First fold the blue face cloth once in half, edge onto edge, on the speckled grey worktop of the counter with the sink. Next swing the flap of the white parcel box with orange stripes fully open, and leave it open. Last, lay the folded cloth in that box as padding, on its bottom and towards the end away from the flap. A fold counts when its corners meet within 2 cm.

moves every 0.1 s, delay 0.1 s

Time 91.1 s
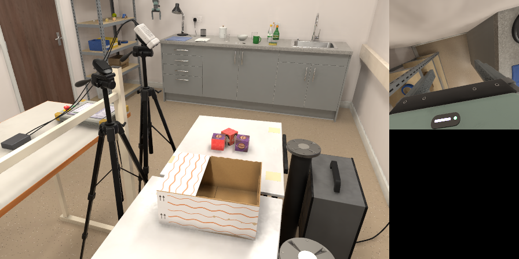C527 R356620999500600500595500470110e363536999

hold
R500498499
R500491500e500491500
R500483500e500483500
R500476501e500478500
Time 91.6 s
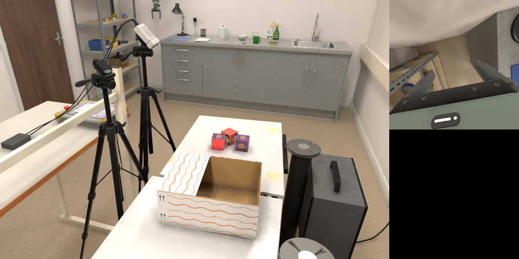C527 R356618999500600500595500470110e363535999

R500476499e500478500
R500477500e500478500
R500483500e500477501
R500492500e500485501
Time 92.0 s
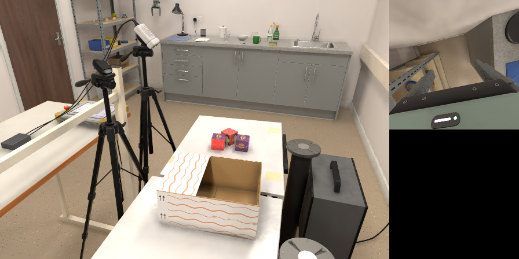C527 R356608999500600500595500470110e363526999

hold
hold
hold
hold
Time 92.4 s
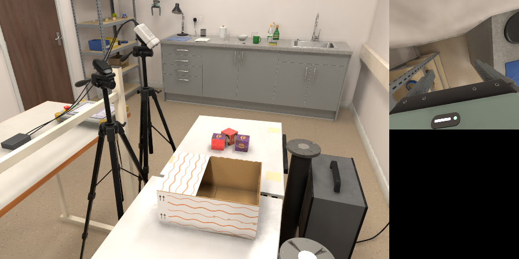C527 R356606999500600500595500470110e363522999

hold
B496496501
B486489502
B475480504
B466472506
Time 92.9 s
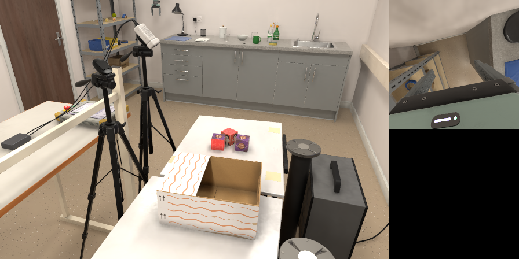C527 R357606999500600500595500470110e364522999

B459467507
B456464507
B455463507
B458466507
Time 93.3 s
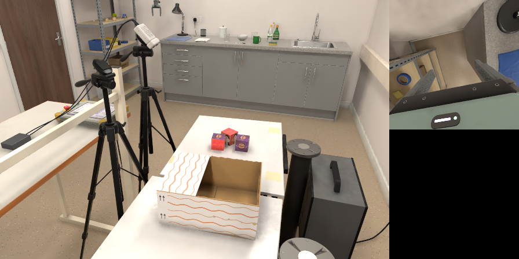C527 R361606999500600500596500472110e369522999

B464470506
B472477505
B481485503
B492494501
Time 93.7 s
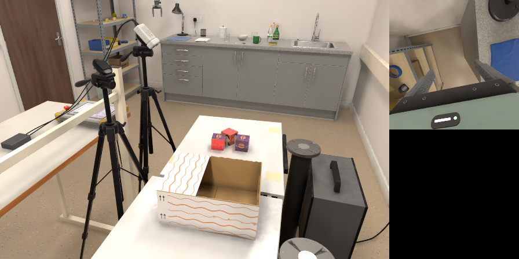C527 R366607999500600500596500474110e375522999

hold
hold
hold
hold
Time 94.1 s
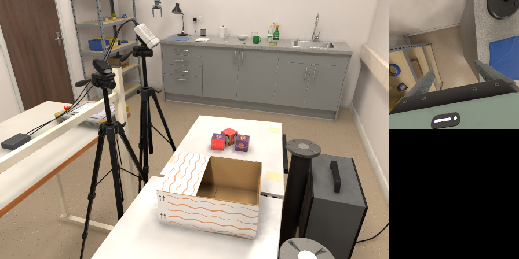C527 R366606999500600500597500474110e376522999

hold
R502507498501498499460
R505516494501495497460
R508529489502491495460
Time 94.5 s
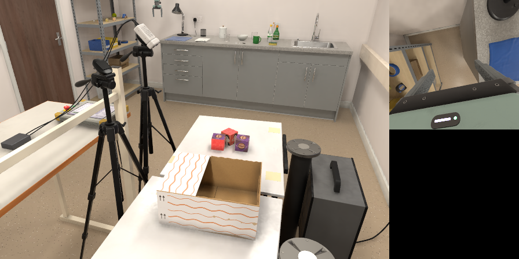C527 R367608999501600501597499476110e376525999

R510536488504488493500
R510544479504488493460
R509544475504489495460
R508542470504490497460
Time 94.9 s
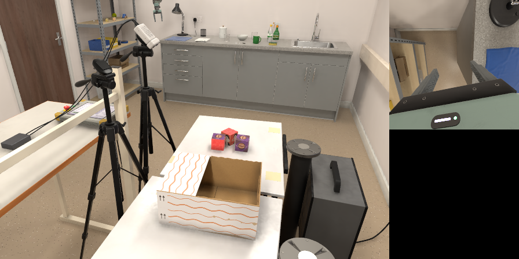C527 R371624999509599505599491492084e374545999

R508537466504492498461
R509533461503496500500
R512529458502499501500
R515524455501502502500
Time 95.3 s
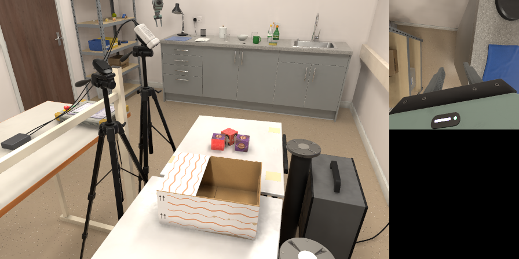C527 R375639999510599511600490501048e377568999

R517520454500504503500
R519517455499506503500
R521516454498508503500
R522513454497509503500
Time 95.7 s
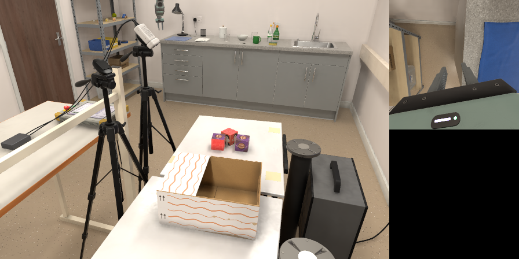C527 R382647999506599511600494494040e385581999

R522512455496509503500
R516509464497507502500e493509472
R512506473497506502500e481503480
R509505478497505501500e484501486
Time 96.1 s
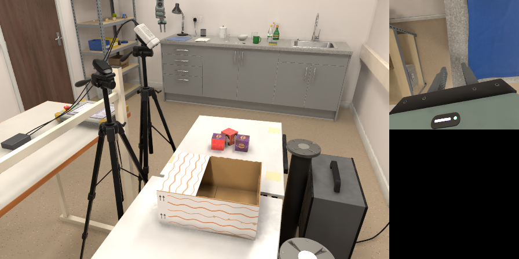C527 R390651999503600507598498483040e388588999

R511504479497504500500e489500488
R511505475497505501500e490500486
R515506467497507502500e490500480
R516507464497508502500e489499480
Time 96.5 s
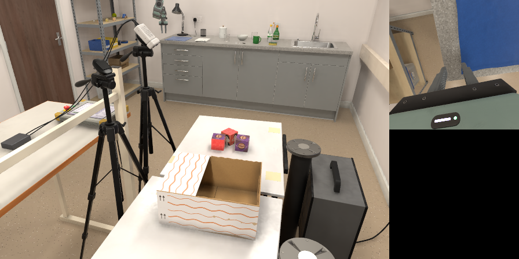C527 R395653999501600503597500475040e383588999

R513506473497506501500e490497487
R508503484498504500500e493497494
R503501493
hold
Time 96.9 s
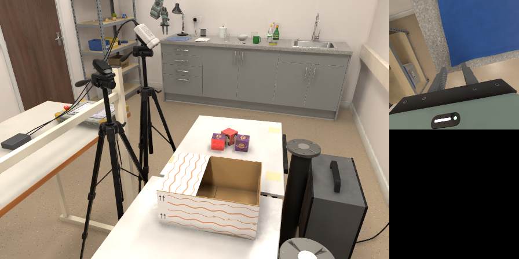C527 R400655999500600501595500468040e379587999

hold
hold
hold
R500508500e495500501
R499518500500499500500e491500502
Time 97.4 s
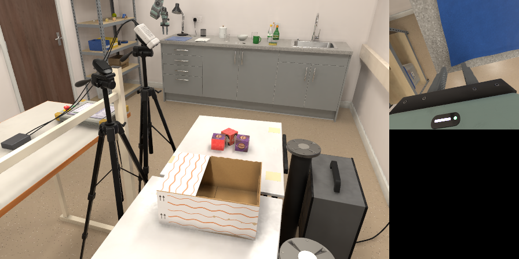C527 R400655999500600500595500467040e378587999

R498526500e488500503
R498530500500499500500e492503502
R499528501e498507499
R500522501
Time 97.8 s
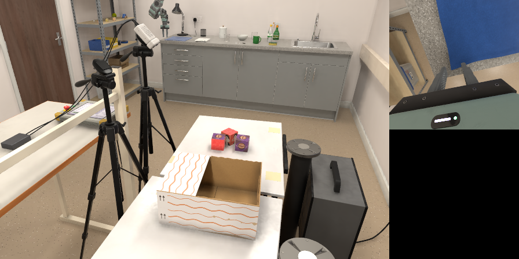C527 R399665999500600499595500468040e375588999

R500514501
R500509500
hold
R500502500
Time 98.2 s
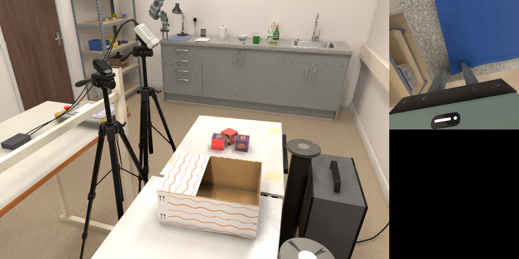C527 R399673999500600499595500469040e376590999

hold
hold
R500502500501499500495
hold
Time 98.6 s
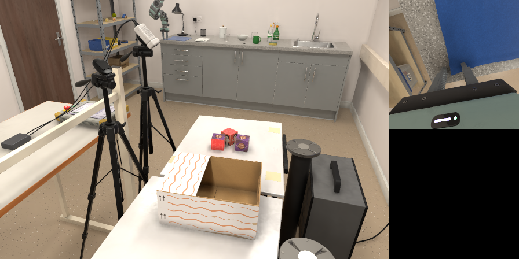C527 R399672999500600500595500469040e375590999

hold
hold
R500502500500500501495
R499502500500500501495
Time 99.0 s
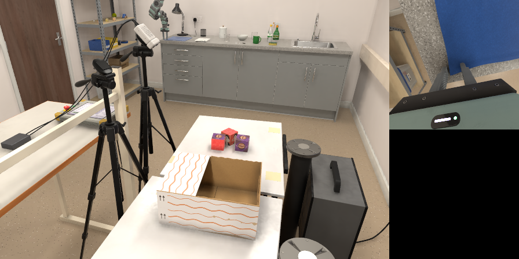C527 R399672999501600500595499469033e375590999

R499502500500500501495
R499502500500500501495
R499502500500500500495
R499502500500500500495
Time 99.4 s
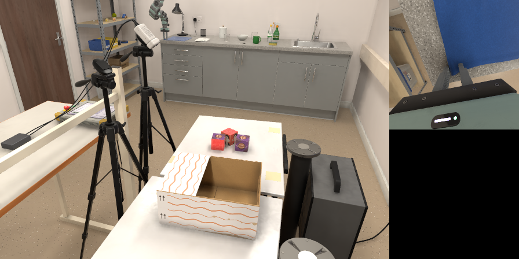C527 R399672999500600500595500469024e376590999

R499502500500500501495
R499502500500500501495
R499502500500500501495
R499502500500499500495
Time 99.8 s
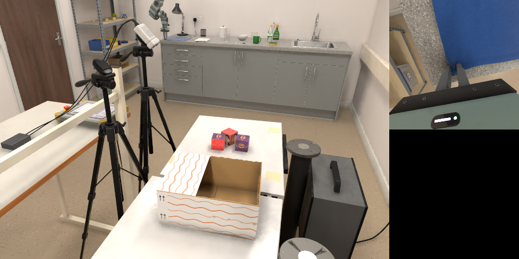C527 R399672999500600500595500469014e376590999

R499502500501499500495
R499502500501500501497
R499502500500500501497
hold
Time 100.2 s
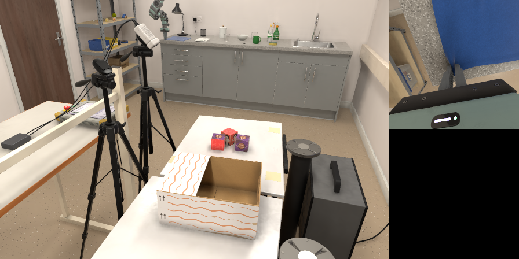C527 R399672999500600500595500469006e375590999

R499502500500500500497
hold
hold
hold
R501497499
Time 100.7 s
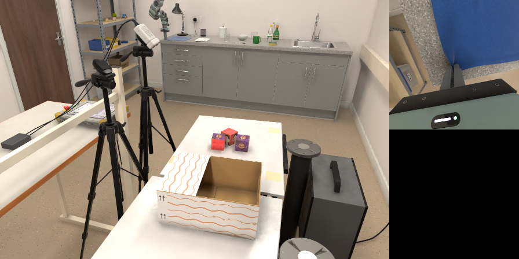C527 R399672999500600500595500469004e375590999

R504491497
R510482496
R515474495
R522468493e501484507
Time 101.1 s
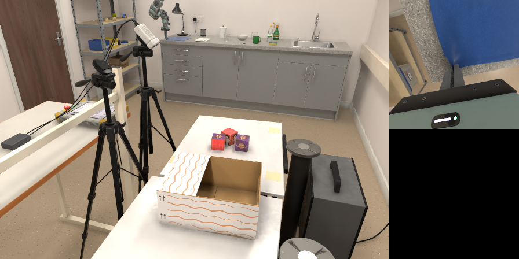C527 R402667999500600501595500469004e376589999

R527466491e497477514
R532465489e500475518
R536468486e505476520
R540471486e510476522
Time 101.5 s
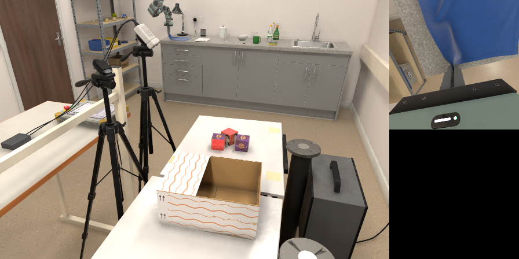C527 R414652999500600501595501469004e376581999

R542478485e515478523
R544489483e521481522
R545500482499501500500e526486519
R543511484e530499511
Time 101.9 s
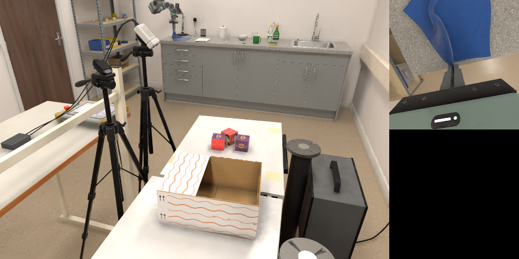C527 R433645999499600500595501469004e382572999

R540519486e531511503
R533524487
R527525490
R518520493
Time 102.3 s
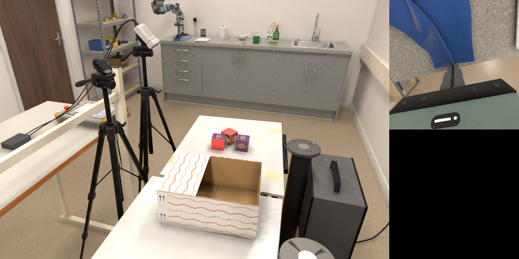C527 R449653999499600499595501468004e396574999

R512513496
R505506499
hold
R500500500
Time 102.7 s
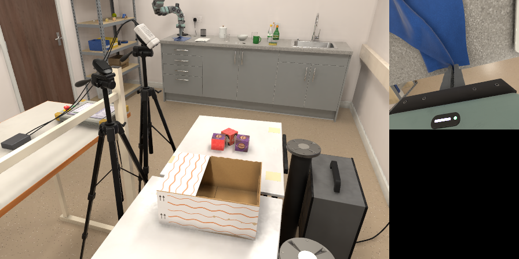C527 R453658999500600500595500468004e401579999

hold
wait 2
R500504498
R501508496
R501513494500501500500
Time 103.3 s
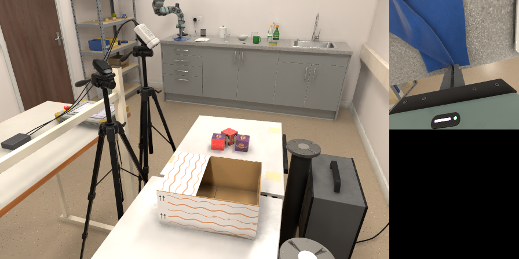C527 R453660999500600500595500468004e401579999

R502516494
R502517495
R502516498
R500512500
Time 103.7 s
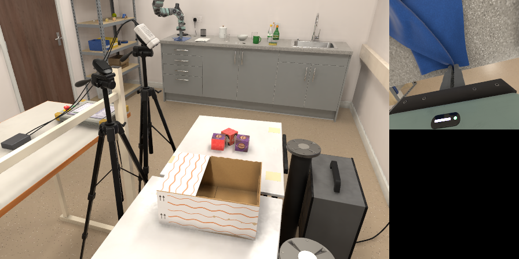C527 R454666999499600500595500467004e403582999

R499508500
hold
hold
hold
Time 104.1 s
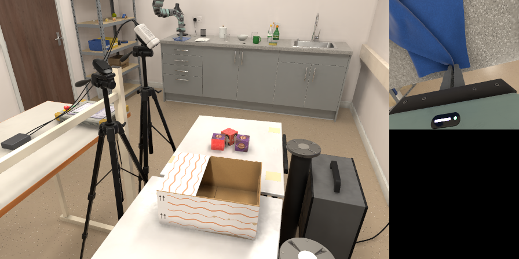C527 R454669999500600500595500467004e403584999

R499500500500500500528
hold
hold
hold
hold
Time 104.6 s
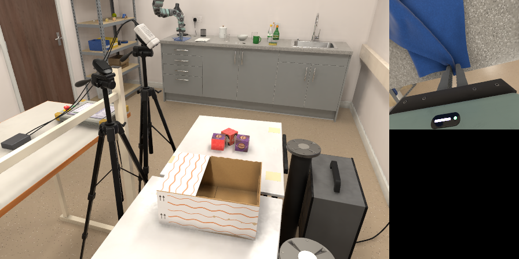C527 R454669999500600500595500467016e403584999

hold
hold
hold
hold
R500493500500500500508
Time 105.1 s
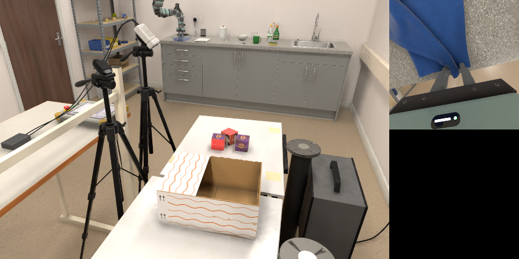C527 R454669999500600500595500467032e403584999

R499484501e496490504
R495477507e493485508
R490474514500500500500e489483510
R483479525501499499500e484484512
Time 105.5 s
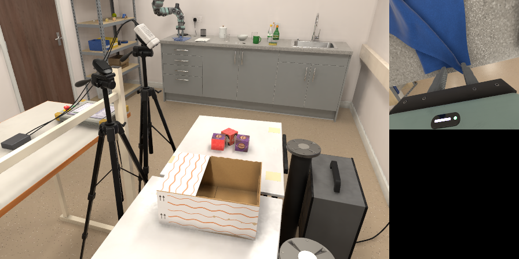C527 R452662999500600501595500467040e401581999

R476486536
R471491542501499499500
R470493544502499499500e482495509
R469495542502499500500e485498507
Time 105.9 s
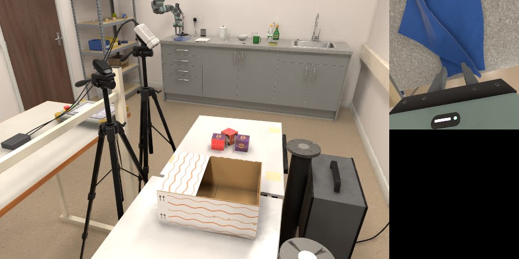C527 R441656999501600502595499469040e393574999

R470495542503498500500
R468495544503498500500e488498509
R469494544503499500500
R471494542503499500500
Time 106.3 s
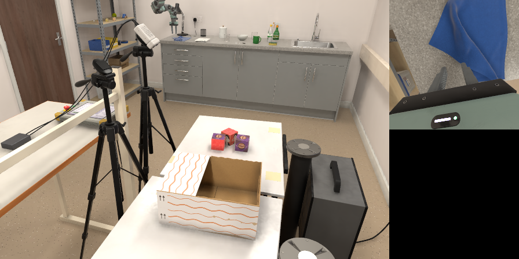C527 R428654999502600505596499471040e387573999

R472495538503499500500
R479496528
R487497519
R495498509
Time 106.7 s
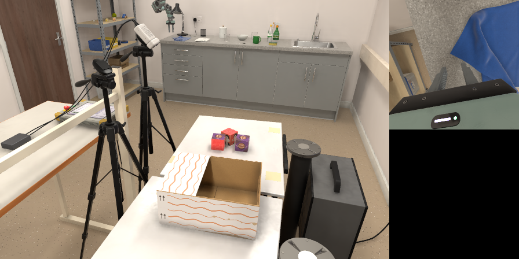C527 R417652999503600507596500472040e384571999

R498500503501499500500
hold
hold
R502506502
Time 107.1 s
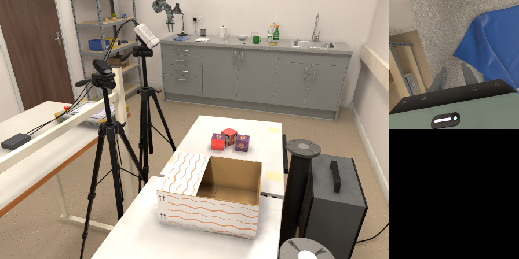C527 R416652999503600508596500472040e384570999

R505513506500499500500
R510522510500498500500
R512528512501498500500
R510529511501498501500
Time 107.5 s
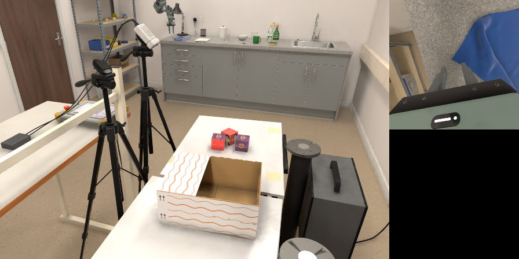C527 R419659999503600508597499474040e389573999

R509525509
R505519505
R501516501
R500511501
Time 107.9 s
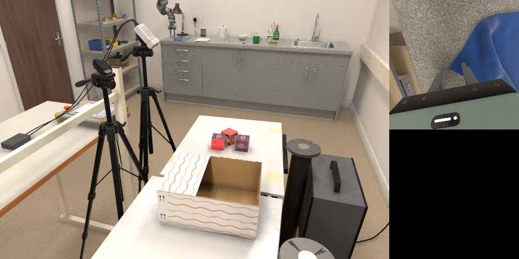C527 R422670999502600508597500476040e399579999

R500507500
R500503500
hold
hold
R500500500500499500495
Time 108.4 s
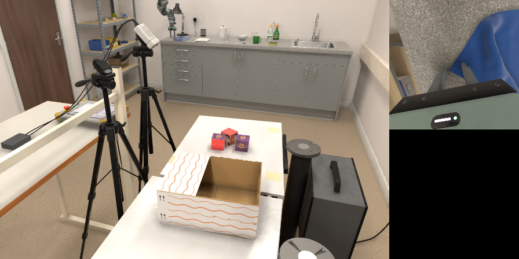C527 R422672999502600509597500476040e400580999

hold
R500501500500500500500
hold
R500500500500500500495
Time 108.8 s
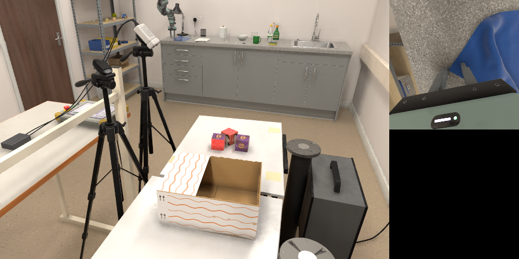C527 R422672999502600509597500476035e400580999

hold
R500500500500500500495
hold
R500501500500500500495
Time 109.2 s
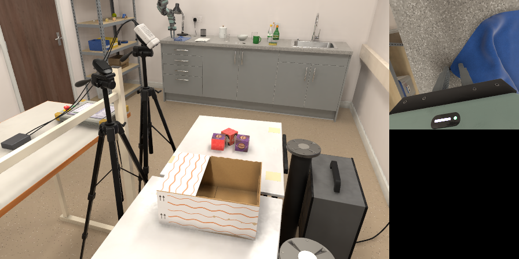C527 R422672999502600508597500476025e400580999

hold
R499500500500500500495
hold
R500501500500500500495
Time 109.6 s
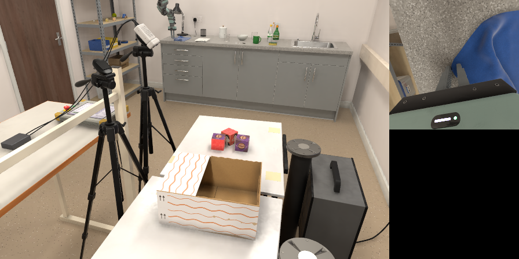C527 R422672999502600508597500476015e400580999

hold
R500500500500500500497
hold
R500500500500500501497
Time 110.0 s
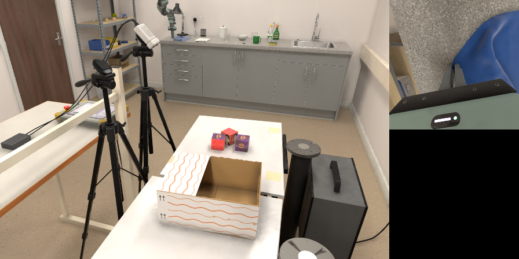C527 R422672999503600508597500476007e400580999

hold
R500501500500500500500
hold
hold
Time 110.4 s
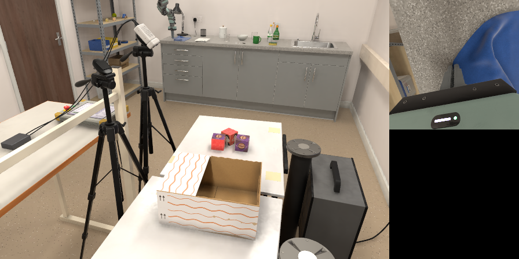C527 R422672999502600508597500476004e400580999

R500501500500500500504
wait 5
R504495499501500499490
R509489498502499498500
R517483497503497497500
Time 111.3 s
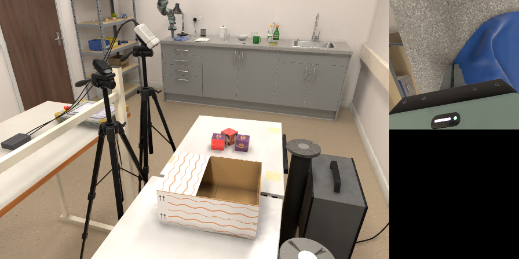C527 R423671999502600509597500476004e400580999

R525478497504495495500
R533476499506494494500
R538477502507493493500
R542480503507492493500
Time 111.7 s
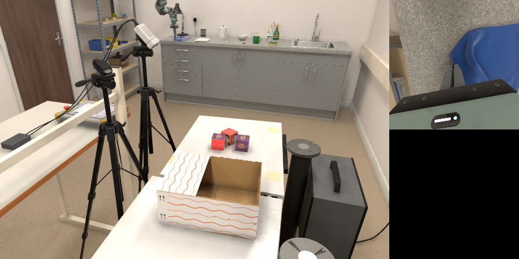C527 R432662999507598516598496483004e397579999

R542485504507491493500
R544490505506491493500
R543495504504491494500
R542500505502492496500
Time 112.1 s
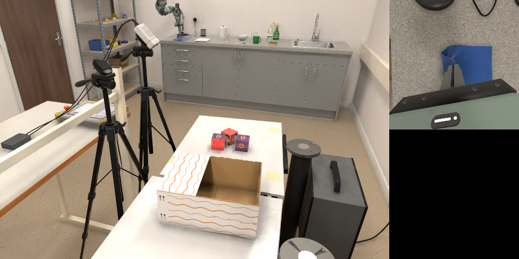C527 R451656999513595527599488494003e404579999

R538503504500492497500
R530503503499494498500
R517503501499496500500
R509501500500498500500
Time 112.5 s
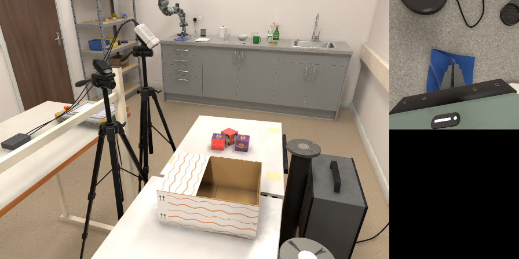C527 R466656999514595529598483505003e418580999

hold
R500500500
hold
hold
hold
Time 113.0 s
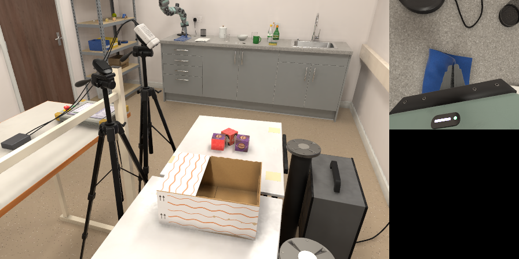C527 R469657999514595529598483507003e421580999

hold
R500500501
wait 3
R504502501499498499500
R510506501499497499500
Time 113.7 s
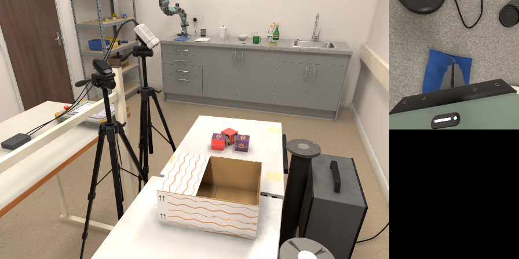C527 R469657999514595529598483507003e421580999

R518510502499496499500
R522514502499494499500
R523514503499494499500
R519515503499496499500
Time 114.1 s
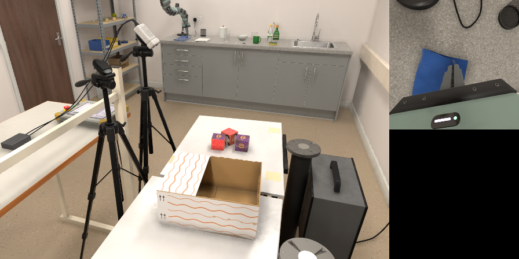C527 R476661999514595528597482513003e430580999

R513514504500497500500
R511512504
R507510502501498500500
R504506502
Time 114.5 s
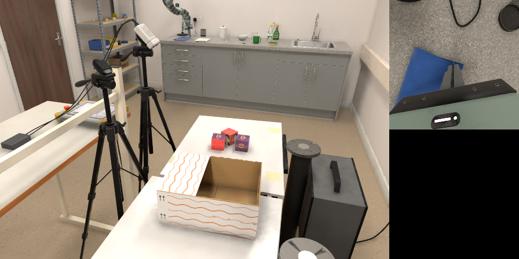C527 R482667999513595527597481517003e441579999

hold
R501500501
hold
hold
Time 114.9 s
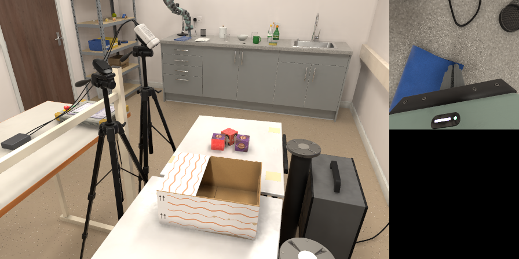C527 R483669999513595528596481518003e444579999

R500500500500500500527
hold
hold
hold
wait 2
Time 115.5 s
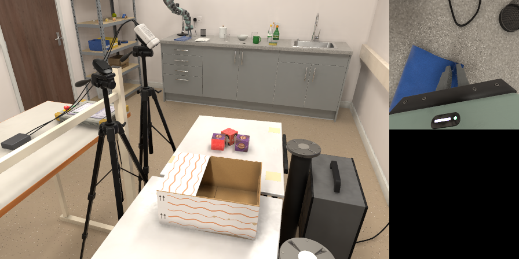C527 R483669999513595528596481518020e444579999

hold
hold
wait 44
R500492500
R500483499499501500500
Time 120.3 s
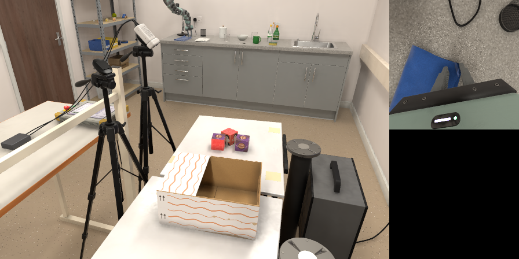C527 R483668999513595528596481518030e444579999

R497474496498503501500
R494468491497505502500
R490467482495509504500e478488505
R487469476493513505500e479486506
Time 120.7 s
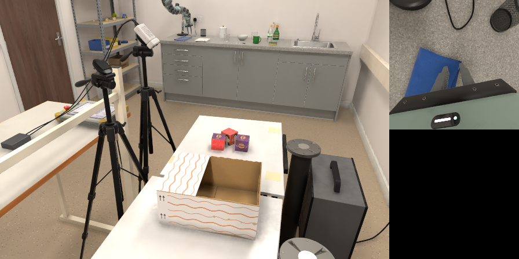C527 R482656999513596525598484513030e437577999

R485470474492515506500e482485507
R483471473492516507500
R483470473492516507500
R483470473491515507500e489481509
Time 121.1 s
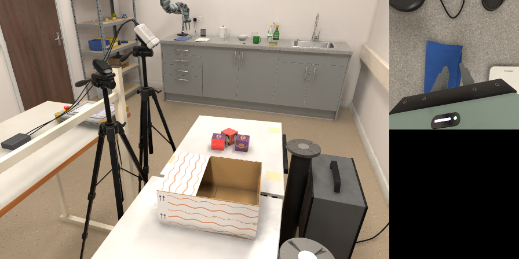C527 R475642999509599514599492492030e428572999

R484471474491515507500e491474512
R485473476492514506500e492471512
R489479482493510505500e495477509
R492486488495506504500e500484506
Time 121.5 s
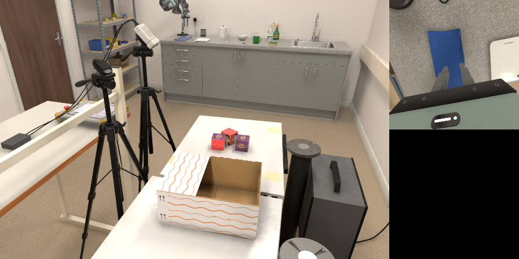C527 R469630999503600504596499472030e422562999

R497493493497504502500e501490503
hold
hold
hold
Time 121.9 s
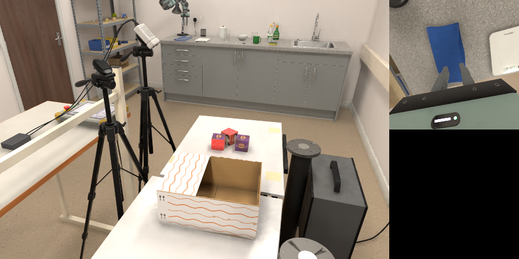C527 R467628999500600501595500467030e421558999

hold
B497498498
B492493495
B486487491
B479482487
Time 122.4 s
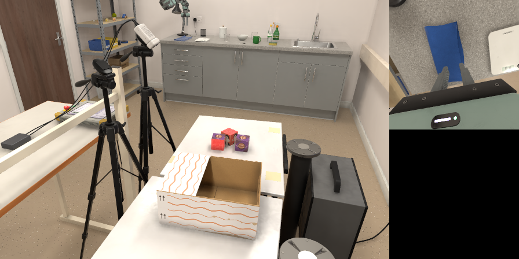C527 R469628999500600500594500467030e423558999

B473478484
B468474481
B464470478
B460467475
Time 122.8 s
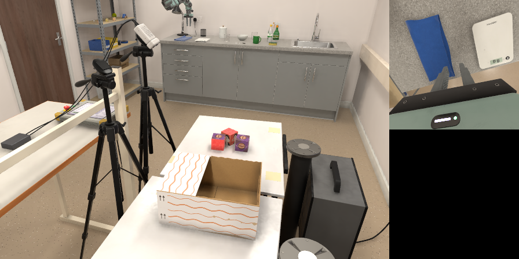C527 R481628999500600500593500462030e434558999

B456464473
B452461471
B450459469
B448458468
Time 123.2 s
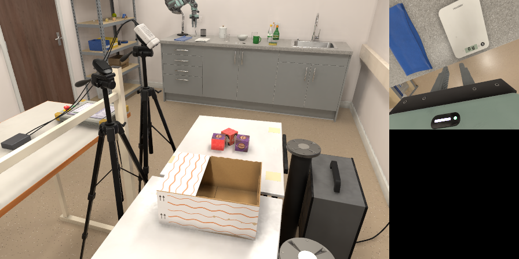C527 R500628999500600500589500455030e451558999

B447457468
B447457468
B447457468
B448457468
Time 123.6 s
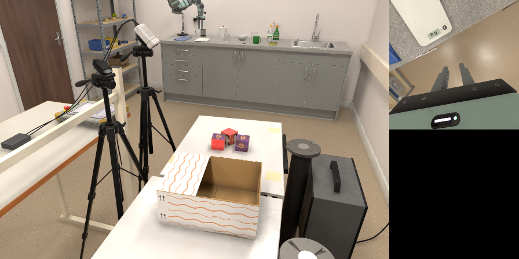C527 R520628999500600500584500446030e468558999

B449459469
B452461470
B455463472
B459466475
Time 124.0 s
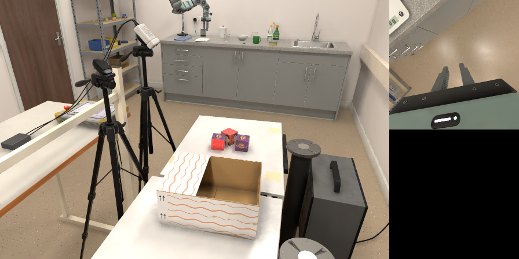C527 R534628999500600500578500438030e481558999

B463470478
B468473480
B473477483
B478482487
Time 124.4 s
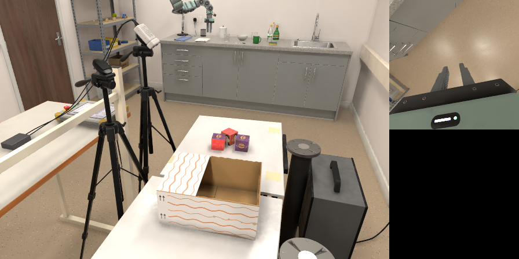C527 R542628999500600500574500432030e489558999

B484487490
B490492494
B496496497
B498496498
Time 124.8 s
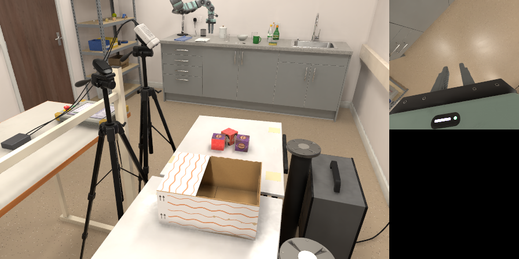C527 R546628999500600500572500430030e491558999

B496491496
B492484492
B488476488
B485469484
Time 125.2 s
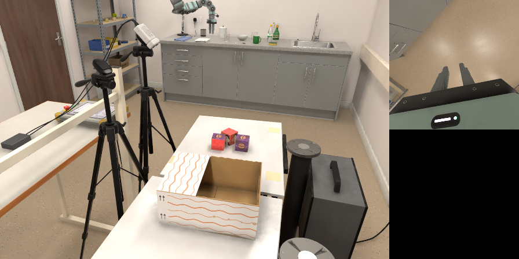C527 R548628999500600500571500429030e494558999

B482463481
B479458479
B477454477
B475450474
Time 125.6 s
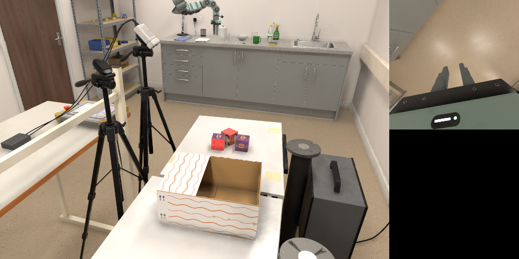C527 R559628999500600500566500425030e505558999

B473446472
B471443471
B469440470
B469439468
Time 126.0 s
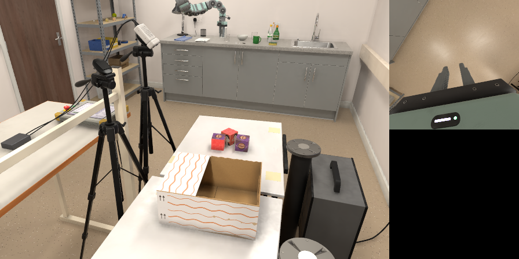C527 R574628999500600500560500420030e519558999

B469439468
B469439469
B469440469
B470442470
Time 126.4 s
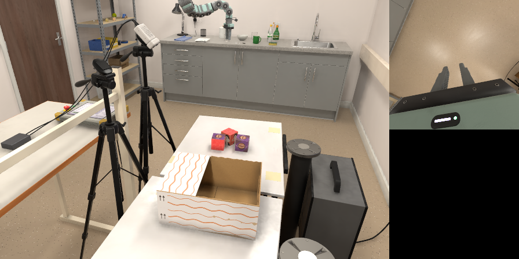C527 R586628999500600500552500414030e532558999

B472444471
B474447473
B476452475
B478457478
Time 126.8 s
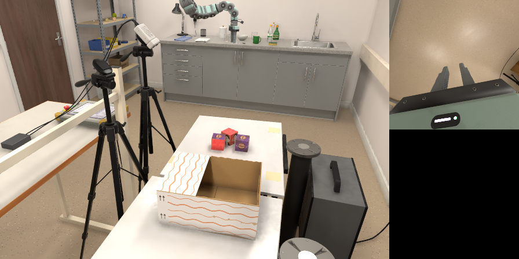C527 R593628958500600500544500410030e540558971

B480461480
B483467483
B487473487
B491480490
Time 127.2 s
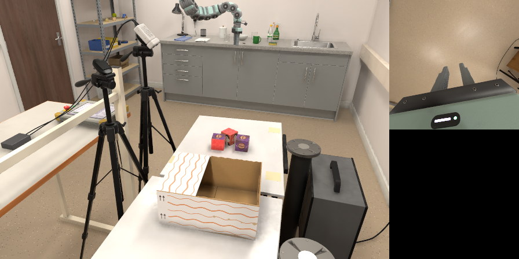C527 R596628929500600500538500407030e544558945

B494487493
B497494497
B499496498
B500492496
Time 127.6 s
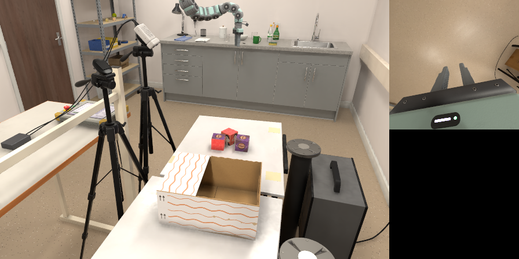C527 R597628919500600500536500407030e545558935

B500484493
B499475489
B499467485
B499460482
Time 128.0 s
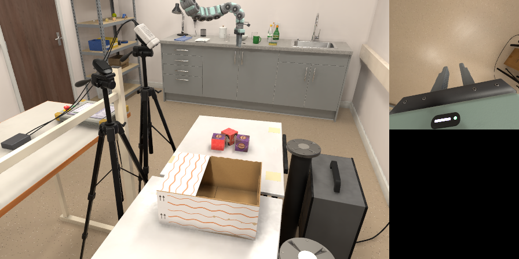C527 R600628910500600500534500406030e548558928

B498454480
B497449477
B497444474
B497440473
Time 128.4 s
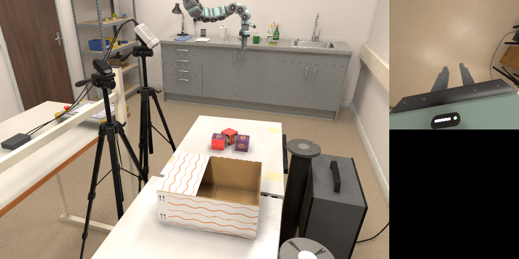C527 R608628882500600500528500404030e557558902

B497436472
B497433470
B497432469
B497432469
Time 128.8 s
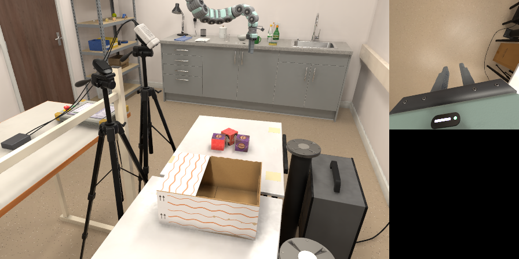C527 R616628841500600500519500402030e568558866

B497432469
B497432469
B497434470
B497437472
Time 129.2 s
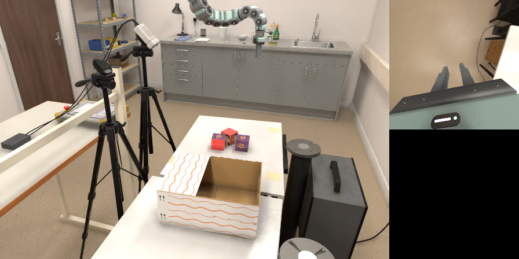C527 R621628796500600500509500400030e576558825

B497441473
B497446475
B498451478
B498457481
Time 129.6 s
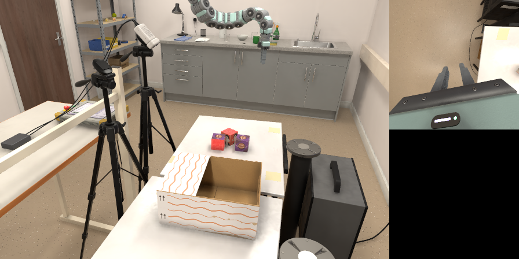C527 R622628756500600500501500400030e579558790

B499463483
B499470486
B499478490
B500486494
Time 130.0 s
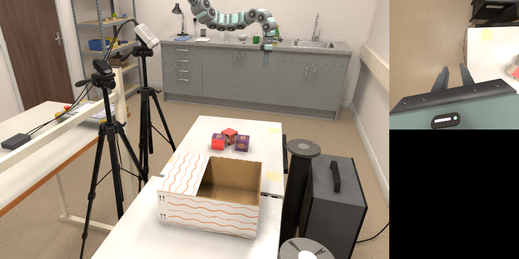C527 R620628731500600500495500400030e579558767

B500493497
B500494495
B499486487
B497473475
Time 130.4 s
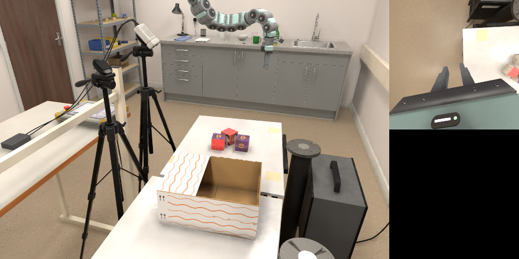C527 R620628725500600500494500400030e579558761

B495461464
B493451456
B490445450
B488442446
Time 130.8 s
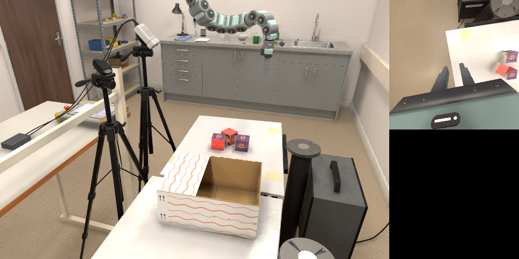C527 R613628694500600500484500401030e576558734

B489440444
B492441446
B494446450
B494454457
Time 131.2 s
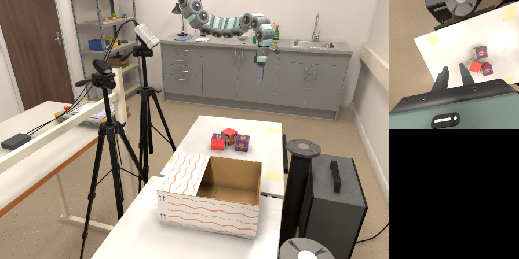C527 R593628644500600500467500406030e564558691

B495463466
B497474476
B499486487
B501494494
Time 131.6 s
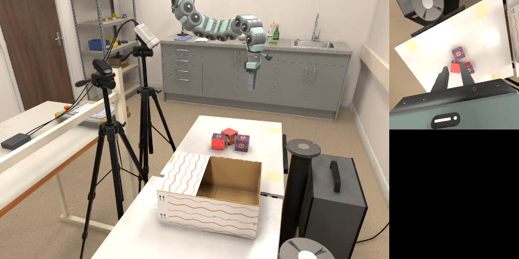C527 R576628614500600500457500410030e553558663

B504490490
B508477478
B509464467
B508453458
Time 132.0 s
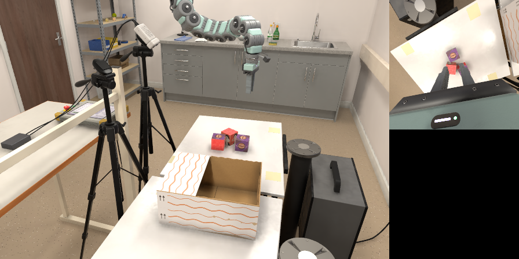C527 R572628604500600500453500412030e551558654

B508446451
B510441447
B513440446
B515442447
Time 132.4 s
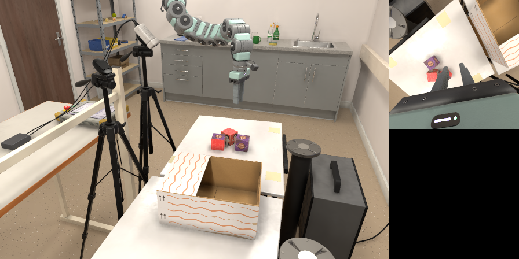C527 R550628565500600500441500419030e536558618

B515447450
B513454456
B511463465
B504482475
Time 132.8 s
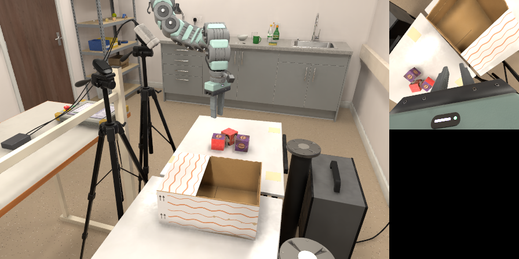C527 R523628527500600500429500430030e518558581

B499497487
hold
hold
hold
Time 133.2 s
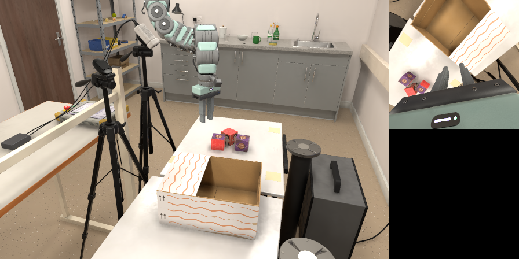C527 R515628519500600500426500433030e512558574

hold
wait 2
R501502500500500501500
R502504499499499503500
R503505498499499505500
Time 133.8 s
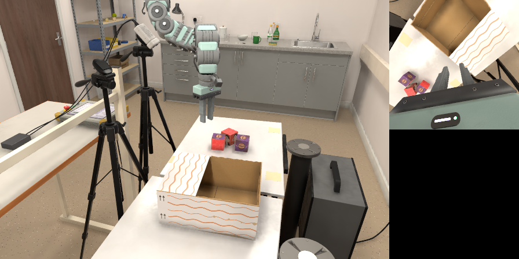C527 R515628519500600500426500433030e512558574

R503506498498499506500e505509501
R503508497498499507500e506512502
R503511497497499509500e506513500
R503511495496499510500e507512500
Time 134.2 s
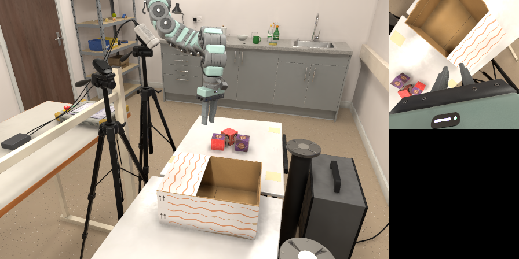C527 R516631518491600497427491432030e514561574

R503511495495499511500e508513501
R501510492494500511500e508512501
R501509489493500512500e508513498
R500509488493501512500e507514497
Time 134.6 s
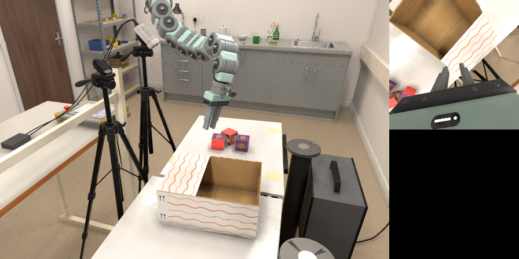C527 R517636515475596491430475433030e517566574

R499506486491502511500e507510496
R499505485491503510500e508507496
R501504485490504508500
R502502484489506506500
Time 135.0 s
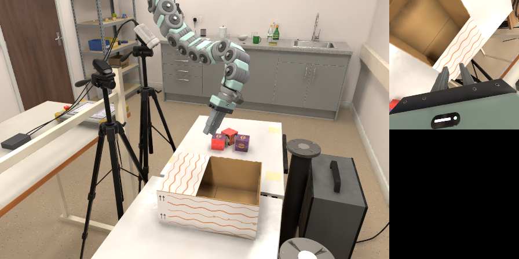C527 R517639510458589481434456438030e520571571

R503502487490506504500
R504499487490507503500
R503498489490509501500
R503495489490511499500e507497494
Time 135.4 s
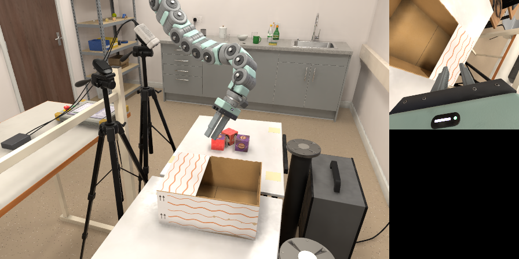C527 R518640504449582473433443453030e525569568

R504492491491511498500e507495494
R504490493491512497500e509488495
R503490495491513496500e509484496
R505485497490516494500e510478497
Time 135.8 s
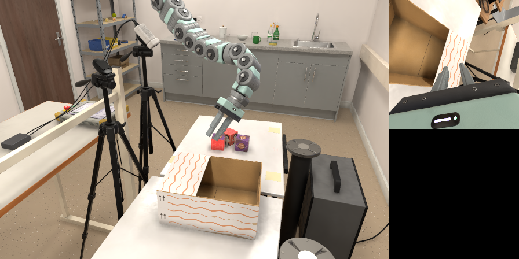C527 R519638500446579471426439471030e528567565

R507481497490517493500e511476497
R507486500492514494500e509480500
R504492503494512494500e507483501
R505492503495511494500e506484501
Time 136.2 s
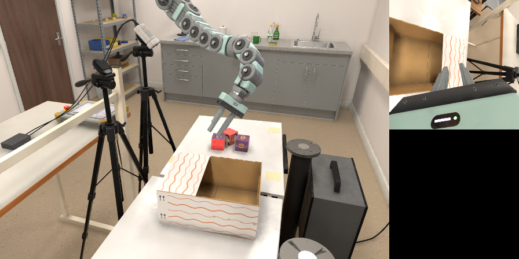C527 R521632499446580472418443497030e532559564

R504492504496511495500e504485502
R504494506496510495500e504488503
R504494505497508496500e503489503
R503496504498506497500e503492501
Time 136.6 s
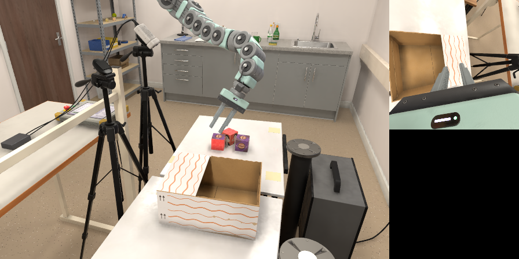C527 R523629501449582475414451514030e533553565

R502497502499504498500e502495500
R501499502500502499500
R500500500500501499500
R499500500
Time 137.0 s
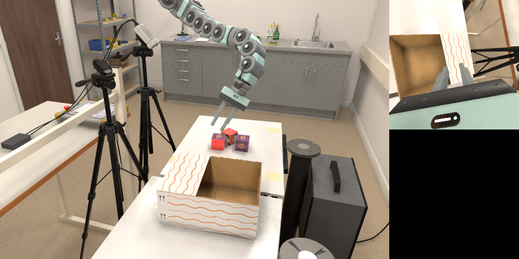C527 R524628502451584476413455521030e534550565

hold
hold
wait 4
R499500501
hold
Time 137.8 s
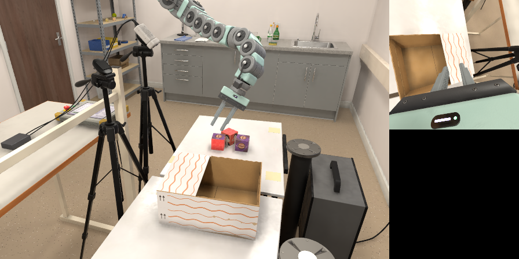C527 R524628502451584477413455521030e534550565

hold
hold
R501502500
R500507500e502505500
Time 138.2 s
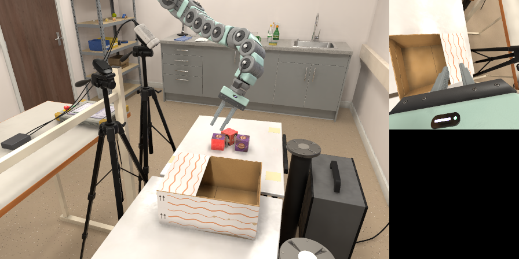C527 R524628502451584477413455521030e533551565

R500514500e502514500
R499522500e501522500
R500527500e501525500
R500529500e501526499
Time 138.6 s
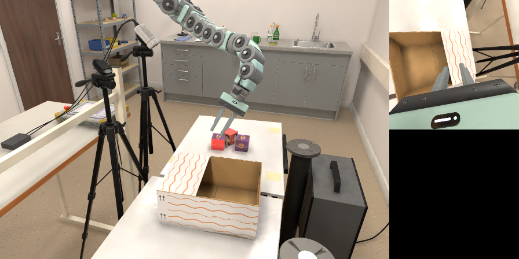C527 R524635502451584477413455521030e534556565

R500526500e500525500
R500524500e500524500
R500522500e500523500
R500522499e500523500
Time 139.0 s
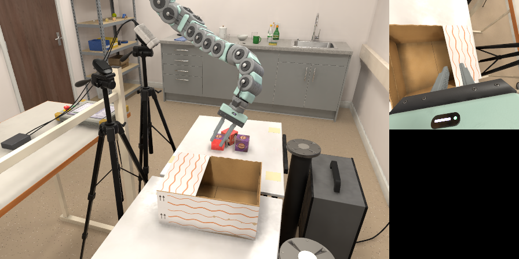C527 R524647502451584477413455521030e534567565

R500522500e500523500
R500518500e500521501
R500511500e500515501
Re500506500
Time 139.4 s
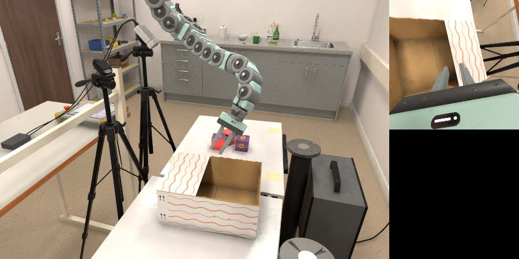C527 R524655502451584477413455521030e534576565

hold
hold
hold
hold
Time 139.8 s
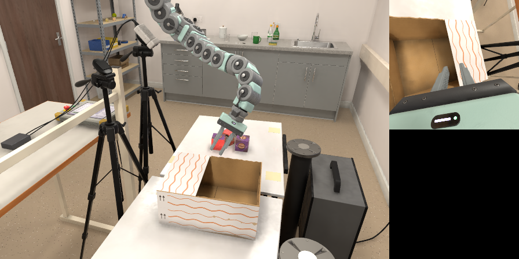C527 R524655502451584477413455521030e534578565

R500506501500500500470
R500512502
R501518504499499501500
R502522505
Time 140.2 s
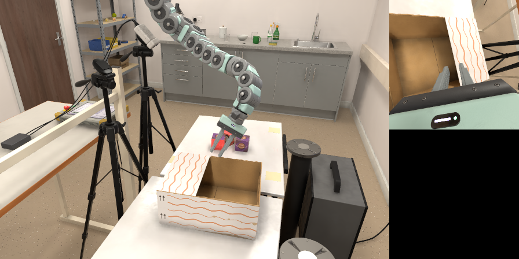C527 R524659503451584476413455521023e534579565

R502525506499499500500
R500525504
R497527503499499500500
R493527499
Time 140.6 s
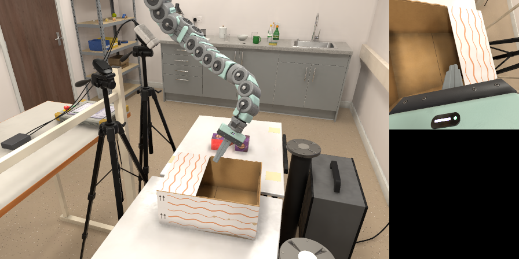C527 R524669505450583475414454521000e535585566

R484531495
R478532491
R476528491
R479520493
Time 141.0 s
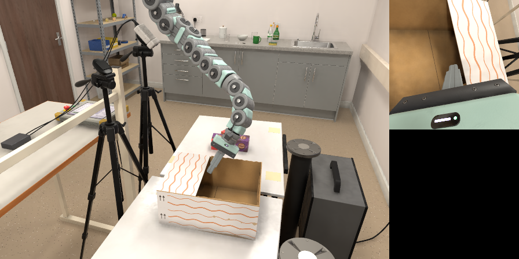C527 R516682503450582474414454521000e531591563

R487503496
R494485499e504485506
R499474502501500499500e512469505
R498467504503502499500e513458501
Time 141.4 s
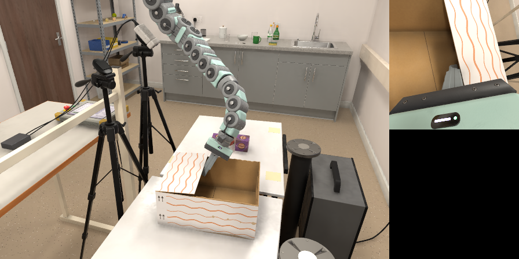C527 R511681502451583474413455520000e528591562

R497464506504503498500
R495463508506504496500
R491465508509504496500
R486467508511505495500
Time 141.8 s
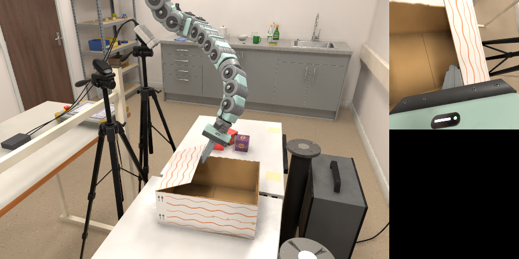C527 R509667504454587482412458521000e532571561

R482468507511506495500
R479471508511506495500e478460474
R475473508512506494500e470459469
R472475507512505494500e466466470
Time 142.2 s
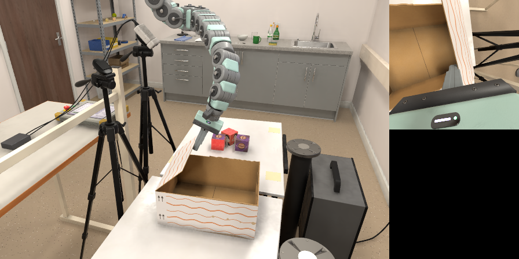C527 R502654508461592499410462521000e526553553

R468480509513505494500
R467483508513506493500
R465487506513506493500
R464491506513505494500
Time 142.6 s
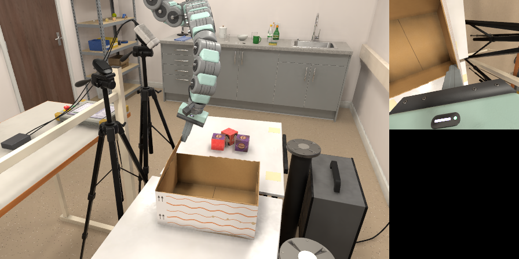C527 R490646512472594518408469522000e510541542

R462495507511504495500
R462501507508503496500
R463506508505502498500
R464511508503501501500
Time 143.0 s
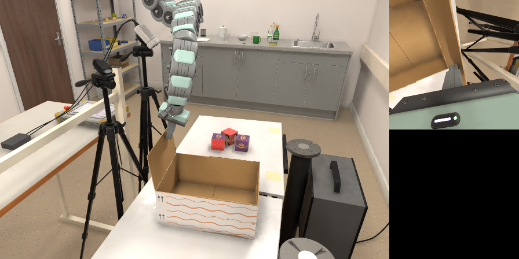C527 R474645515480593532406472522000e494539533

R466515508502500502500
R468518507501500502500
R471521506500500502500e480511493
R473524506500500502500e480512492
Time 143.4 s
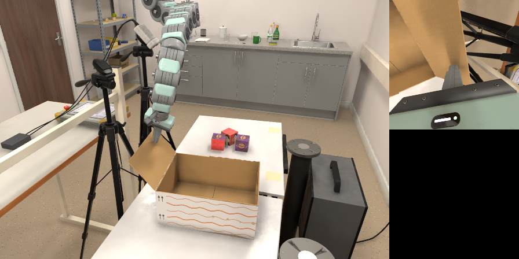C527 R460652518478591535407470522000e485545531

R475526506500500502500e485519495
R479529505500500503500e492525497
R484532502
R490534501499500502500
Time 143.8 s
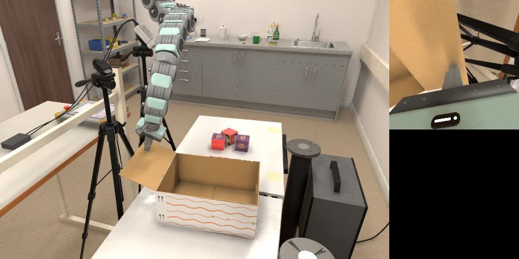C527 R450664520475590536408466521000e479553528

R494532501499500502500
R499525501
R501514500
R502503499
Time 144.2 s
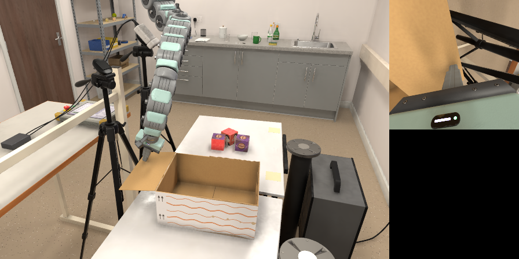C527 R448677521473589536409464521000e479567527

R504494499500500500500
R506488499
R505487499
hold
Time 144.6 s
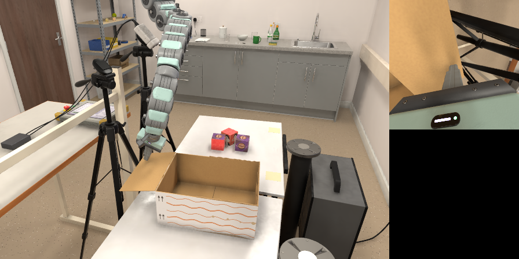C527 R450674521473589535409464521000e480565527

R501498500
hold
hold
R500498500
R500493500e501494500
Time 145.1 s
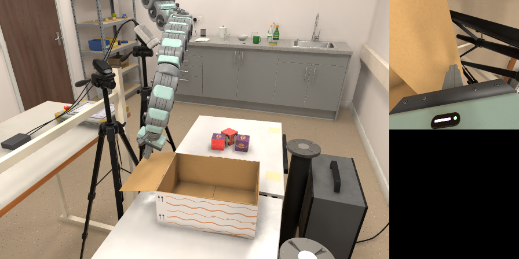C527 R450673521473589536409464521000e480563527

R500486500e500486500
R500480499e500480499
R500475500e501474499
R500474500e501474500
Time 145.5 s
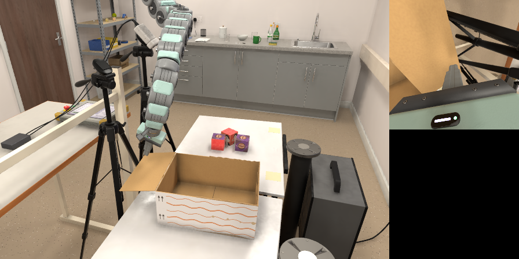C527 R450667520473589536409464522000e480558527

R500478501e501479501
R499481501e500482500
R500479501e500479500
R500481500e501480499
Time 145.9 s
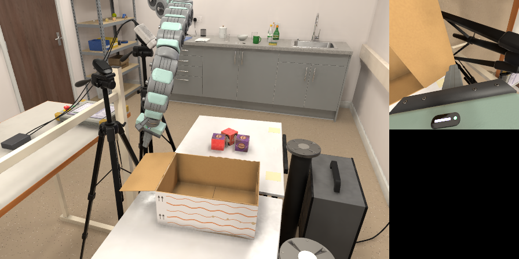C527 R450657521473589536409464521000e480548528

R500482500e501481499
R499482500e501483500
R500482500e501483500
R500487500e500487499
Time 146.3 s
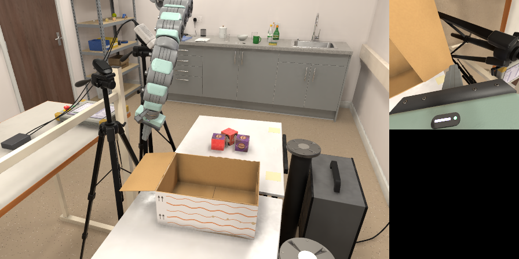C527 R450648520473589536409464522000e480539527

hold
R500499500
hold
hold
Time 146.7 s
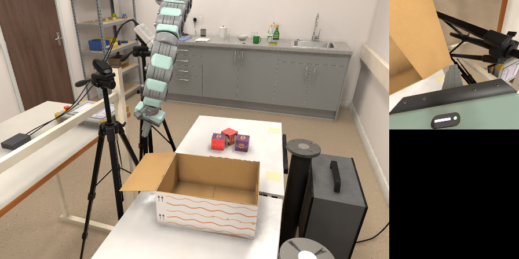C527 R450645521473589536409464521000e480536527

hold
B499501501
B496506505
B490514513
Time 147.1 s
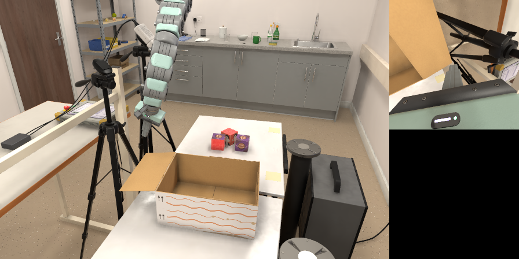C527 R450645521473589536409464521000e480536528

B483523522
B477532531
B471539538
B467545544
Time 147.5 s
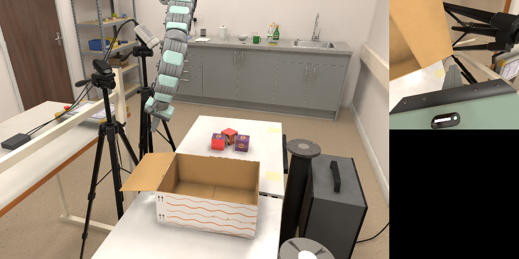C527 R460645533471589534408464516000e489536542

B464548547
B462550549
B462550549
B464548547
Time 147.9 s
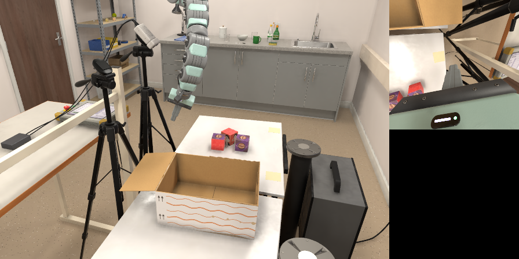C527 R479645564466589529407464502000e507536577

B467543543
B471538537
B477531531
B483523523
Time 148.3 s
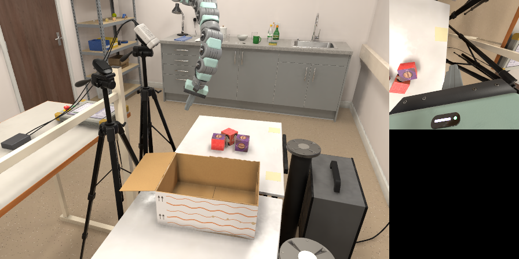C527 R493645595462589524407464490000e519536612

B490514514
B496506506
B499507506
B497517513
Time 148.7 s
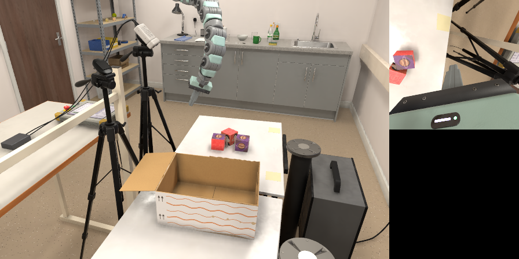C527 R497645607461589522408464485000e522536625

B493530523
B490541532
B489549539
B487555544
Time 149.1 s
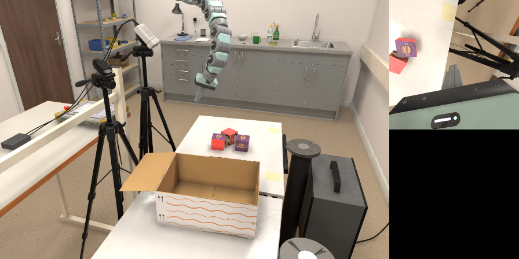C527 R506645623460589520409464479000e530536642

B485559547
B484561549
B485560549
B486558547
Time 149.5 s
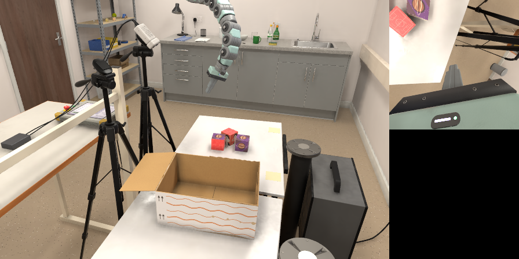C527 R522645660457589514413464466000e543536683

B487553543
B489546537
B491537530
B493527522
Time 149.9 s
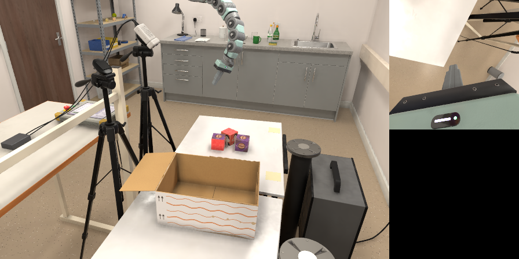C527 R533645697456589508419464455000e550536723

B496516513
B499507506
B502507506
B504517514
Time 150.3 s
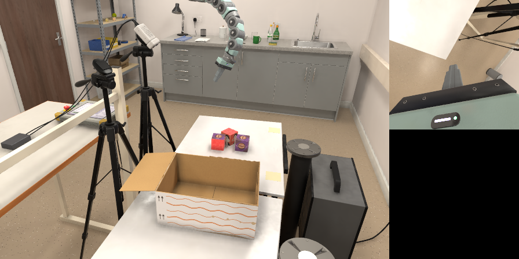C527 R535645710455589506421464451000e551536737

B506530524
B507542532
B508550538
B509556543
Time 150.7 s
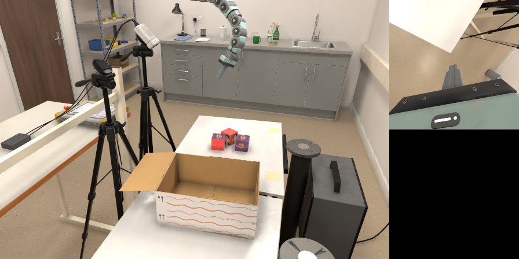C527 R542645729455589503424464446000e557536756

B509560547
B509563549
B509562548
B509559546
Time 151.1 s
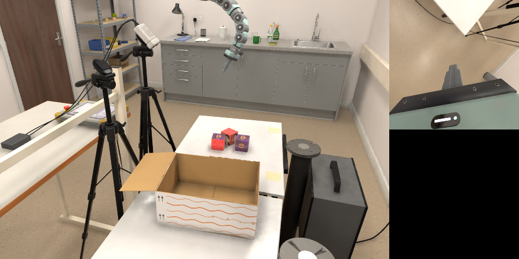C527 R553645772455589496433464435000e564536801

B509554543
B508548538
B506539531
B505529523
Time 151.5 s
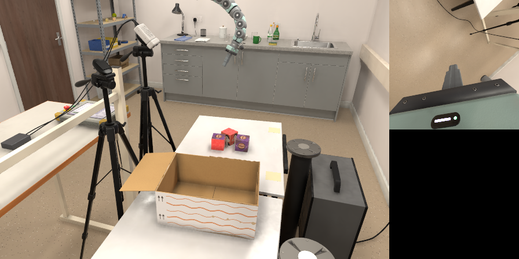C527 R558645813456589490442464427000e564536843

B503518514
B502508506
B504506505
B509513512
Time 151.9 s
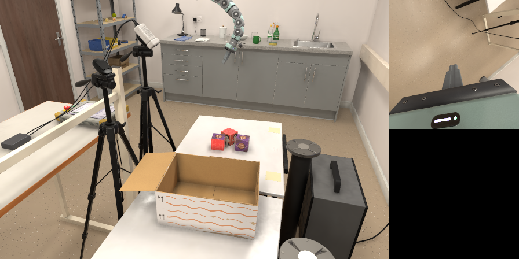C527 R558645828457589488446464424000e563536859

B516523522
B522533531
B527541538
B531548543
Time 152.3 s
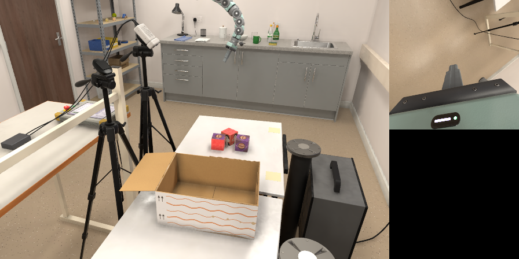C527 R562645846458589486451464421000e565536877

B533552546
B534553548
B533553548
B532551547
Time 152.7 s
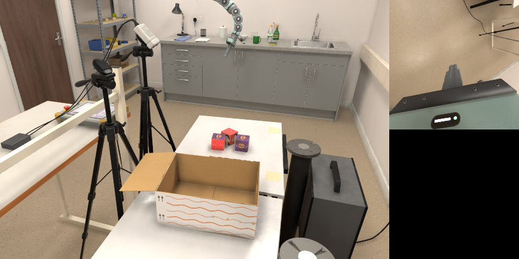C527 R567645892460589480462464415000e566536922

B530547543
B527541538
B522533531
B516525523
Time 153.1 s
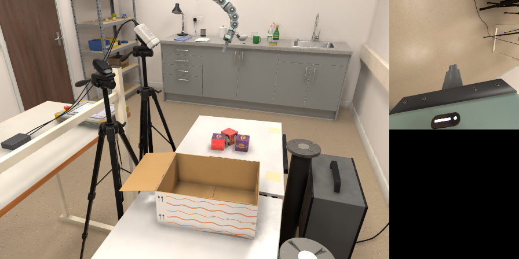C527 R566645935463589474474464410000e560536965

B510515514
B505506506
B505504506
B513509513
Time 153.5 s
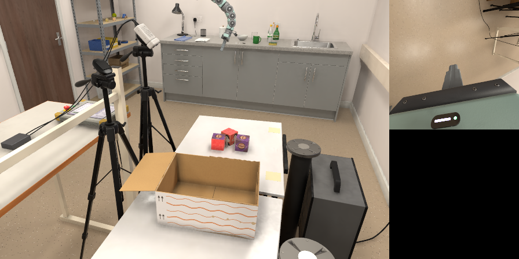C527 R564645950464589472479464409000e557536980

B524516523
B533523532
B540529540
B546534545
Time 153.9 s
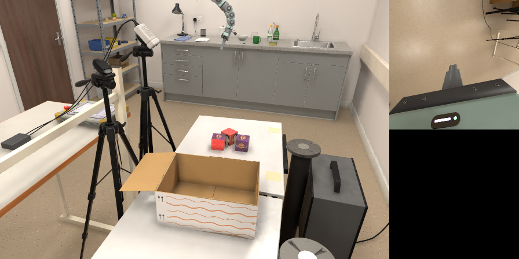C527 R565645970466589471485464408000e556536999

B549536548
B551537550
B550537551
B548536548
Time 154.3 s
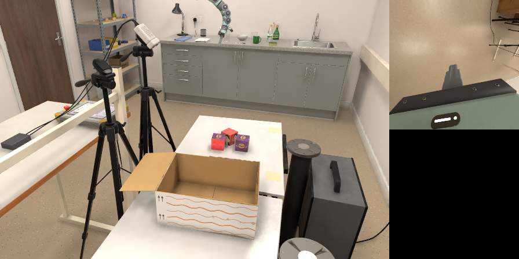C527 R561645999471589466499464407000e548536999

B544532544
B538528538
B531523531
B523516523
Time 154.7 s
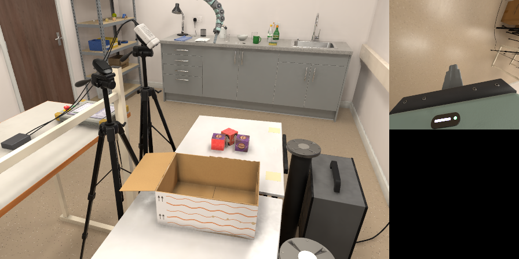C527 R552645999476589462512464408000e535536999

B513509514
B506503506
B508501506
B518503514
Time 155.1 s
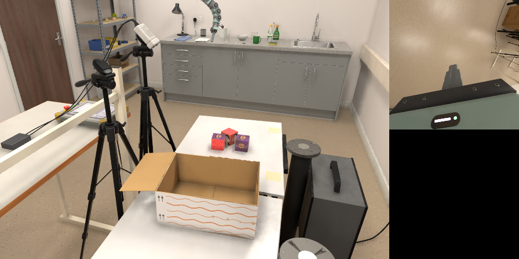C527 R547645999478589461516464408000e529536999

B530506525
B541509533
B550511540
B556513545
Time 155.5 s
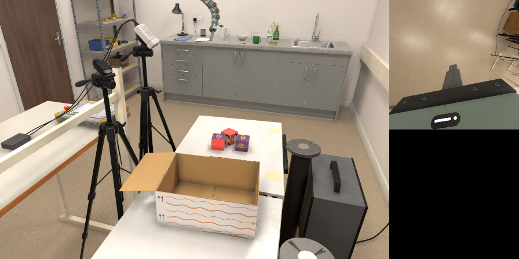C527 R545645999481589460522464409000e525536999

B560514548
B561514550
B560514550
B557513547
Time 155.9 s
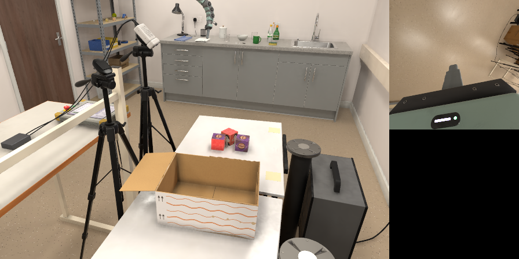C527 R535645999487589457535464414000e511536999

B552512543
B545510537
B537508530
B526506521
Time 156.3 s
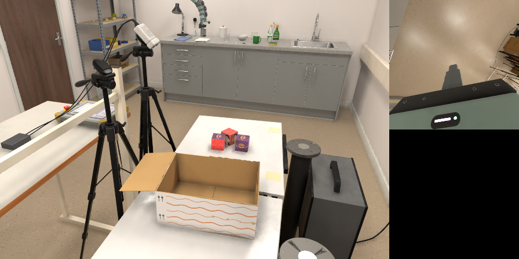C527 R520645999493589456547464419000e494536999

B515503512
hold
hold
hold
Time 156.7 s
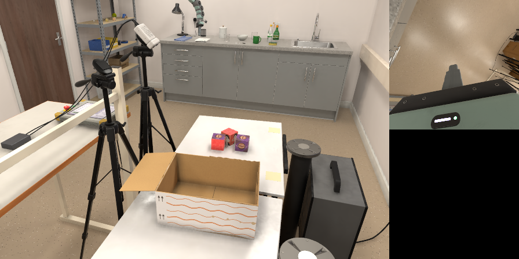C527 R514645999495589455550464422000e487536999

hold
hold
R495500507501502499540
R489500515503505499540
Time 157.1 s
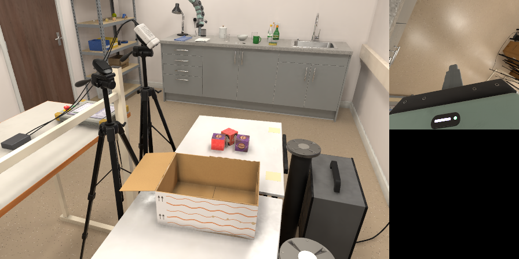C527 R514645999495589456550464421000e488536999

R480500526505508498540
R474501535506511497540
R468501542507512496540
R468501543507513496536
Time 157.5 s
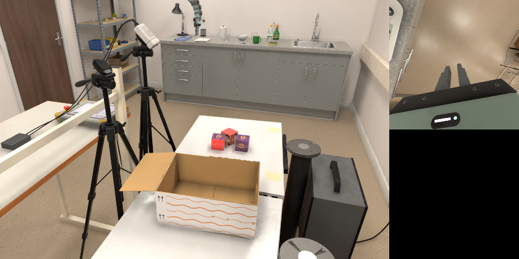C527 R504645999493593463537468413024e483533999

R466501545508514496500
R467500545508514496500
R467500545508514497500
R468500546509514497500
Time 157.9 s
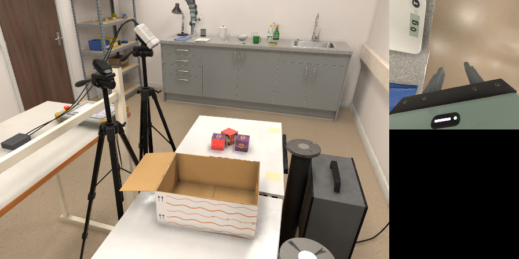C527 R490645999492597475517477404055e472531999

R468500546509513496500
R467500546509513496500
R468500545508514496500
R469499545508514496500
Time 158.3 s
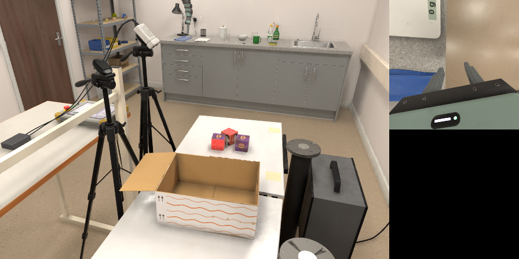C527 R475646999494599488496488401055e461530999

R468499545509514496500
R468500544509513496500
R470501542508513496500
R473501539508512496500
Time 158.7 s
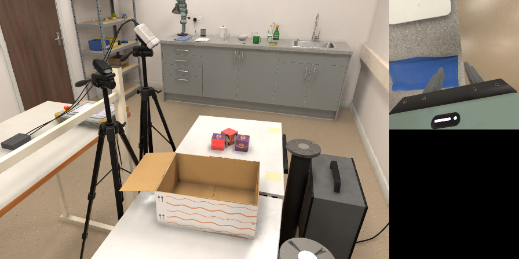C527 R461645999499600500475500403055e447532999

R479500530506509497500
R488499521505506498500
R495501509
R498501502501501499500
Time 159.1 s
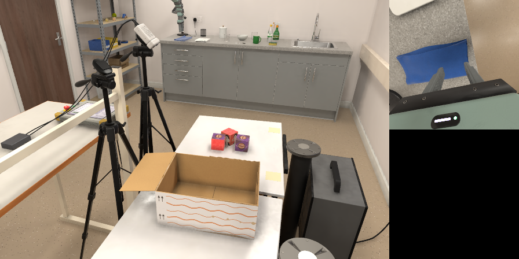C527 R453645999503600507464508407055e437537999

R500500501
hold
R501501500
R500507497
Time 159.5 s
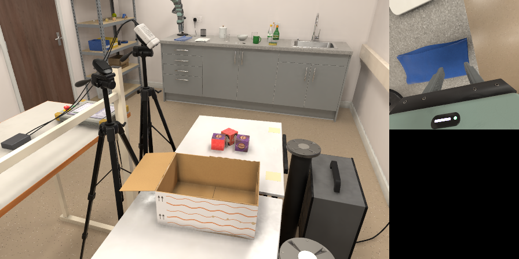C527 R453645999503600508463509407055e436537999

R498516493
R495529488
R494537485
R495539485
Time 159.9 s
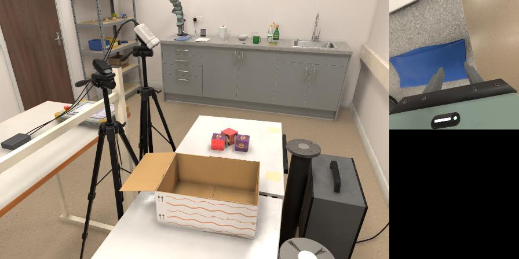C527 R452654999503600508463508407055e435542999

R497536489
R498528495
R499522497
R500514501
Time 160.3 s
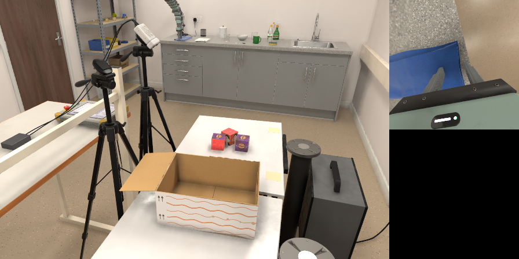C527 R450668999504600507463508407055e436558999

R500509500
R499505501
hold
hold
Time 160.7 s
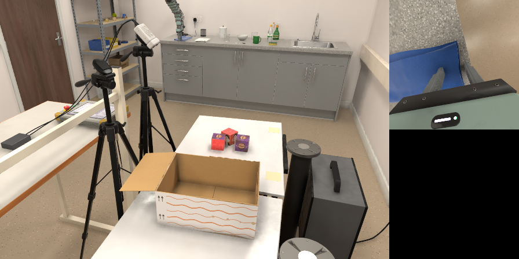C527 R450672999504600508463508407055e438565999

hold
R500500499500500500495
hold
hold
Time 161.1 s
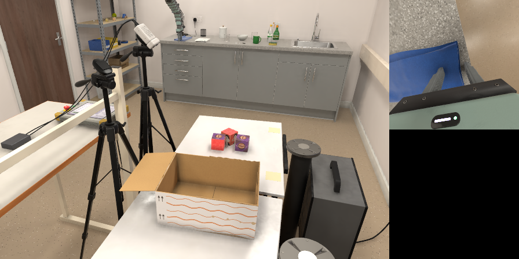C527 R450672999504600508463509407055e438565999

hold
R500500500500500500495
R500500500500500500495
R500500500500500500495
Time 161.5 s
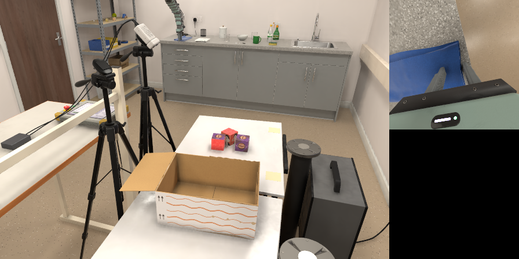C527 R450672999504600508463509407045e438565999

R500501500500500500495
R500501500500500500495
R500500499500500500495
R499500499500500500495
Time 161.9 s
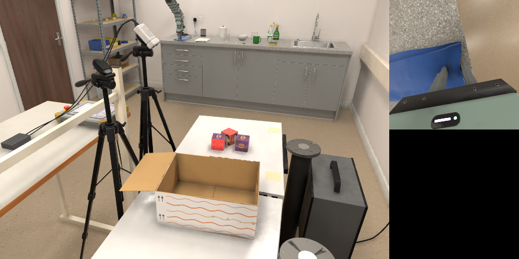C527 R450672999504600508463509407035e438565999

R499500499500500500495
R500500500500500500495
R501501500500500500495
R501501500500500500495
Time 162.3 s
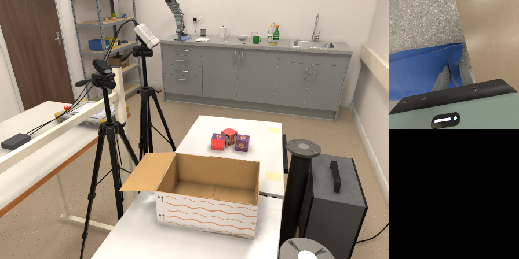C527 R450672999504600508463509407026e437565999

R500500499500500500495
R500500499500500500495
R500501499499500500495
R500501499499500500495
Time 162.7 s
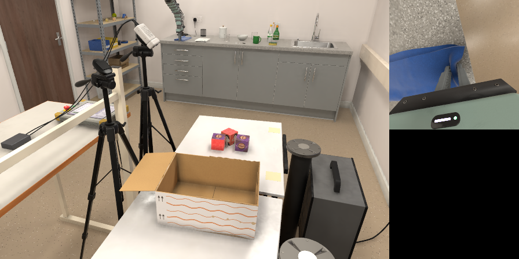C527 R450672999504600508463509407016e437565999

R500500499500500501495
R499501499500500501495
hold
R500500500500500500497
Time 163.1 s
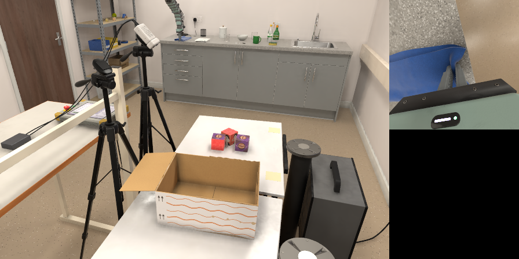C527 R450672999503600508463509407010e438565999

hold
hold
hold
R500501499500500500497
hold
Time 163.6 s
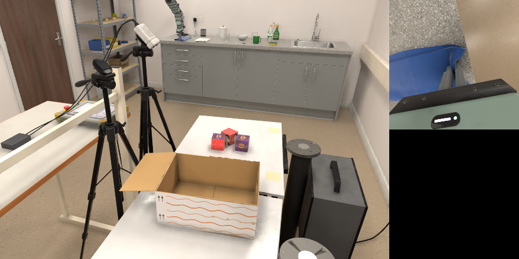C527 R450672999503600508463509407009e438565999

hold
hold
R501495502
R502489504
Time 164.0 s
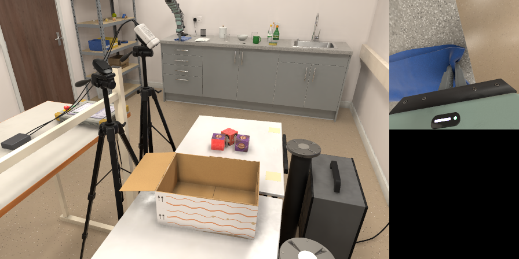C527 R450672999503600508463509408008e438565999

R503479508
R504471510
R504462514
R505455514
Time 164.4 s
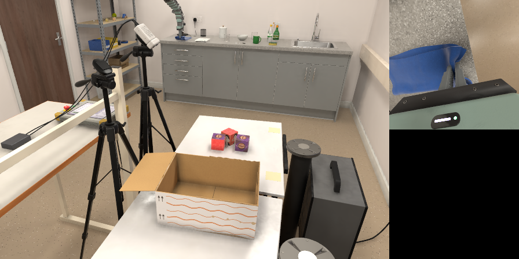C527 R452662999503600508463509408008e437559999

R503450513
R504449511e496466506
R503446513499499499500
R505447512498498499500
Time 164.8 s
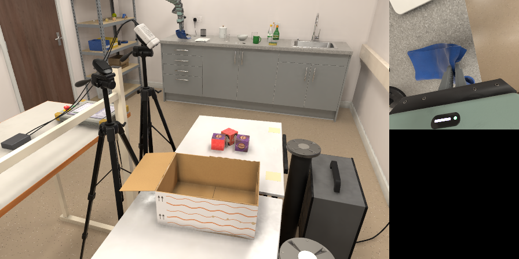C527 R453640999503600509463510408008e434543999

R503448511497496500500
R504447511496494501500
R504447511496491501500
R505450509495488501500
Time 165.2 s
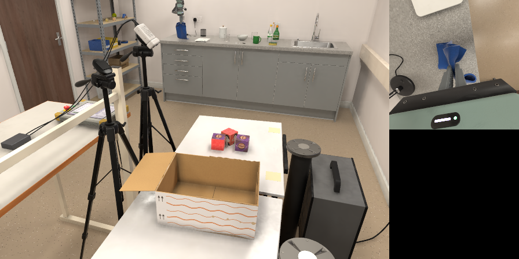C527 R454617999502600506470506405008e435530999

R503459507495485501500
R504467505496484501500e509473515
R502477503497483501500e505472512
R501484502499482500500e500479506
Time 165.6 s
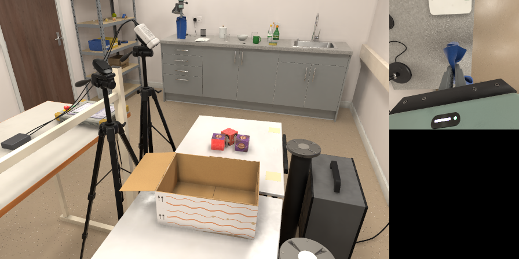C527 R456601999500600501492501400008e439520999

R500489499499481500500e498480504
R499490500499481500500e499478504
R500489500499481500500
R500489500500481500500
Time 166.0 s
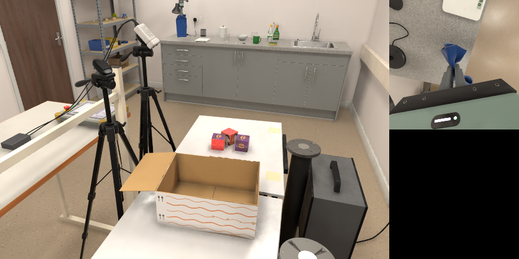C527 R456596999500600500520500402007e438511999

R500490500500481500500
R499491500499482500500
R500491500499483500500
R500491500500483500500
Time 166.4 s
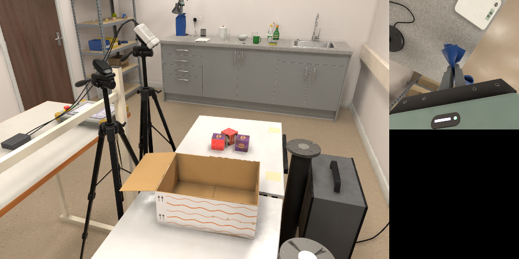C527 R456592999500600500546500411007e438509999

R500493501500487500500
R500496500500492500500e500485501
R501498499500496500500
hold
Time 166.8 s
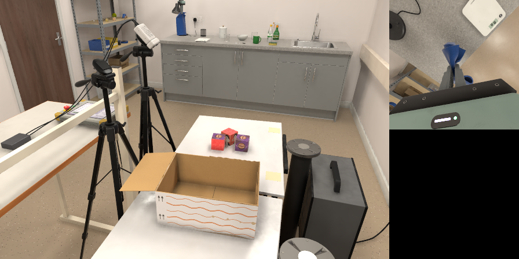C527 R456589999500600500560500420007e438507999

hold
hold
R499500500
hold
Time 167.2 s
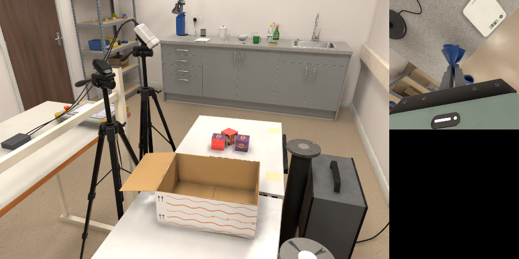C527 R456589999500600500560500420007e438505999

hold
hold
hold
hold
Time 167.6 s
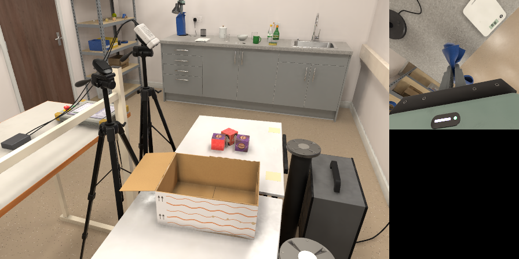C527 R456589999500600500560500420007e438505999

hold
hold
B495499496
B485497488
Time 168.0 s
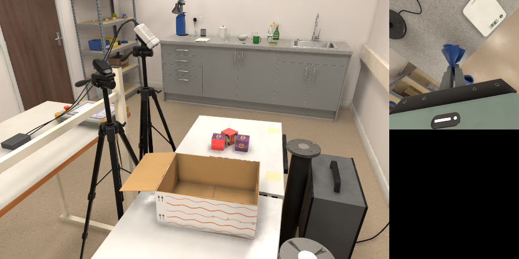C527 R456589999500600500560500420007e438505999

B474495479
B464494471
B454492463
B447491457
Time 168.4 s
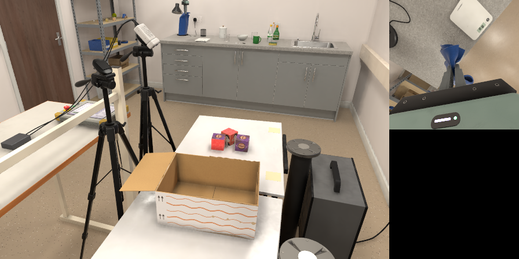C527 R472589999500600500554500416007e448505999

B442491453
B439491450
B437490449
B439490450
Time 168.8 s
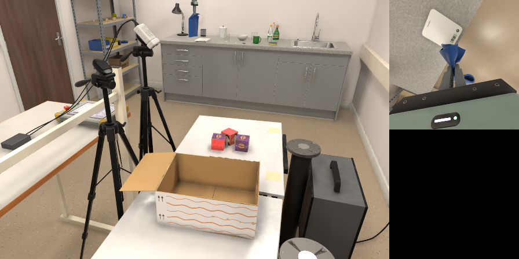C527 R503589999500600500541500409007e471505999

B443491453
B448492458
B456493464
B465494471
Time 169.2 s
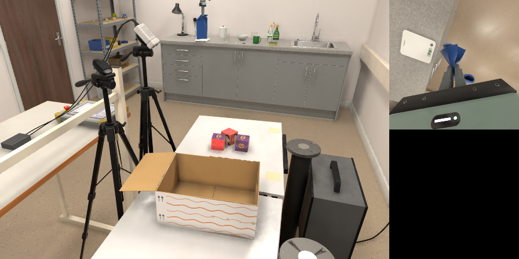C527 R526589999500600500528500404007e490505999

B476495480
B487497489
B494498495
B492495492
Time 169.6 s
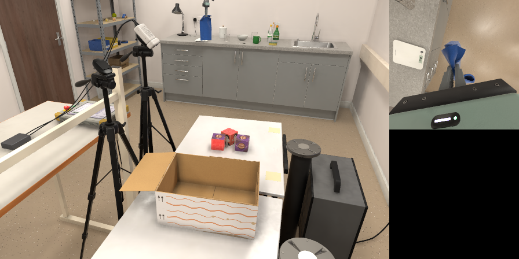C527 R534589999500600500523500403007e496505999

B484488483
B473481474
B463475466
B456471459
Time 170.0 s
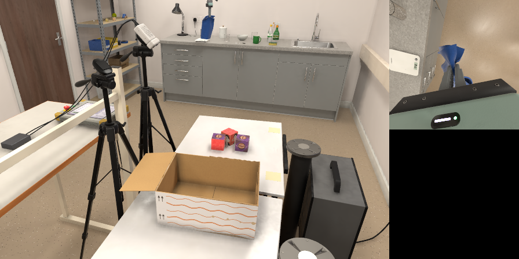C527 R546589999500600500517500401007e504505999

B451468454
B448467451
B447466449
B448466449
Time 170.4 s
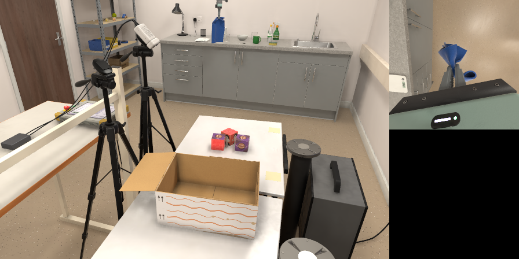C527 R571589999500600500502500400007e524505999

B450467452
B455470457
B461474463
B468479469
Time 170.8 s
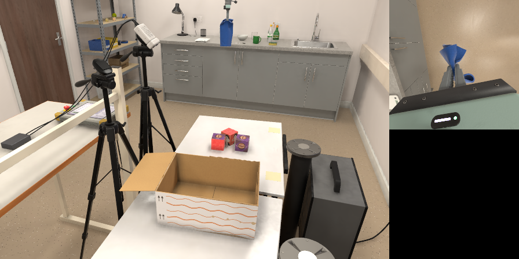C527 R589589999500600500488500401007e539505999

B477485477
B487491487
B495496495
B496494494
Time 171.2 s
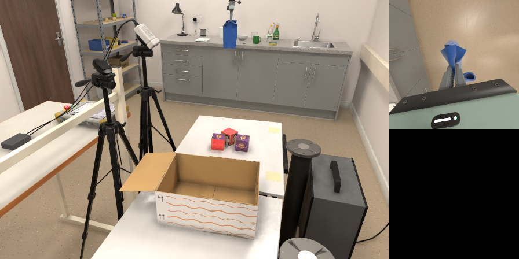C527 R594589999500600500482500402007e544505999

B491485485
B484474475
B478464467
B473457461
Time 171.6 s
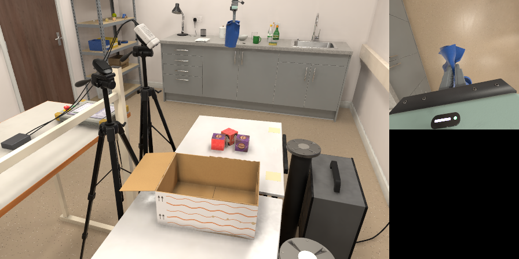C527 R602589999500600500476500403007e549505999

B469452455
B466449451
B465448450
B465448450
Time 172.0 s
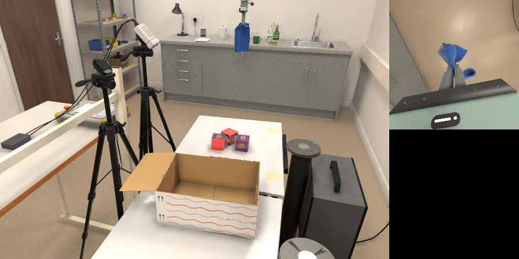C527 R618589976500600500463500407007e563505971

B466449451
B469453455
B473458460
B478465467
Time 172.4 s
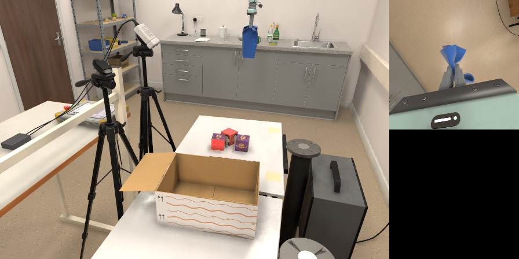C527 R626589922500600500449500414007e572505924

B483474474
B489483483
B495492492
B499494495
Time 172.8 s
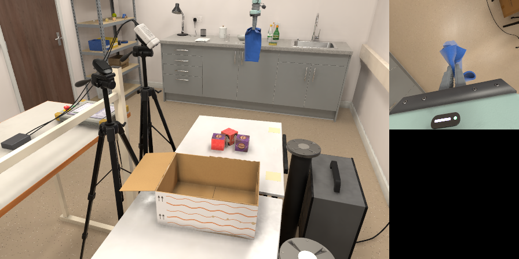C527 R628589897500600500443500418007e573505898

B499487489
B497474480
B494462470
B493453463
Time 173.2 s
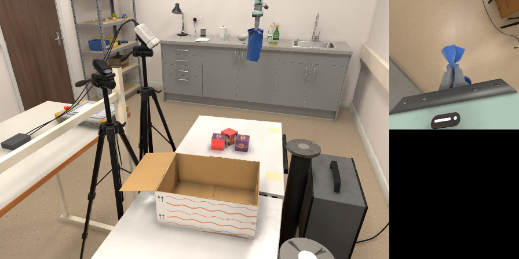C527 R631589881500600500440500420007e576505888

B491446457
B490441453
B490438450
B490438449
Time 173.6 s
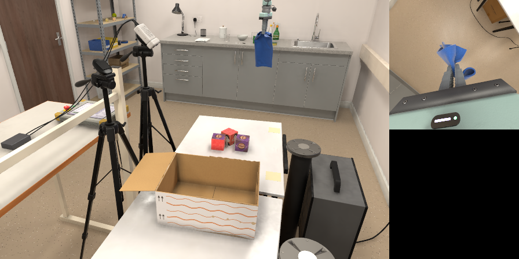C527 R636589829500600500429500429007e582505846

B490440451
B491444455
B492450459
B493457465
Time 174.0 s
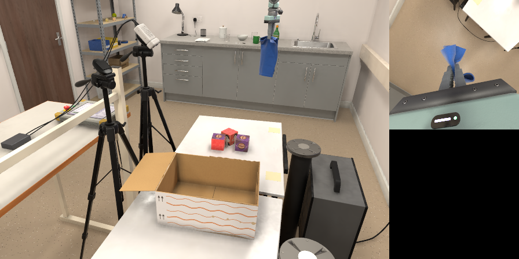C527 R634589773500600500420500441007e583505797

B495467474
B497478483
B499490492
B501495495
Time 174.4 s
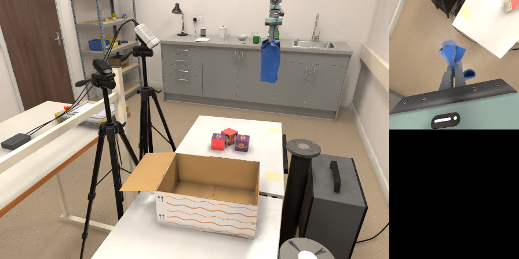C527 R629589746500600500415500447007e580505769

B504489490
B507476480
B510464470
B512455463
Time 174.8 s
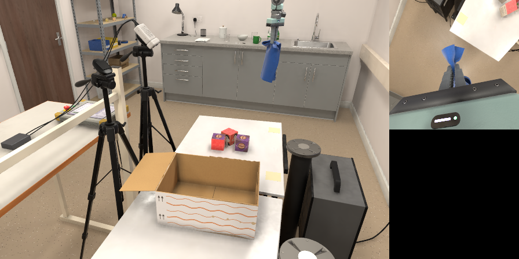C527 R629589731500600500413500450007e581505759

B513448457
B515443452
B516440450
B515439449
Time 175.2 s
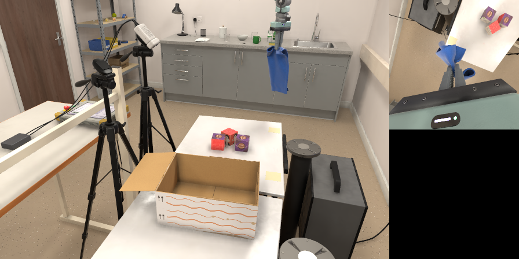C527 R624589680500600500407500463007e580505718

B515440450
B514444453
B513450458
B511458464
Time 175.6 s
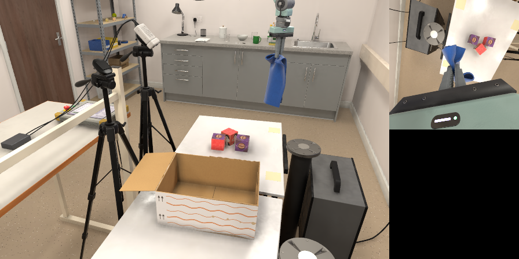C527 R610589627500600500403500477007e572505669

B509467472
B507477481
B504488490
B503495495
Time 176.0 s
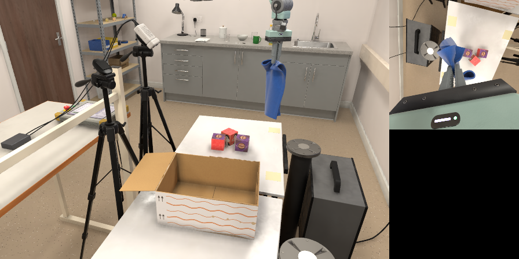C527 R600589600500600500401500485007e564505642

B507493491
B514484482
B522473473
B528465465
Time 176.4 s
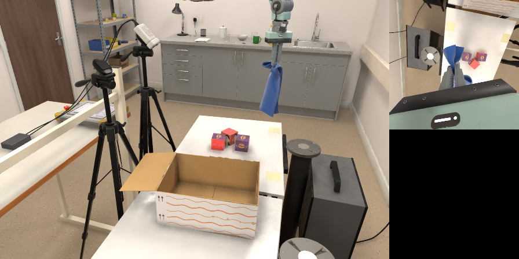C527 R597589588500600500401500489007e563505633

B533459458
B536455453
B539452450
B537450449
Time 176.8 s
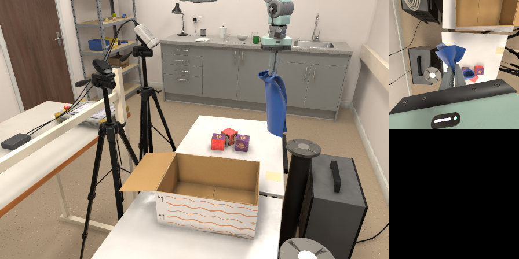C527 R583589544500600500400500503007e556505596

B529447450
B522448453
B520452457
B519461462
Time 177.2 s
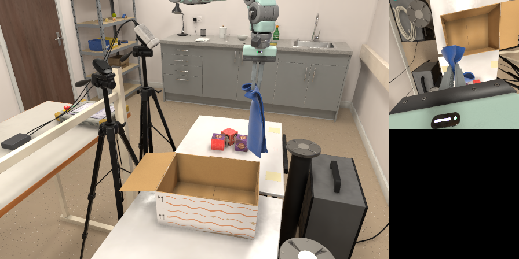C527 R555589499500600500402500518007e537505553

B510482470
B501499479
B499502488
hold
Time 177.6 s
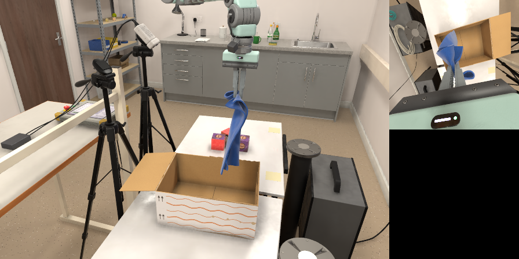C527 R540589483500600500403500526007e523505534

hold
R500500500
hold
hold
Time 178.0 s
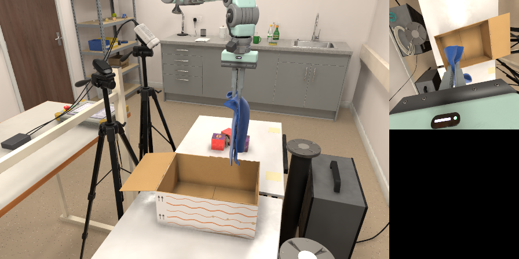C527 R539589483500600500403500526007e522505534

hold
hold
hold
hold
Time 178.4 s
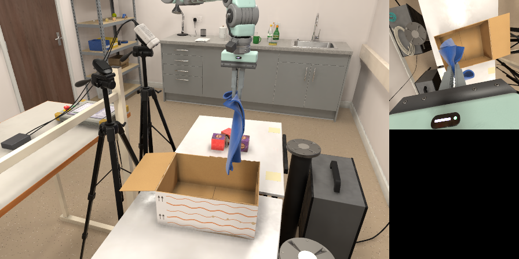C527 R539589483500600500404500526007e522505534

hold
hold
hold
hold
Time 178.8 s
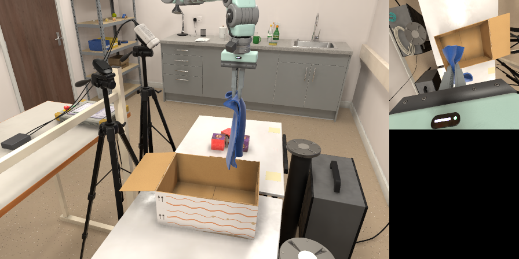C527 R539589483500600500404500526007e522505534

hold
hold
hold
hold
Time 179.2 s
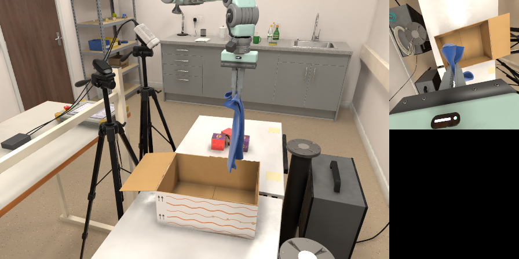C527 R539589483500600500404500526007e522505534

hold
hold
hold
hold
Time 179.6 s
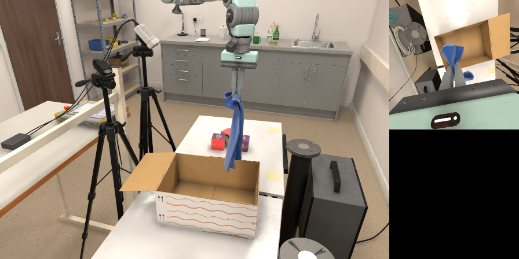C527 R539589483500600500404500526007e522505534

hold
hold
hold
hold
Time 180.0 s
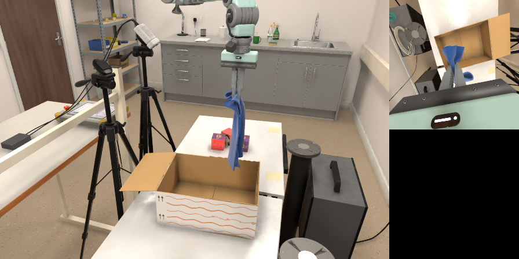C527 R539589483500600500404500526007e522505534

hold
hold
hold
hold
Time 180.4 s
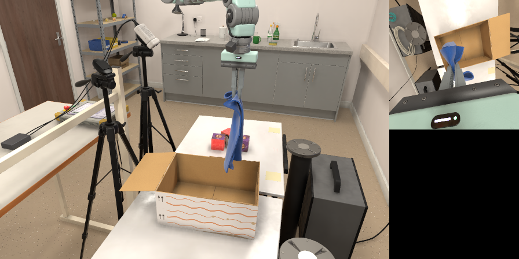C527 R539589483500600500404500526007e522505534

hold
hold
hold
hold
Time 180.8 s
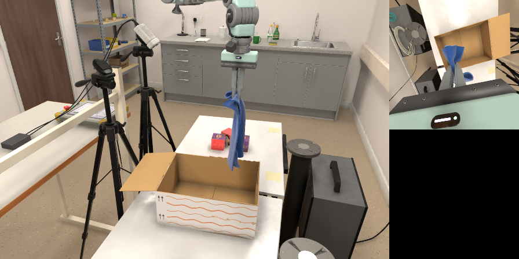C527 R539589483500600500404500526007e522505534

hold
hold
hold
hold
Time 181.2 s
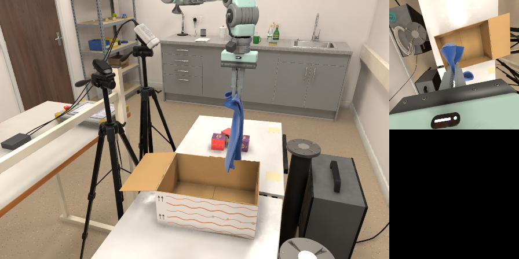C527 R539589483500600500404500526007e522505534

hold
hold
hold
hold
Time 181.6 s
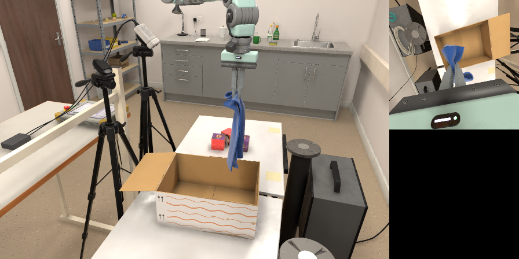C527 R539589483500600500404500526007e522505534

hold
hold
hold
hold
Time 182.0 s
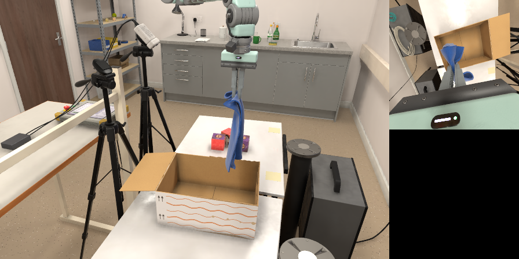C527 R539589483500600500404500526007e522505534

hold
hold
hold
hold
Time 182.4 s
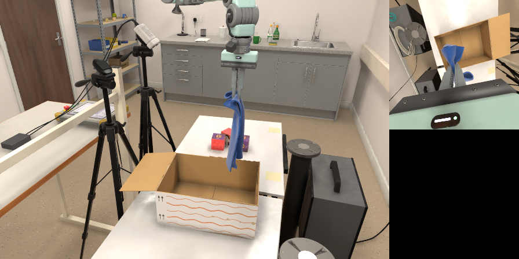C527 R539589483500600500404500526007e522505534

hold
hold
R500501500
R500506500e500506500
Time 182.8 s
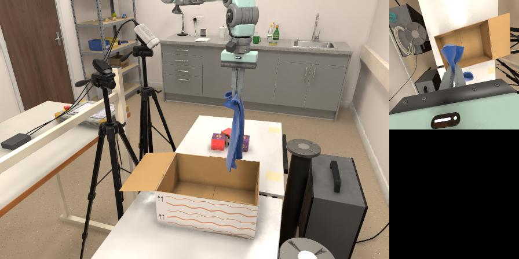C527 R539589483500600500404500526007e522505534

R500513500e500513500
R500519501e501520501
R501523500e500523500
R500528500e499525500
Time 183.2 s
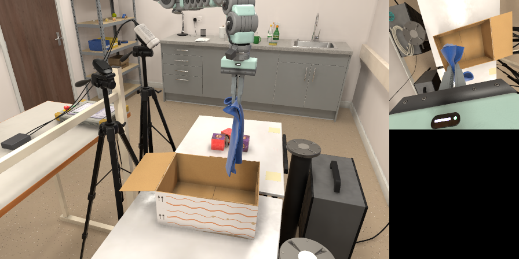C527 R539596483500600500403500526007e522511534

R499526500e499524500
R500523500e499522500
R501522499e500523500
R500523500e499523500
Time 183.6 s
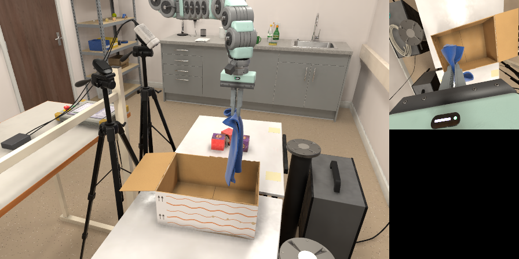C527 R539607483500600500404500526007e522521534

R500522500e499523501
R500522500e499522500
R500522500e499523500
R500522499e500523500
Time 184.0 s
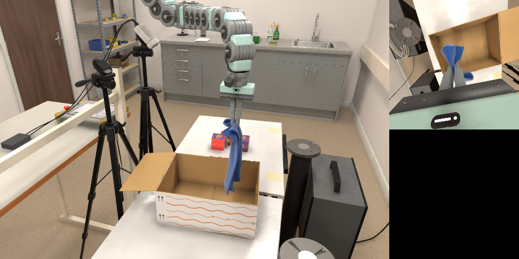C527 R539617483500600500404500526007e522531534

R500520500e500521501
R500514500e501517501
R501506500
R500501500
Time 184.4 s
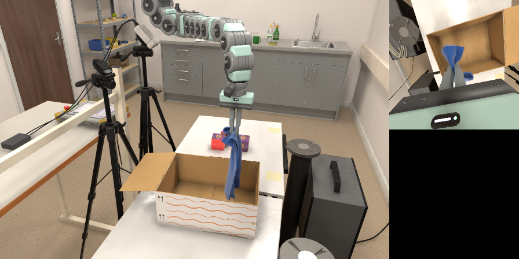C527 R539624483500600500403500526007e522540534

hold
hold
hold
hold
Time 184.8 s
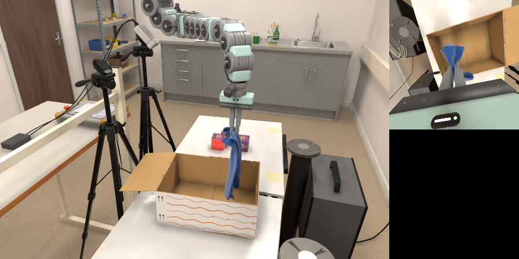C527 R539624483500600500404500526007e522540534

hold
R509504498498500497500
R520508496496499494500
R532514495494498492500
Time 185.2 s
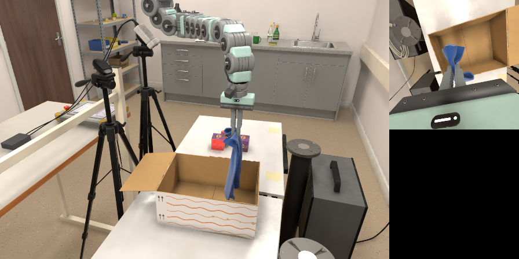C527 R542626482503600498403503526007e522541534

R539519492492498490500
R536525493494498492500
R526528494496499495500
R516529495
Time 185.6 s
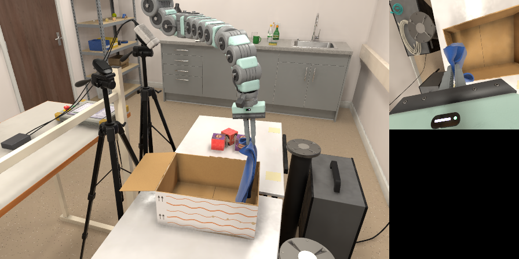C527 R556635480513599491404515523007e525545535

R508530498
R499528498
R490527501
R482526504500500500500
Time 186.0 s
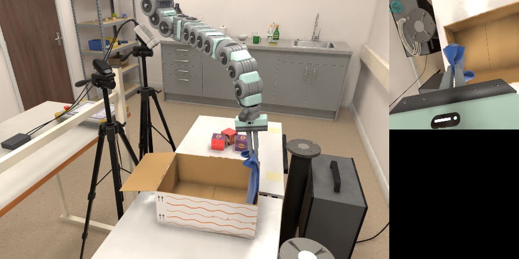C527 R558647479514598490404516522007e525555534

R477524506501500501500
R475524505
R474526507501500502500
R473527506501500503500
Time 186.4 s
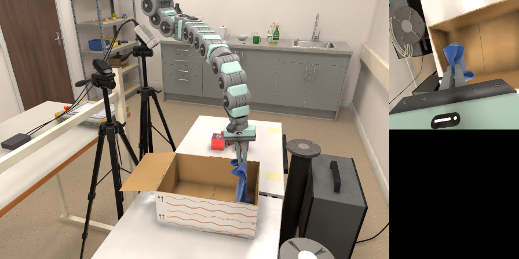C527 R548658482513599492404515523007e521559534

R472527505501500502500
R472528506501500502500
R472528507501500502500
R472528507501499502500
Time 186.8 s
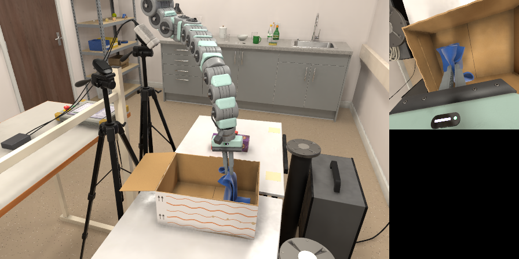C527 R536671484510599493403511523007e516565534

R472528506501500502500
R473529506501500502500
R473529507502500502500
R474528506501500502500
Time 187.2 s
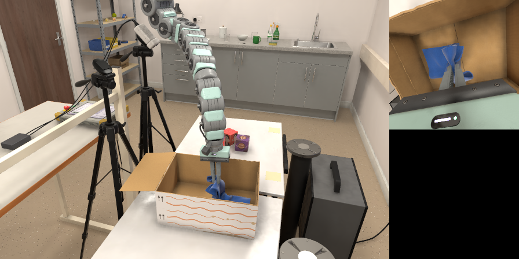C527 R523683487507600496403507522007e510574533

R475528505501500502500
R474530507502500502500
R475528506501500502500
R478525504500500502500
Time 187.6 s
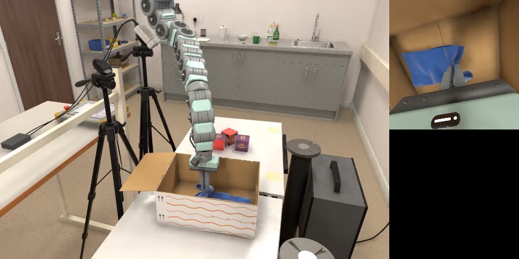C527 R512696490504600499403504523007e503586534

R481522504500500501500
R483520503500500501500
R486517503500500501500
R487517504501500501500
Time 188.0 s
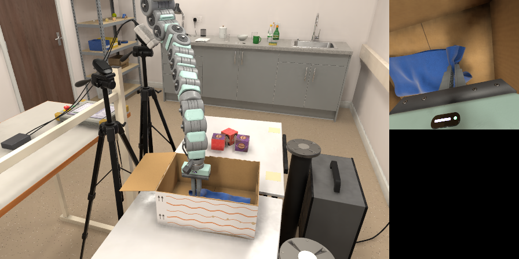C527 R504705491501600499403501523006e495597536

R486517503
R488513501
R494508501500500500500
R498504500
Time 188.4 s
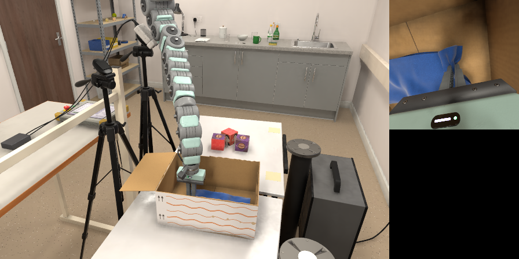C527 R499711493500600500403500523006e490602535

hold
hold
hold
R493502502
R488503503
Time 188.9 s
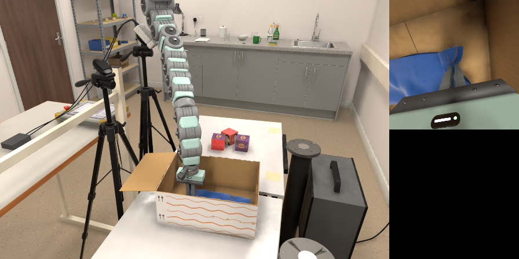C527 R499711493500600500403500523006e489603535

R489502503
hold
hold
hold
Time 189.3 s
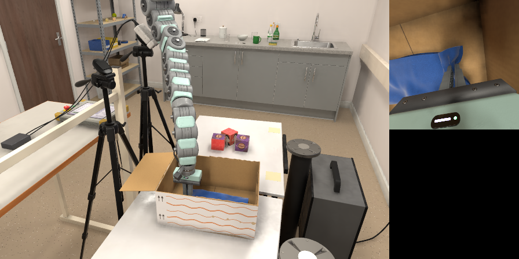C527 R496712493501600500403501523006e488604536

R504502501
R508502501
R511502501e501497491
R512501500e498494490
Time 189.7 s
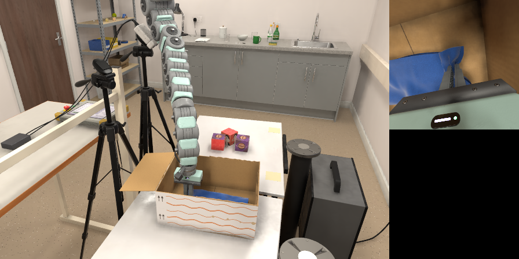C527 R497712493500600500403500523006e488603535

R508499499e497496493
hold
hold
hold
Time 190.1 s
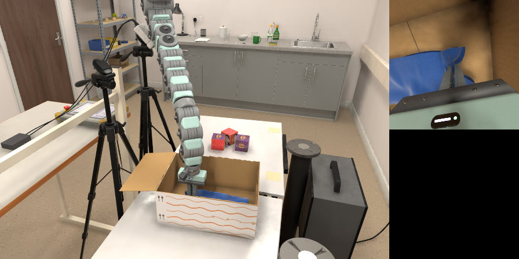C527 R500712492500600499403500522006e488601532

hold
R500497501
R502492501499500499500e508472485
R505486499498500498500e509466483
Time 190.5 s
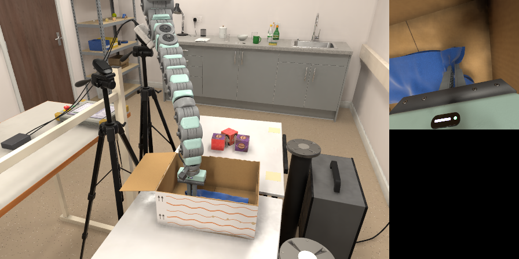C527 R500711492501600499403501522006e488599531

R509478499498500496500e508463484
R511471498498500495500
R520463495498500496500
R527460493499500497500
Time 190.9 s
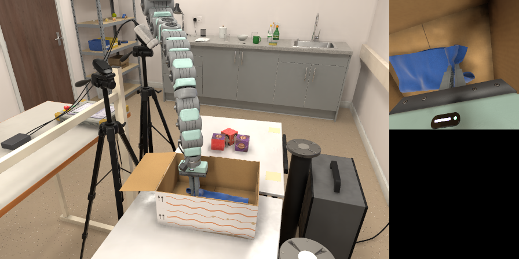C527 R504700492507600495403508522006e492582524

R536458492500500497500
R537458492500500498500
R538458491500500498500
R538459490500500498500
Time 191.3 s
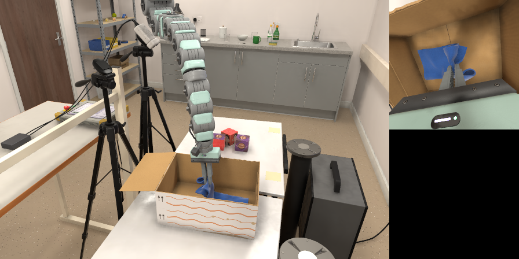C527 R519682489510599493403512522006e499564521

R539458490499500498500
R540459490499500498500
R540460490
R539459490500500498500
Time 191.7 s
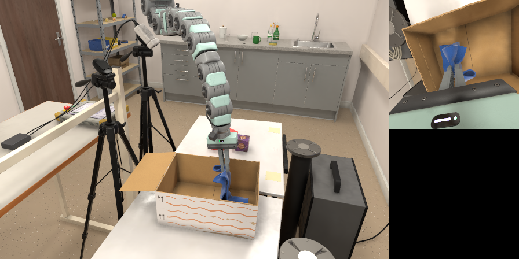C527 R535665485513599491404515522006e509550522

R538462491499500498500
R535466493
R533473493499500499500
R529480493
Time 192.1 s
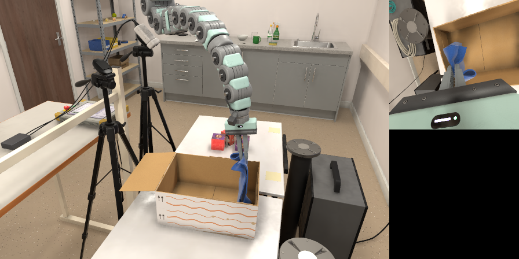C527 R552648481514598490404516522006e518541525

R521489495
R514493497
R508496497
R503499499
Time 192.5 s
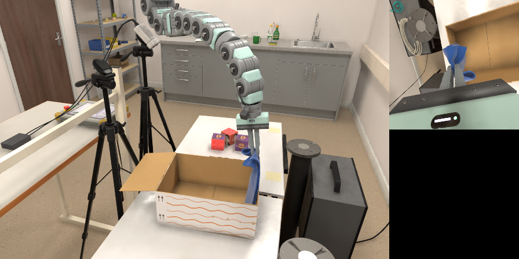C527 R560644479515598490404517522006e522543527

hold
hold
hold
hold
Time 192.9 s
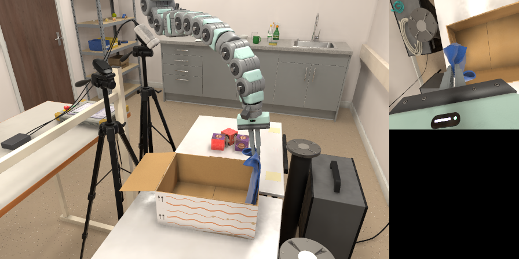C527 R560644479515598490404517522006e523543527

hold
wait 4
R502502499
R504504499
R505507499
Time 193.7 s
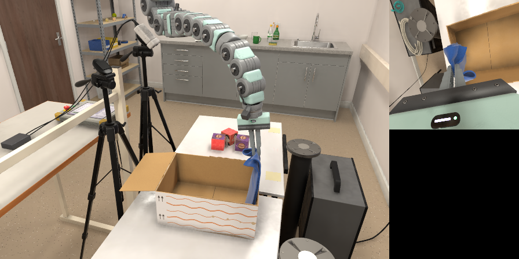C527 R561644479515598490404517522006e523544527

R503510500
R499513500
R494516501
R486520504
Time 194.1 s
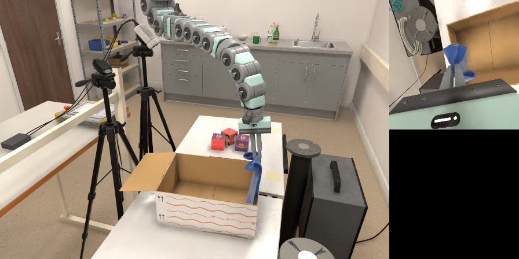C527 R561649479515598490404517522006e523551528

R480520505
R475520505
R473522506500500500500
R472523507501500501500
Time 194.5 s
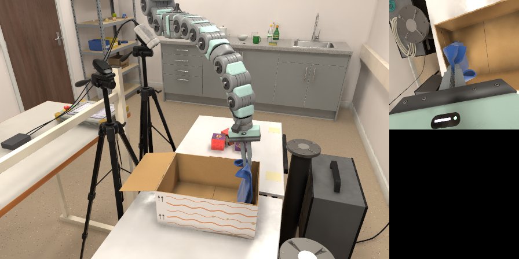C527 R552658481515598490404517522006e519551526

R471525507
R470526507500500501500
R471527506500500501500
R471528508
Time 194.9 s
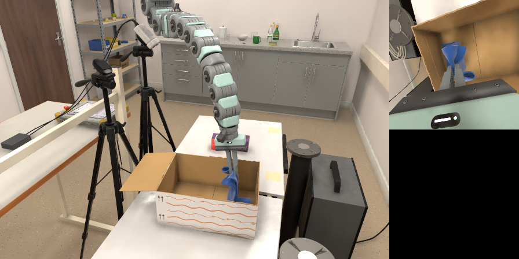C527 R540669484514599490404516522006e513554524

R471528507500500501500
R472527506
R472528507500500501500e481521496
R473529506500500502500
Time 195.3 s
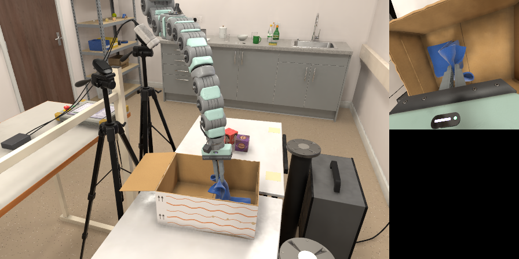C527 R527681487512599491403514522006e506562523

R474530507501500502500
R476530507
R475529504500500501500
R478527505501500501500
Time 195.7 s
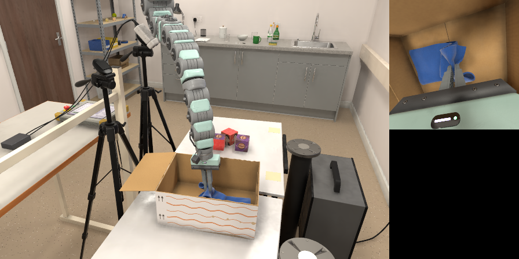C527 R516694489510599492403511522006e498573523

R481523506
R482519503500500501500
R484518504
R486517503
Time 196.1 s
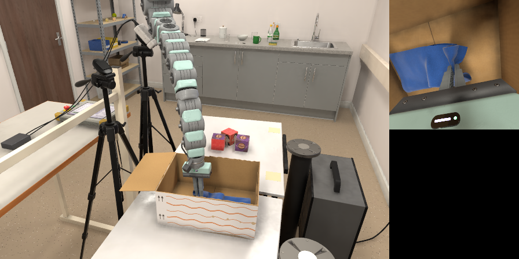C527 R507704491508599494403509522006e492584525

R486517504
R488514504500500501500
R491509502
R497504499
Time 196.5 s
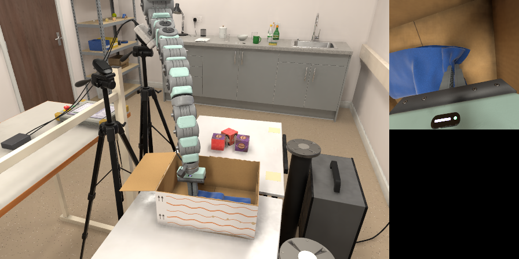C527 R502711493507600494403509522006e488591527

hold
R500500501
hold
R500500500
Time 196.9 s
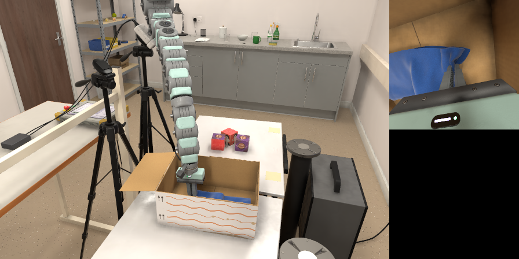C527 R501711493507600494403509522006e487592527

hold
R499500500500499501500
R496500501500496502500
R494500501501493503500
R493500501502492504500
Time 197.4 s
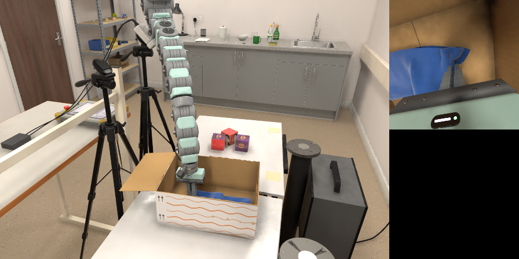C527 R501712493506600494402507519006e488592527

R494500501502493503500
R497500501501496502490
hold
hold
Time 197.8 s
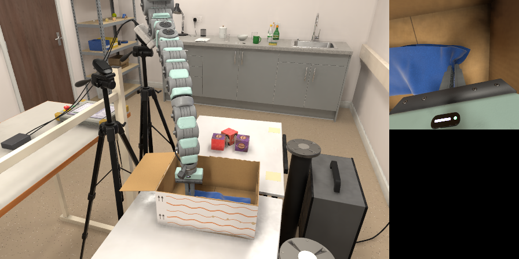C527 R498711493503600497401503510006e488593527

hold
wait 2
R500500500500500500521
hold
hold
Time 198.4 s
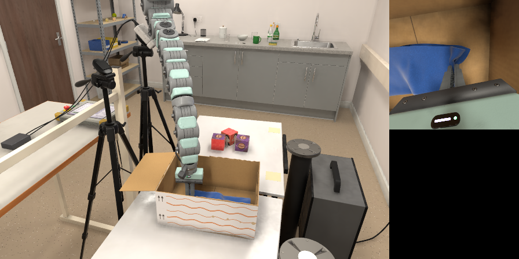C527 R498711493502600497401503510005e488593527

hold
hold
hold
hold
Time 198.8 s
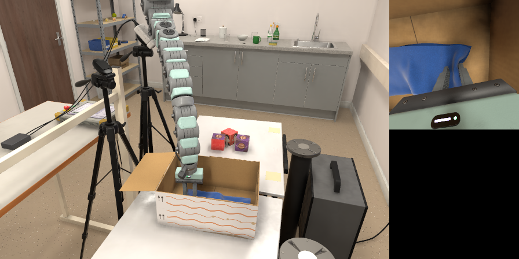C527 R498711493502600497401503510026e488593527

hold
R500493500
R500483500
R502470498
R503460498
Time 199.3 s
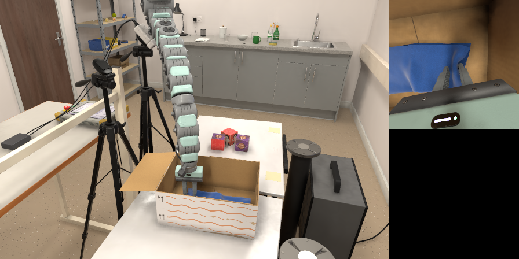C527 R498708493502600496401503510026e489588525

R505454496
R506453494501501500500
R509456488501502500500
R511458481501503501500
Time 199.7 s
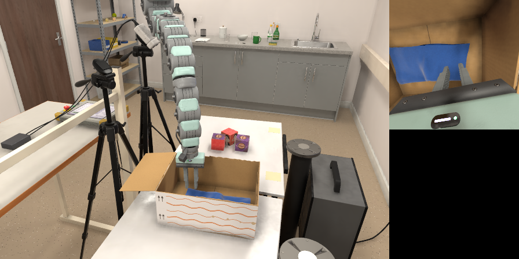C527 R500690492503600495401503511026e491566520

R514460475500503501500
R516461472500504500500
R516463472500504500500
R516462471499504500500
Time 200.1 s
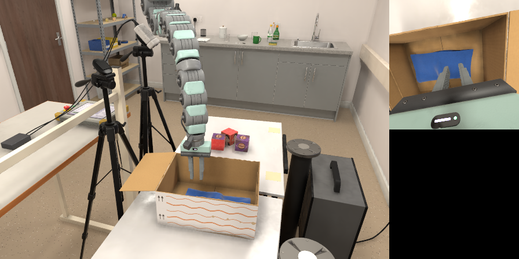C527 R506672482502600495401503515026e495553517

R516464473499504500500
R515467475499503500500
R511475481500502500500
R507484487500502500500
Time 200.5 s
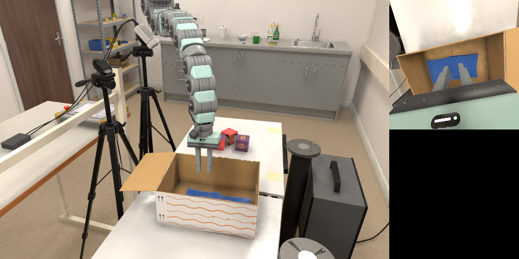C527 R513657470502600493402503521026e498547516

R503494495
hold
hold
hold
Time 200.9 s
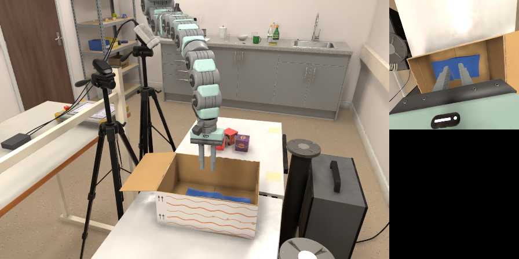C527 R515652467502600493403503522026e499547516

hold
hold
hold
hold
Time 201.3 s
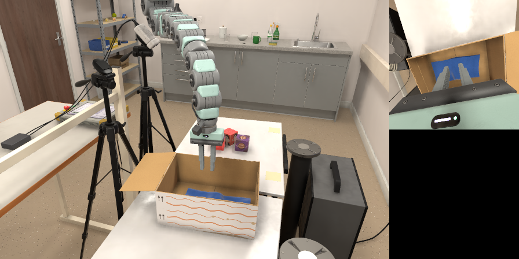C527 R515652467502600493403503522026e499547516

hold
hold
hold
hold
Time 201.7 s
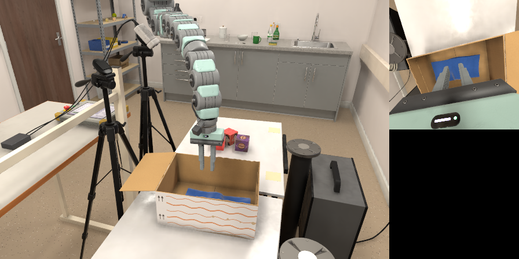C527 R515652467502600493403503522026e499547516

done
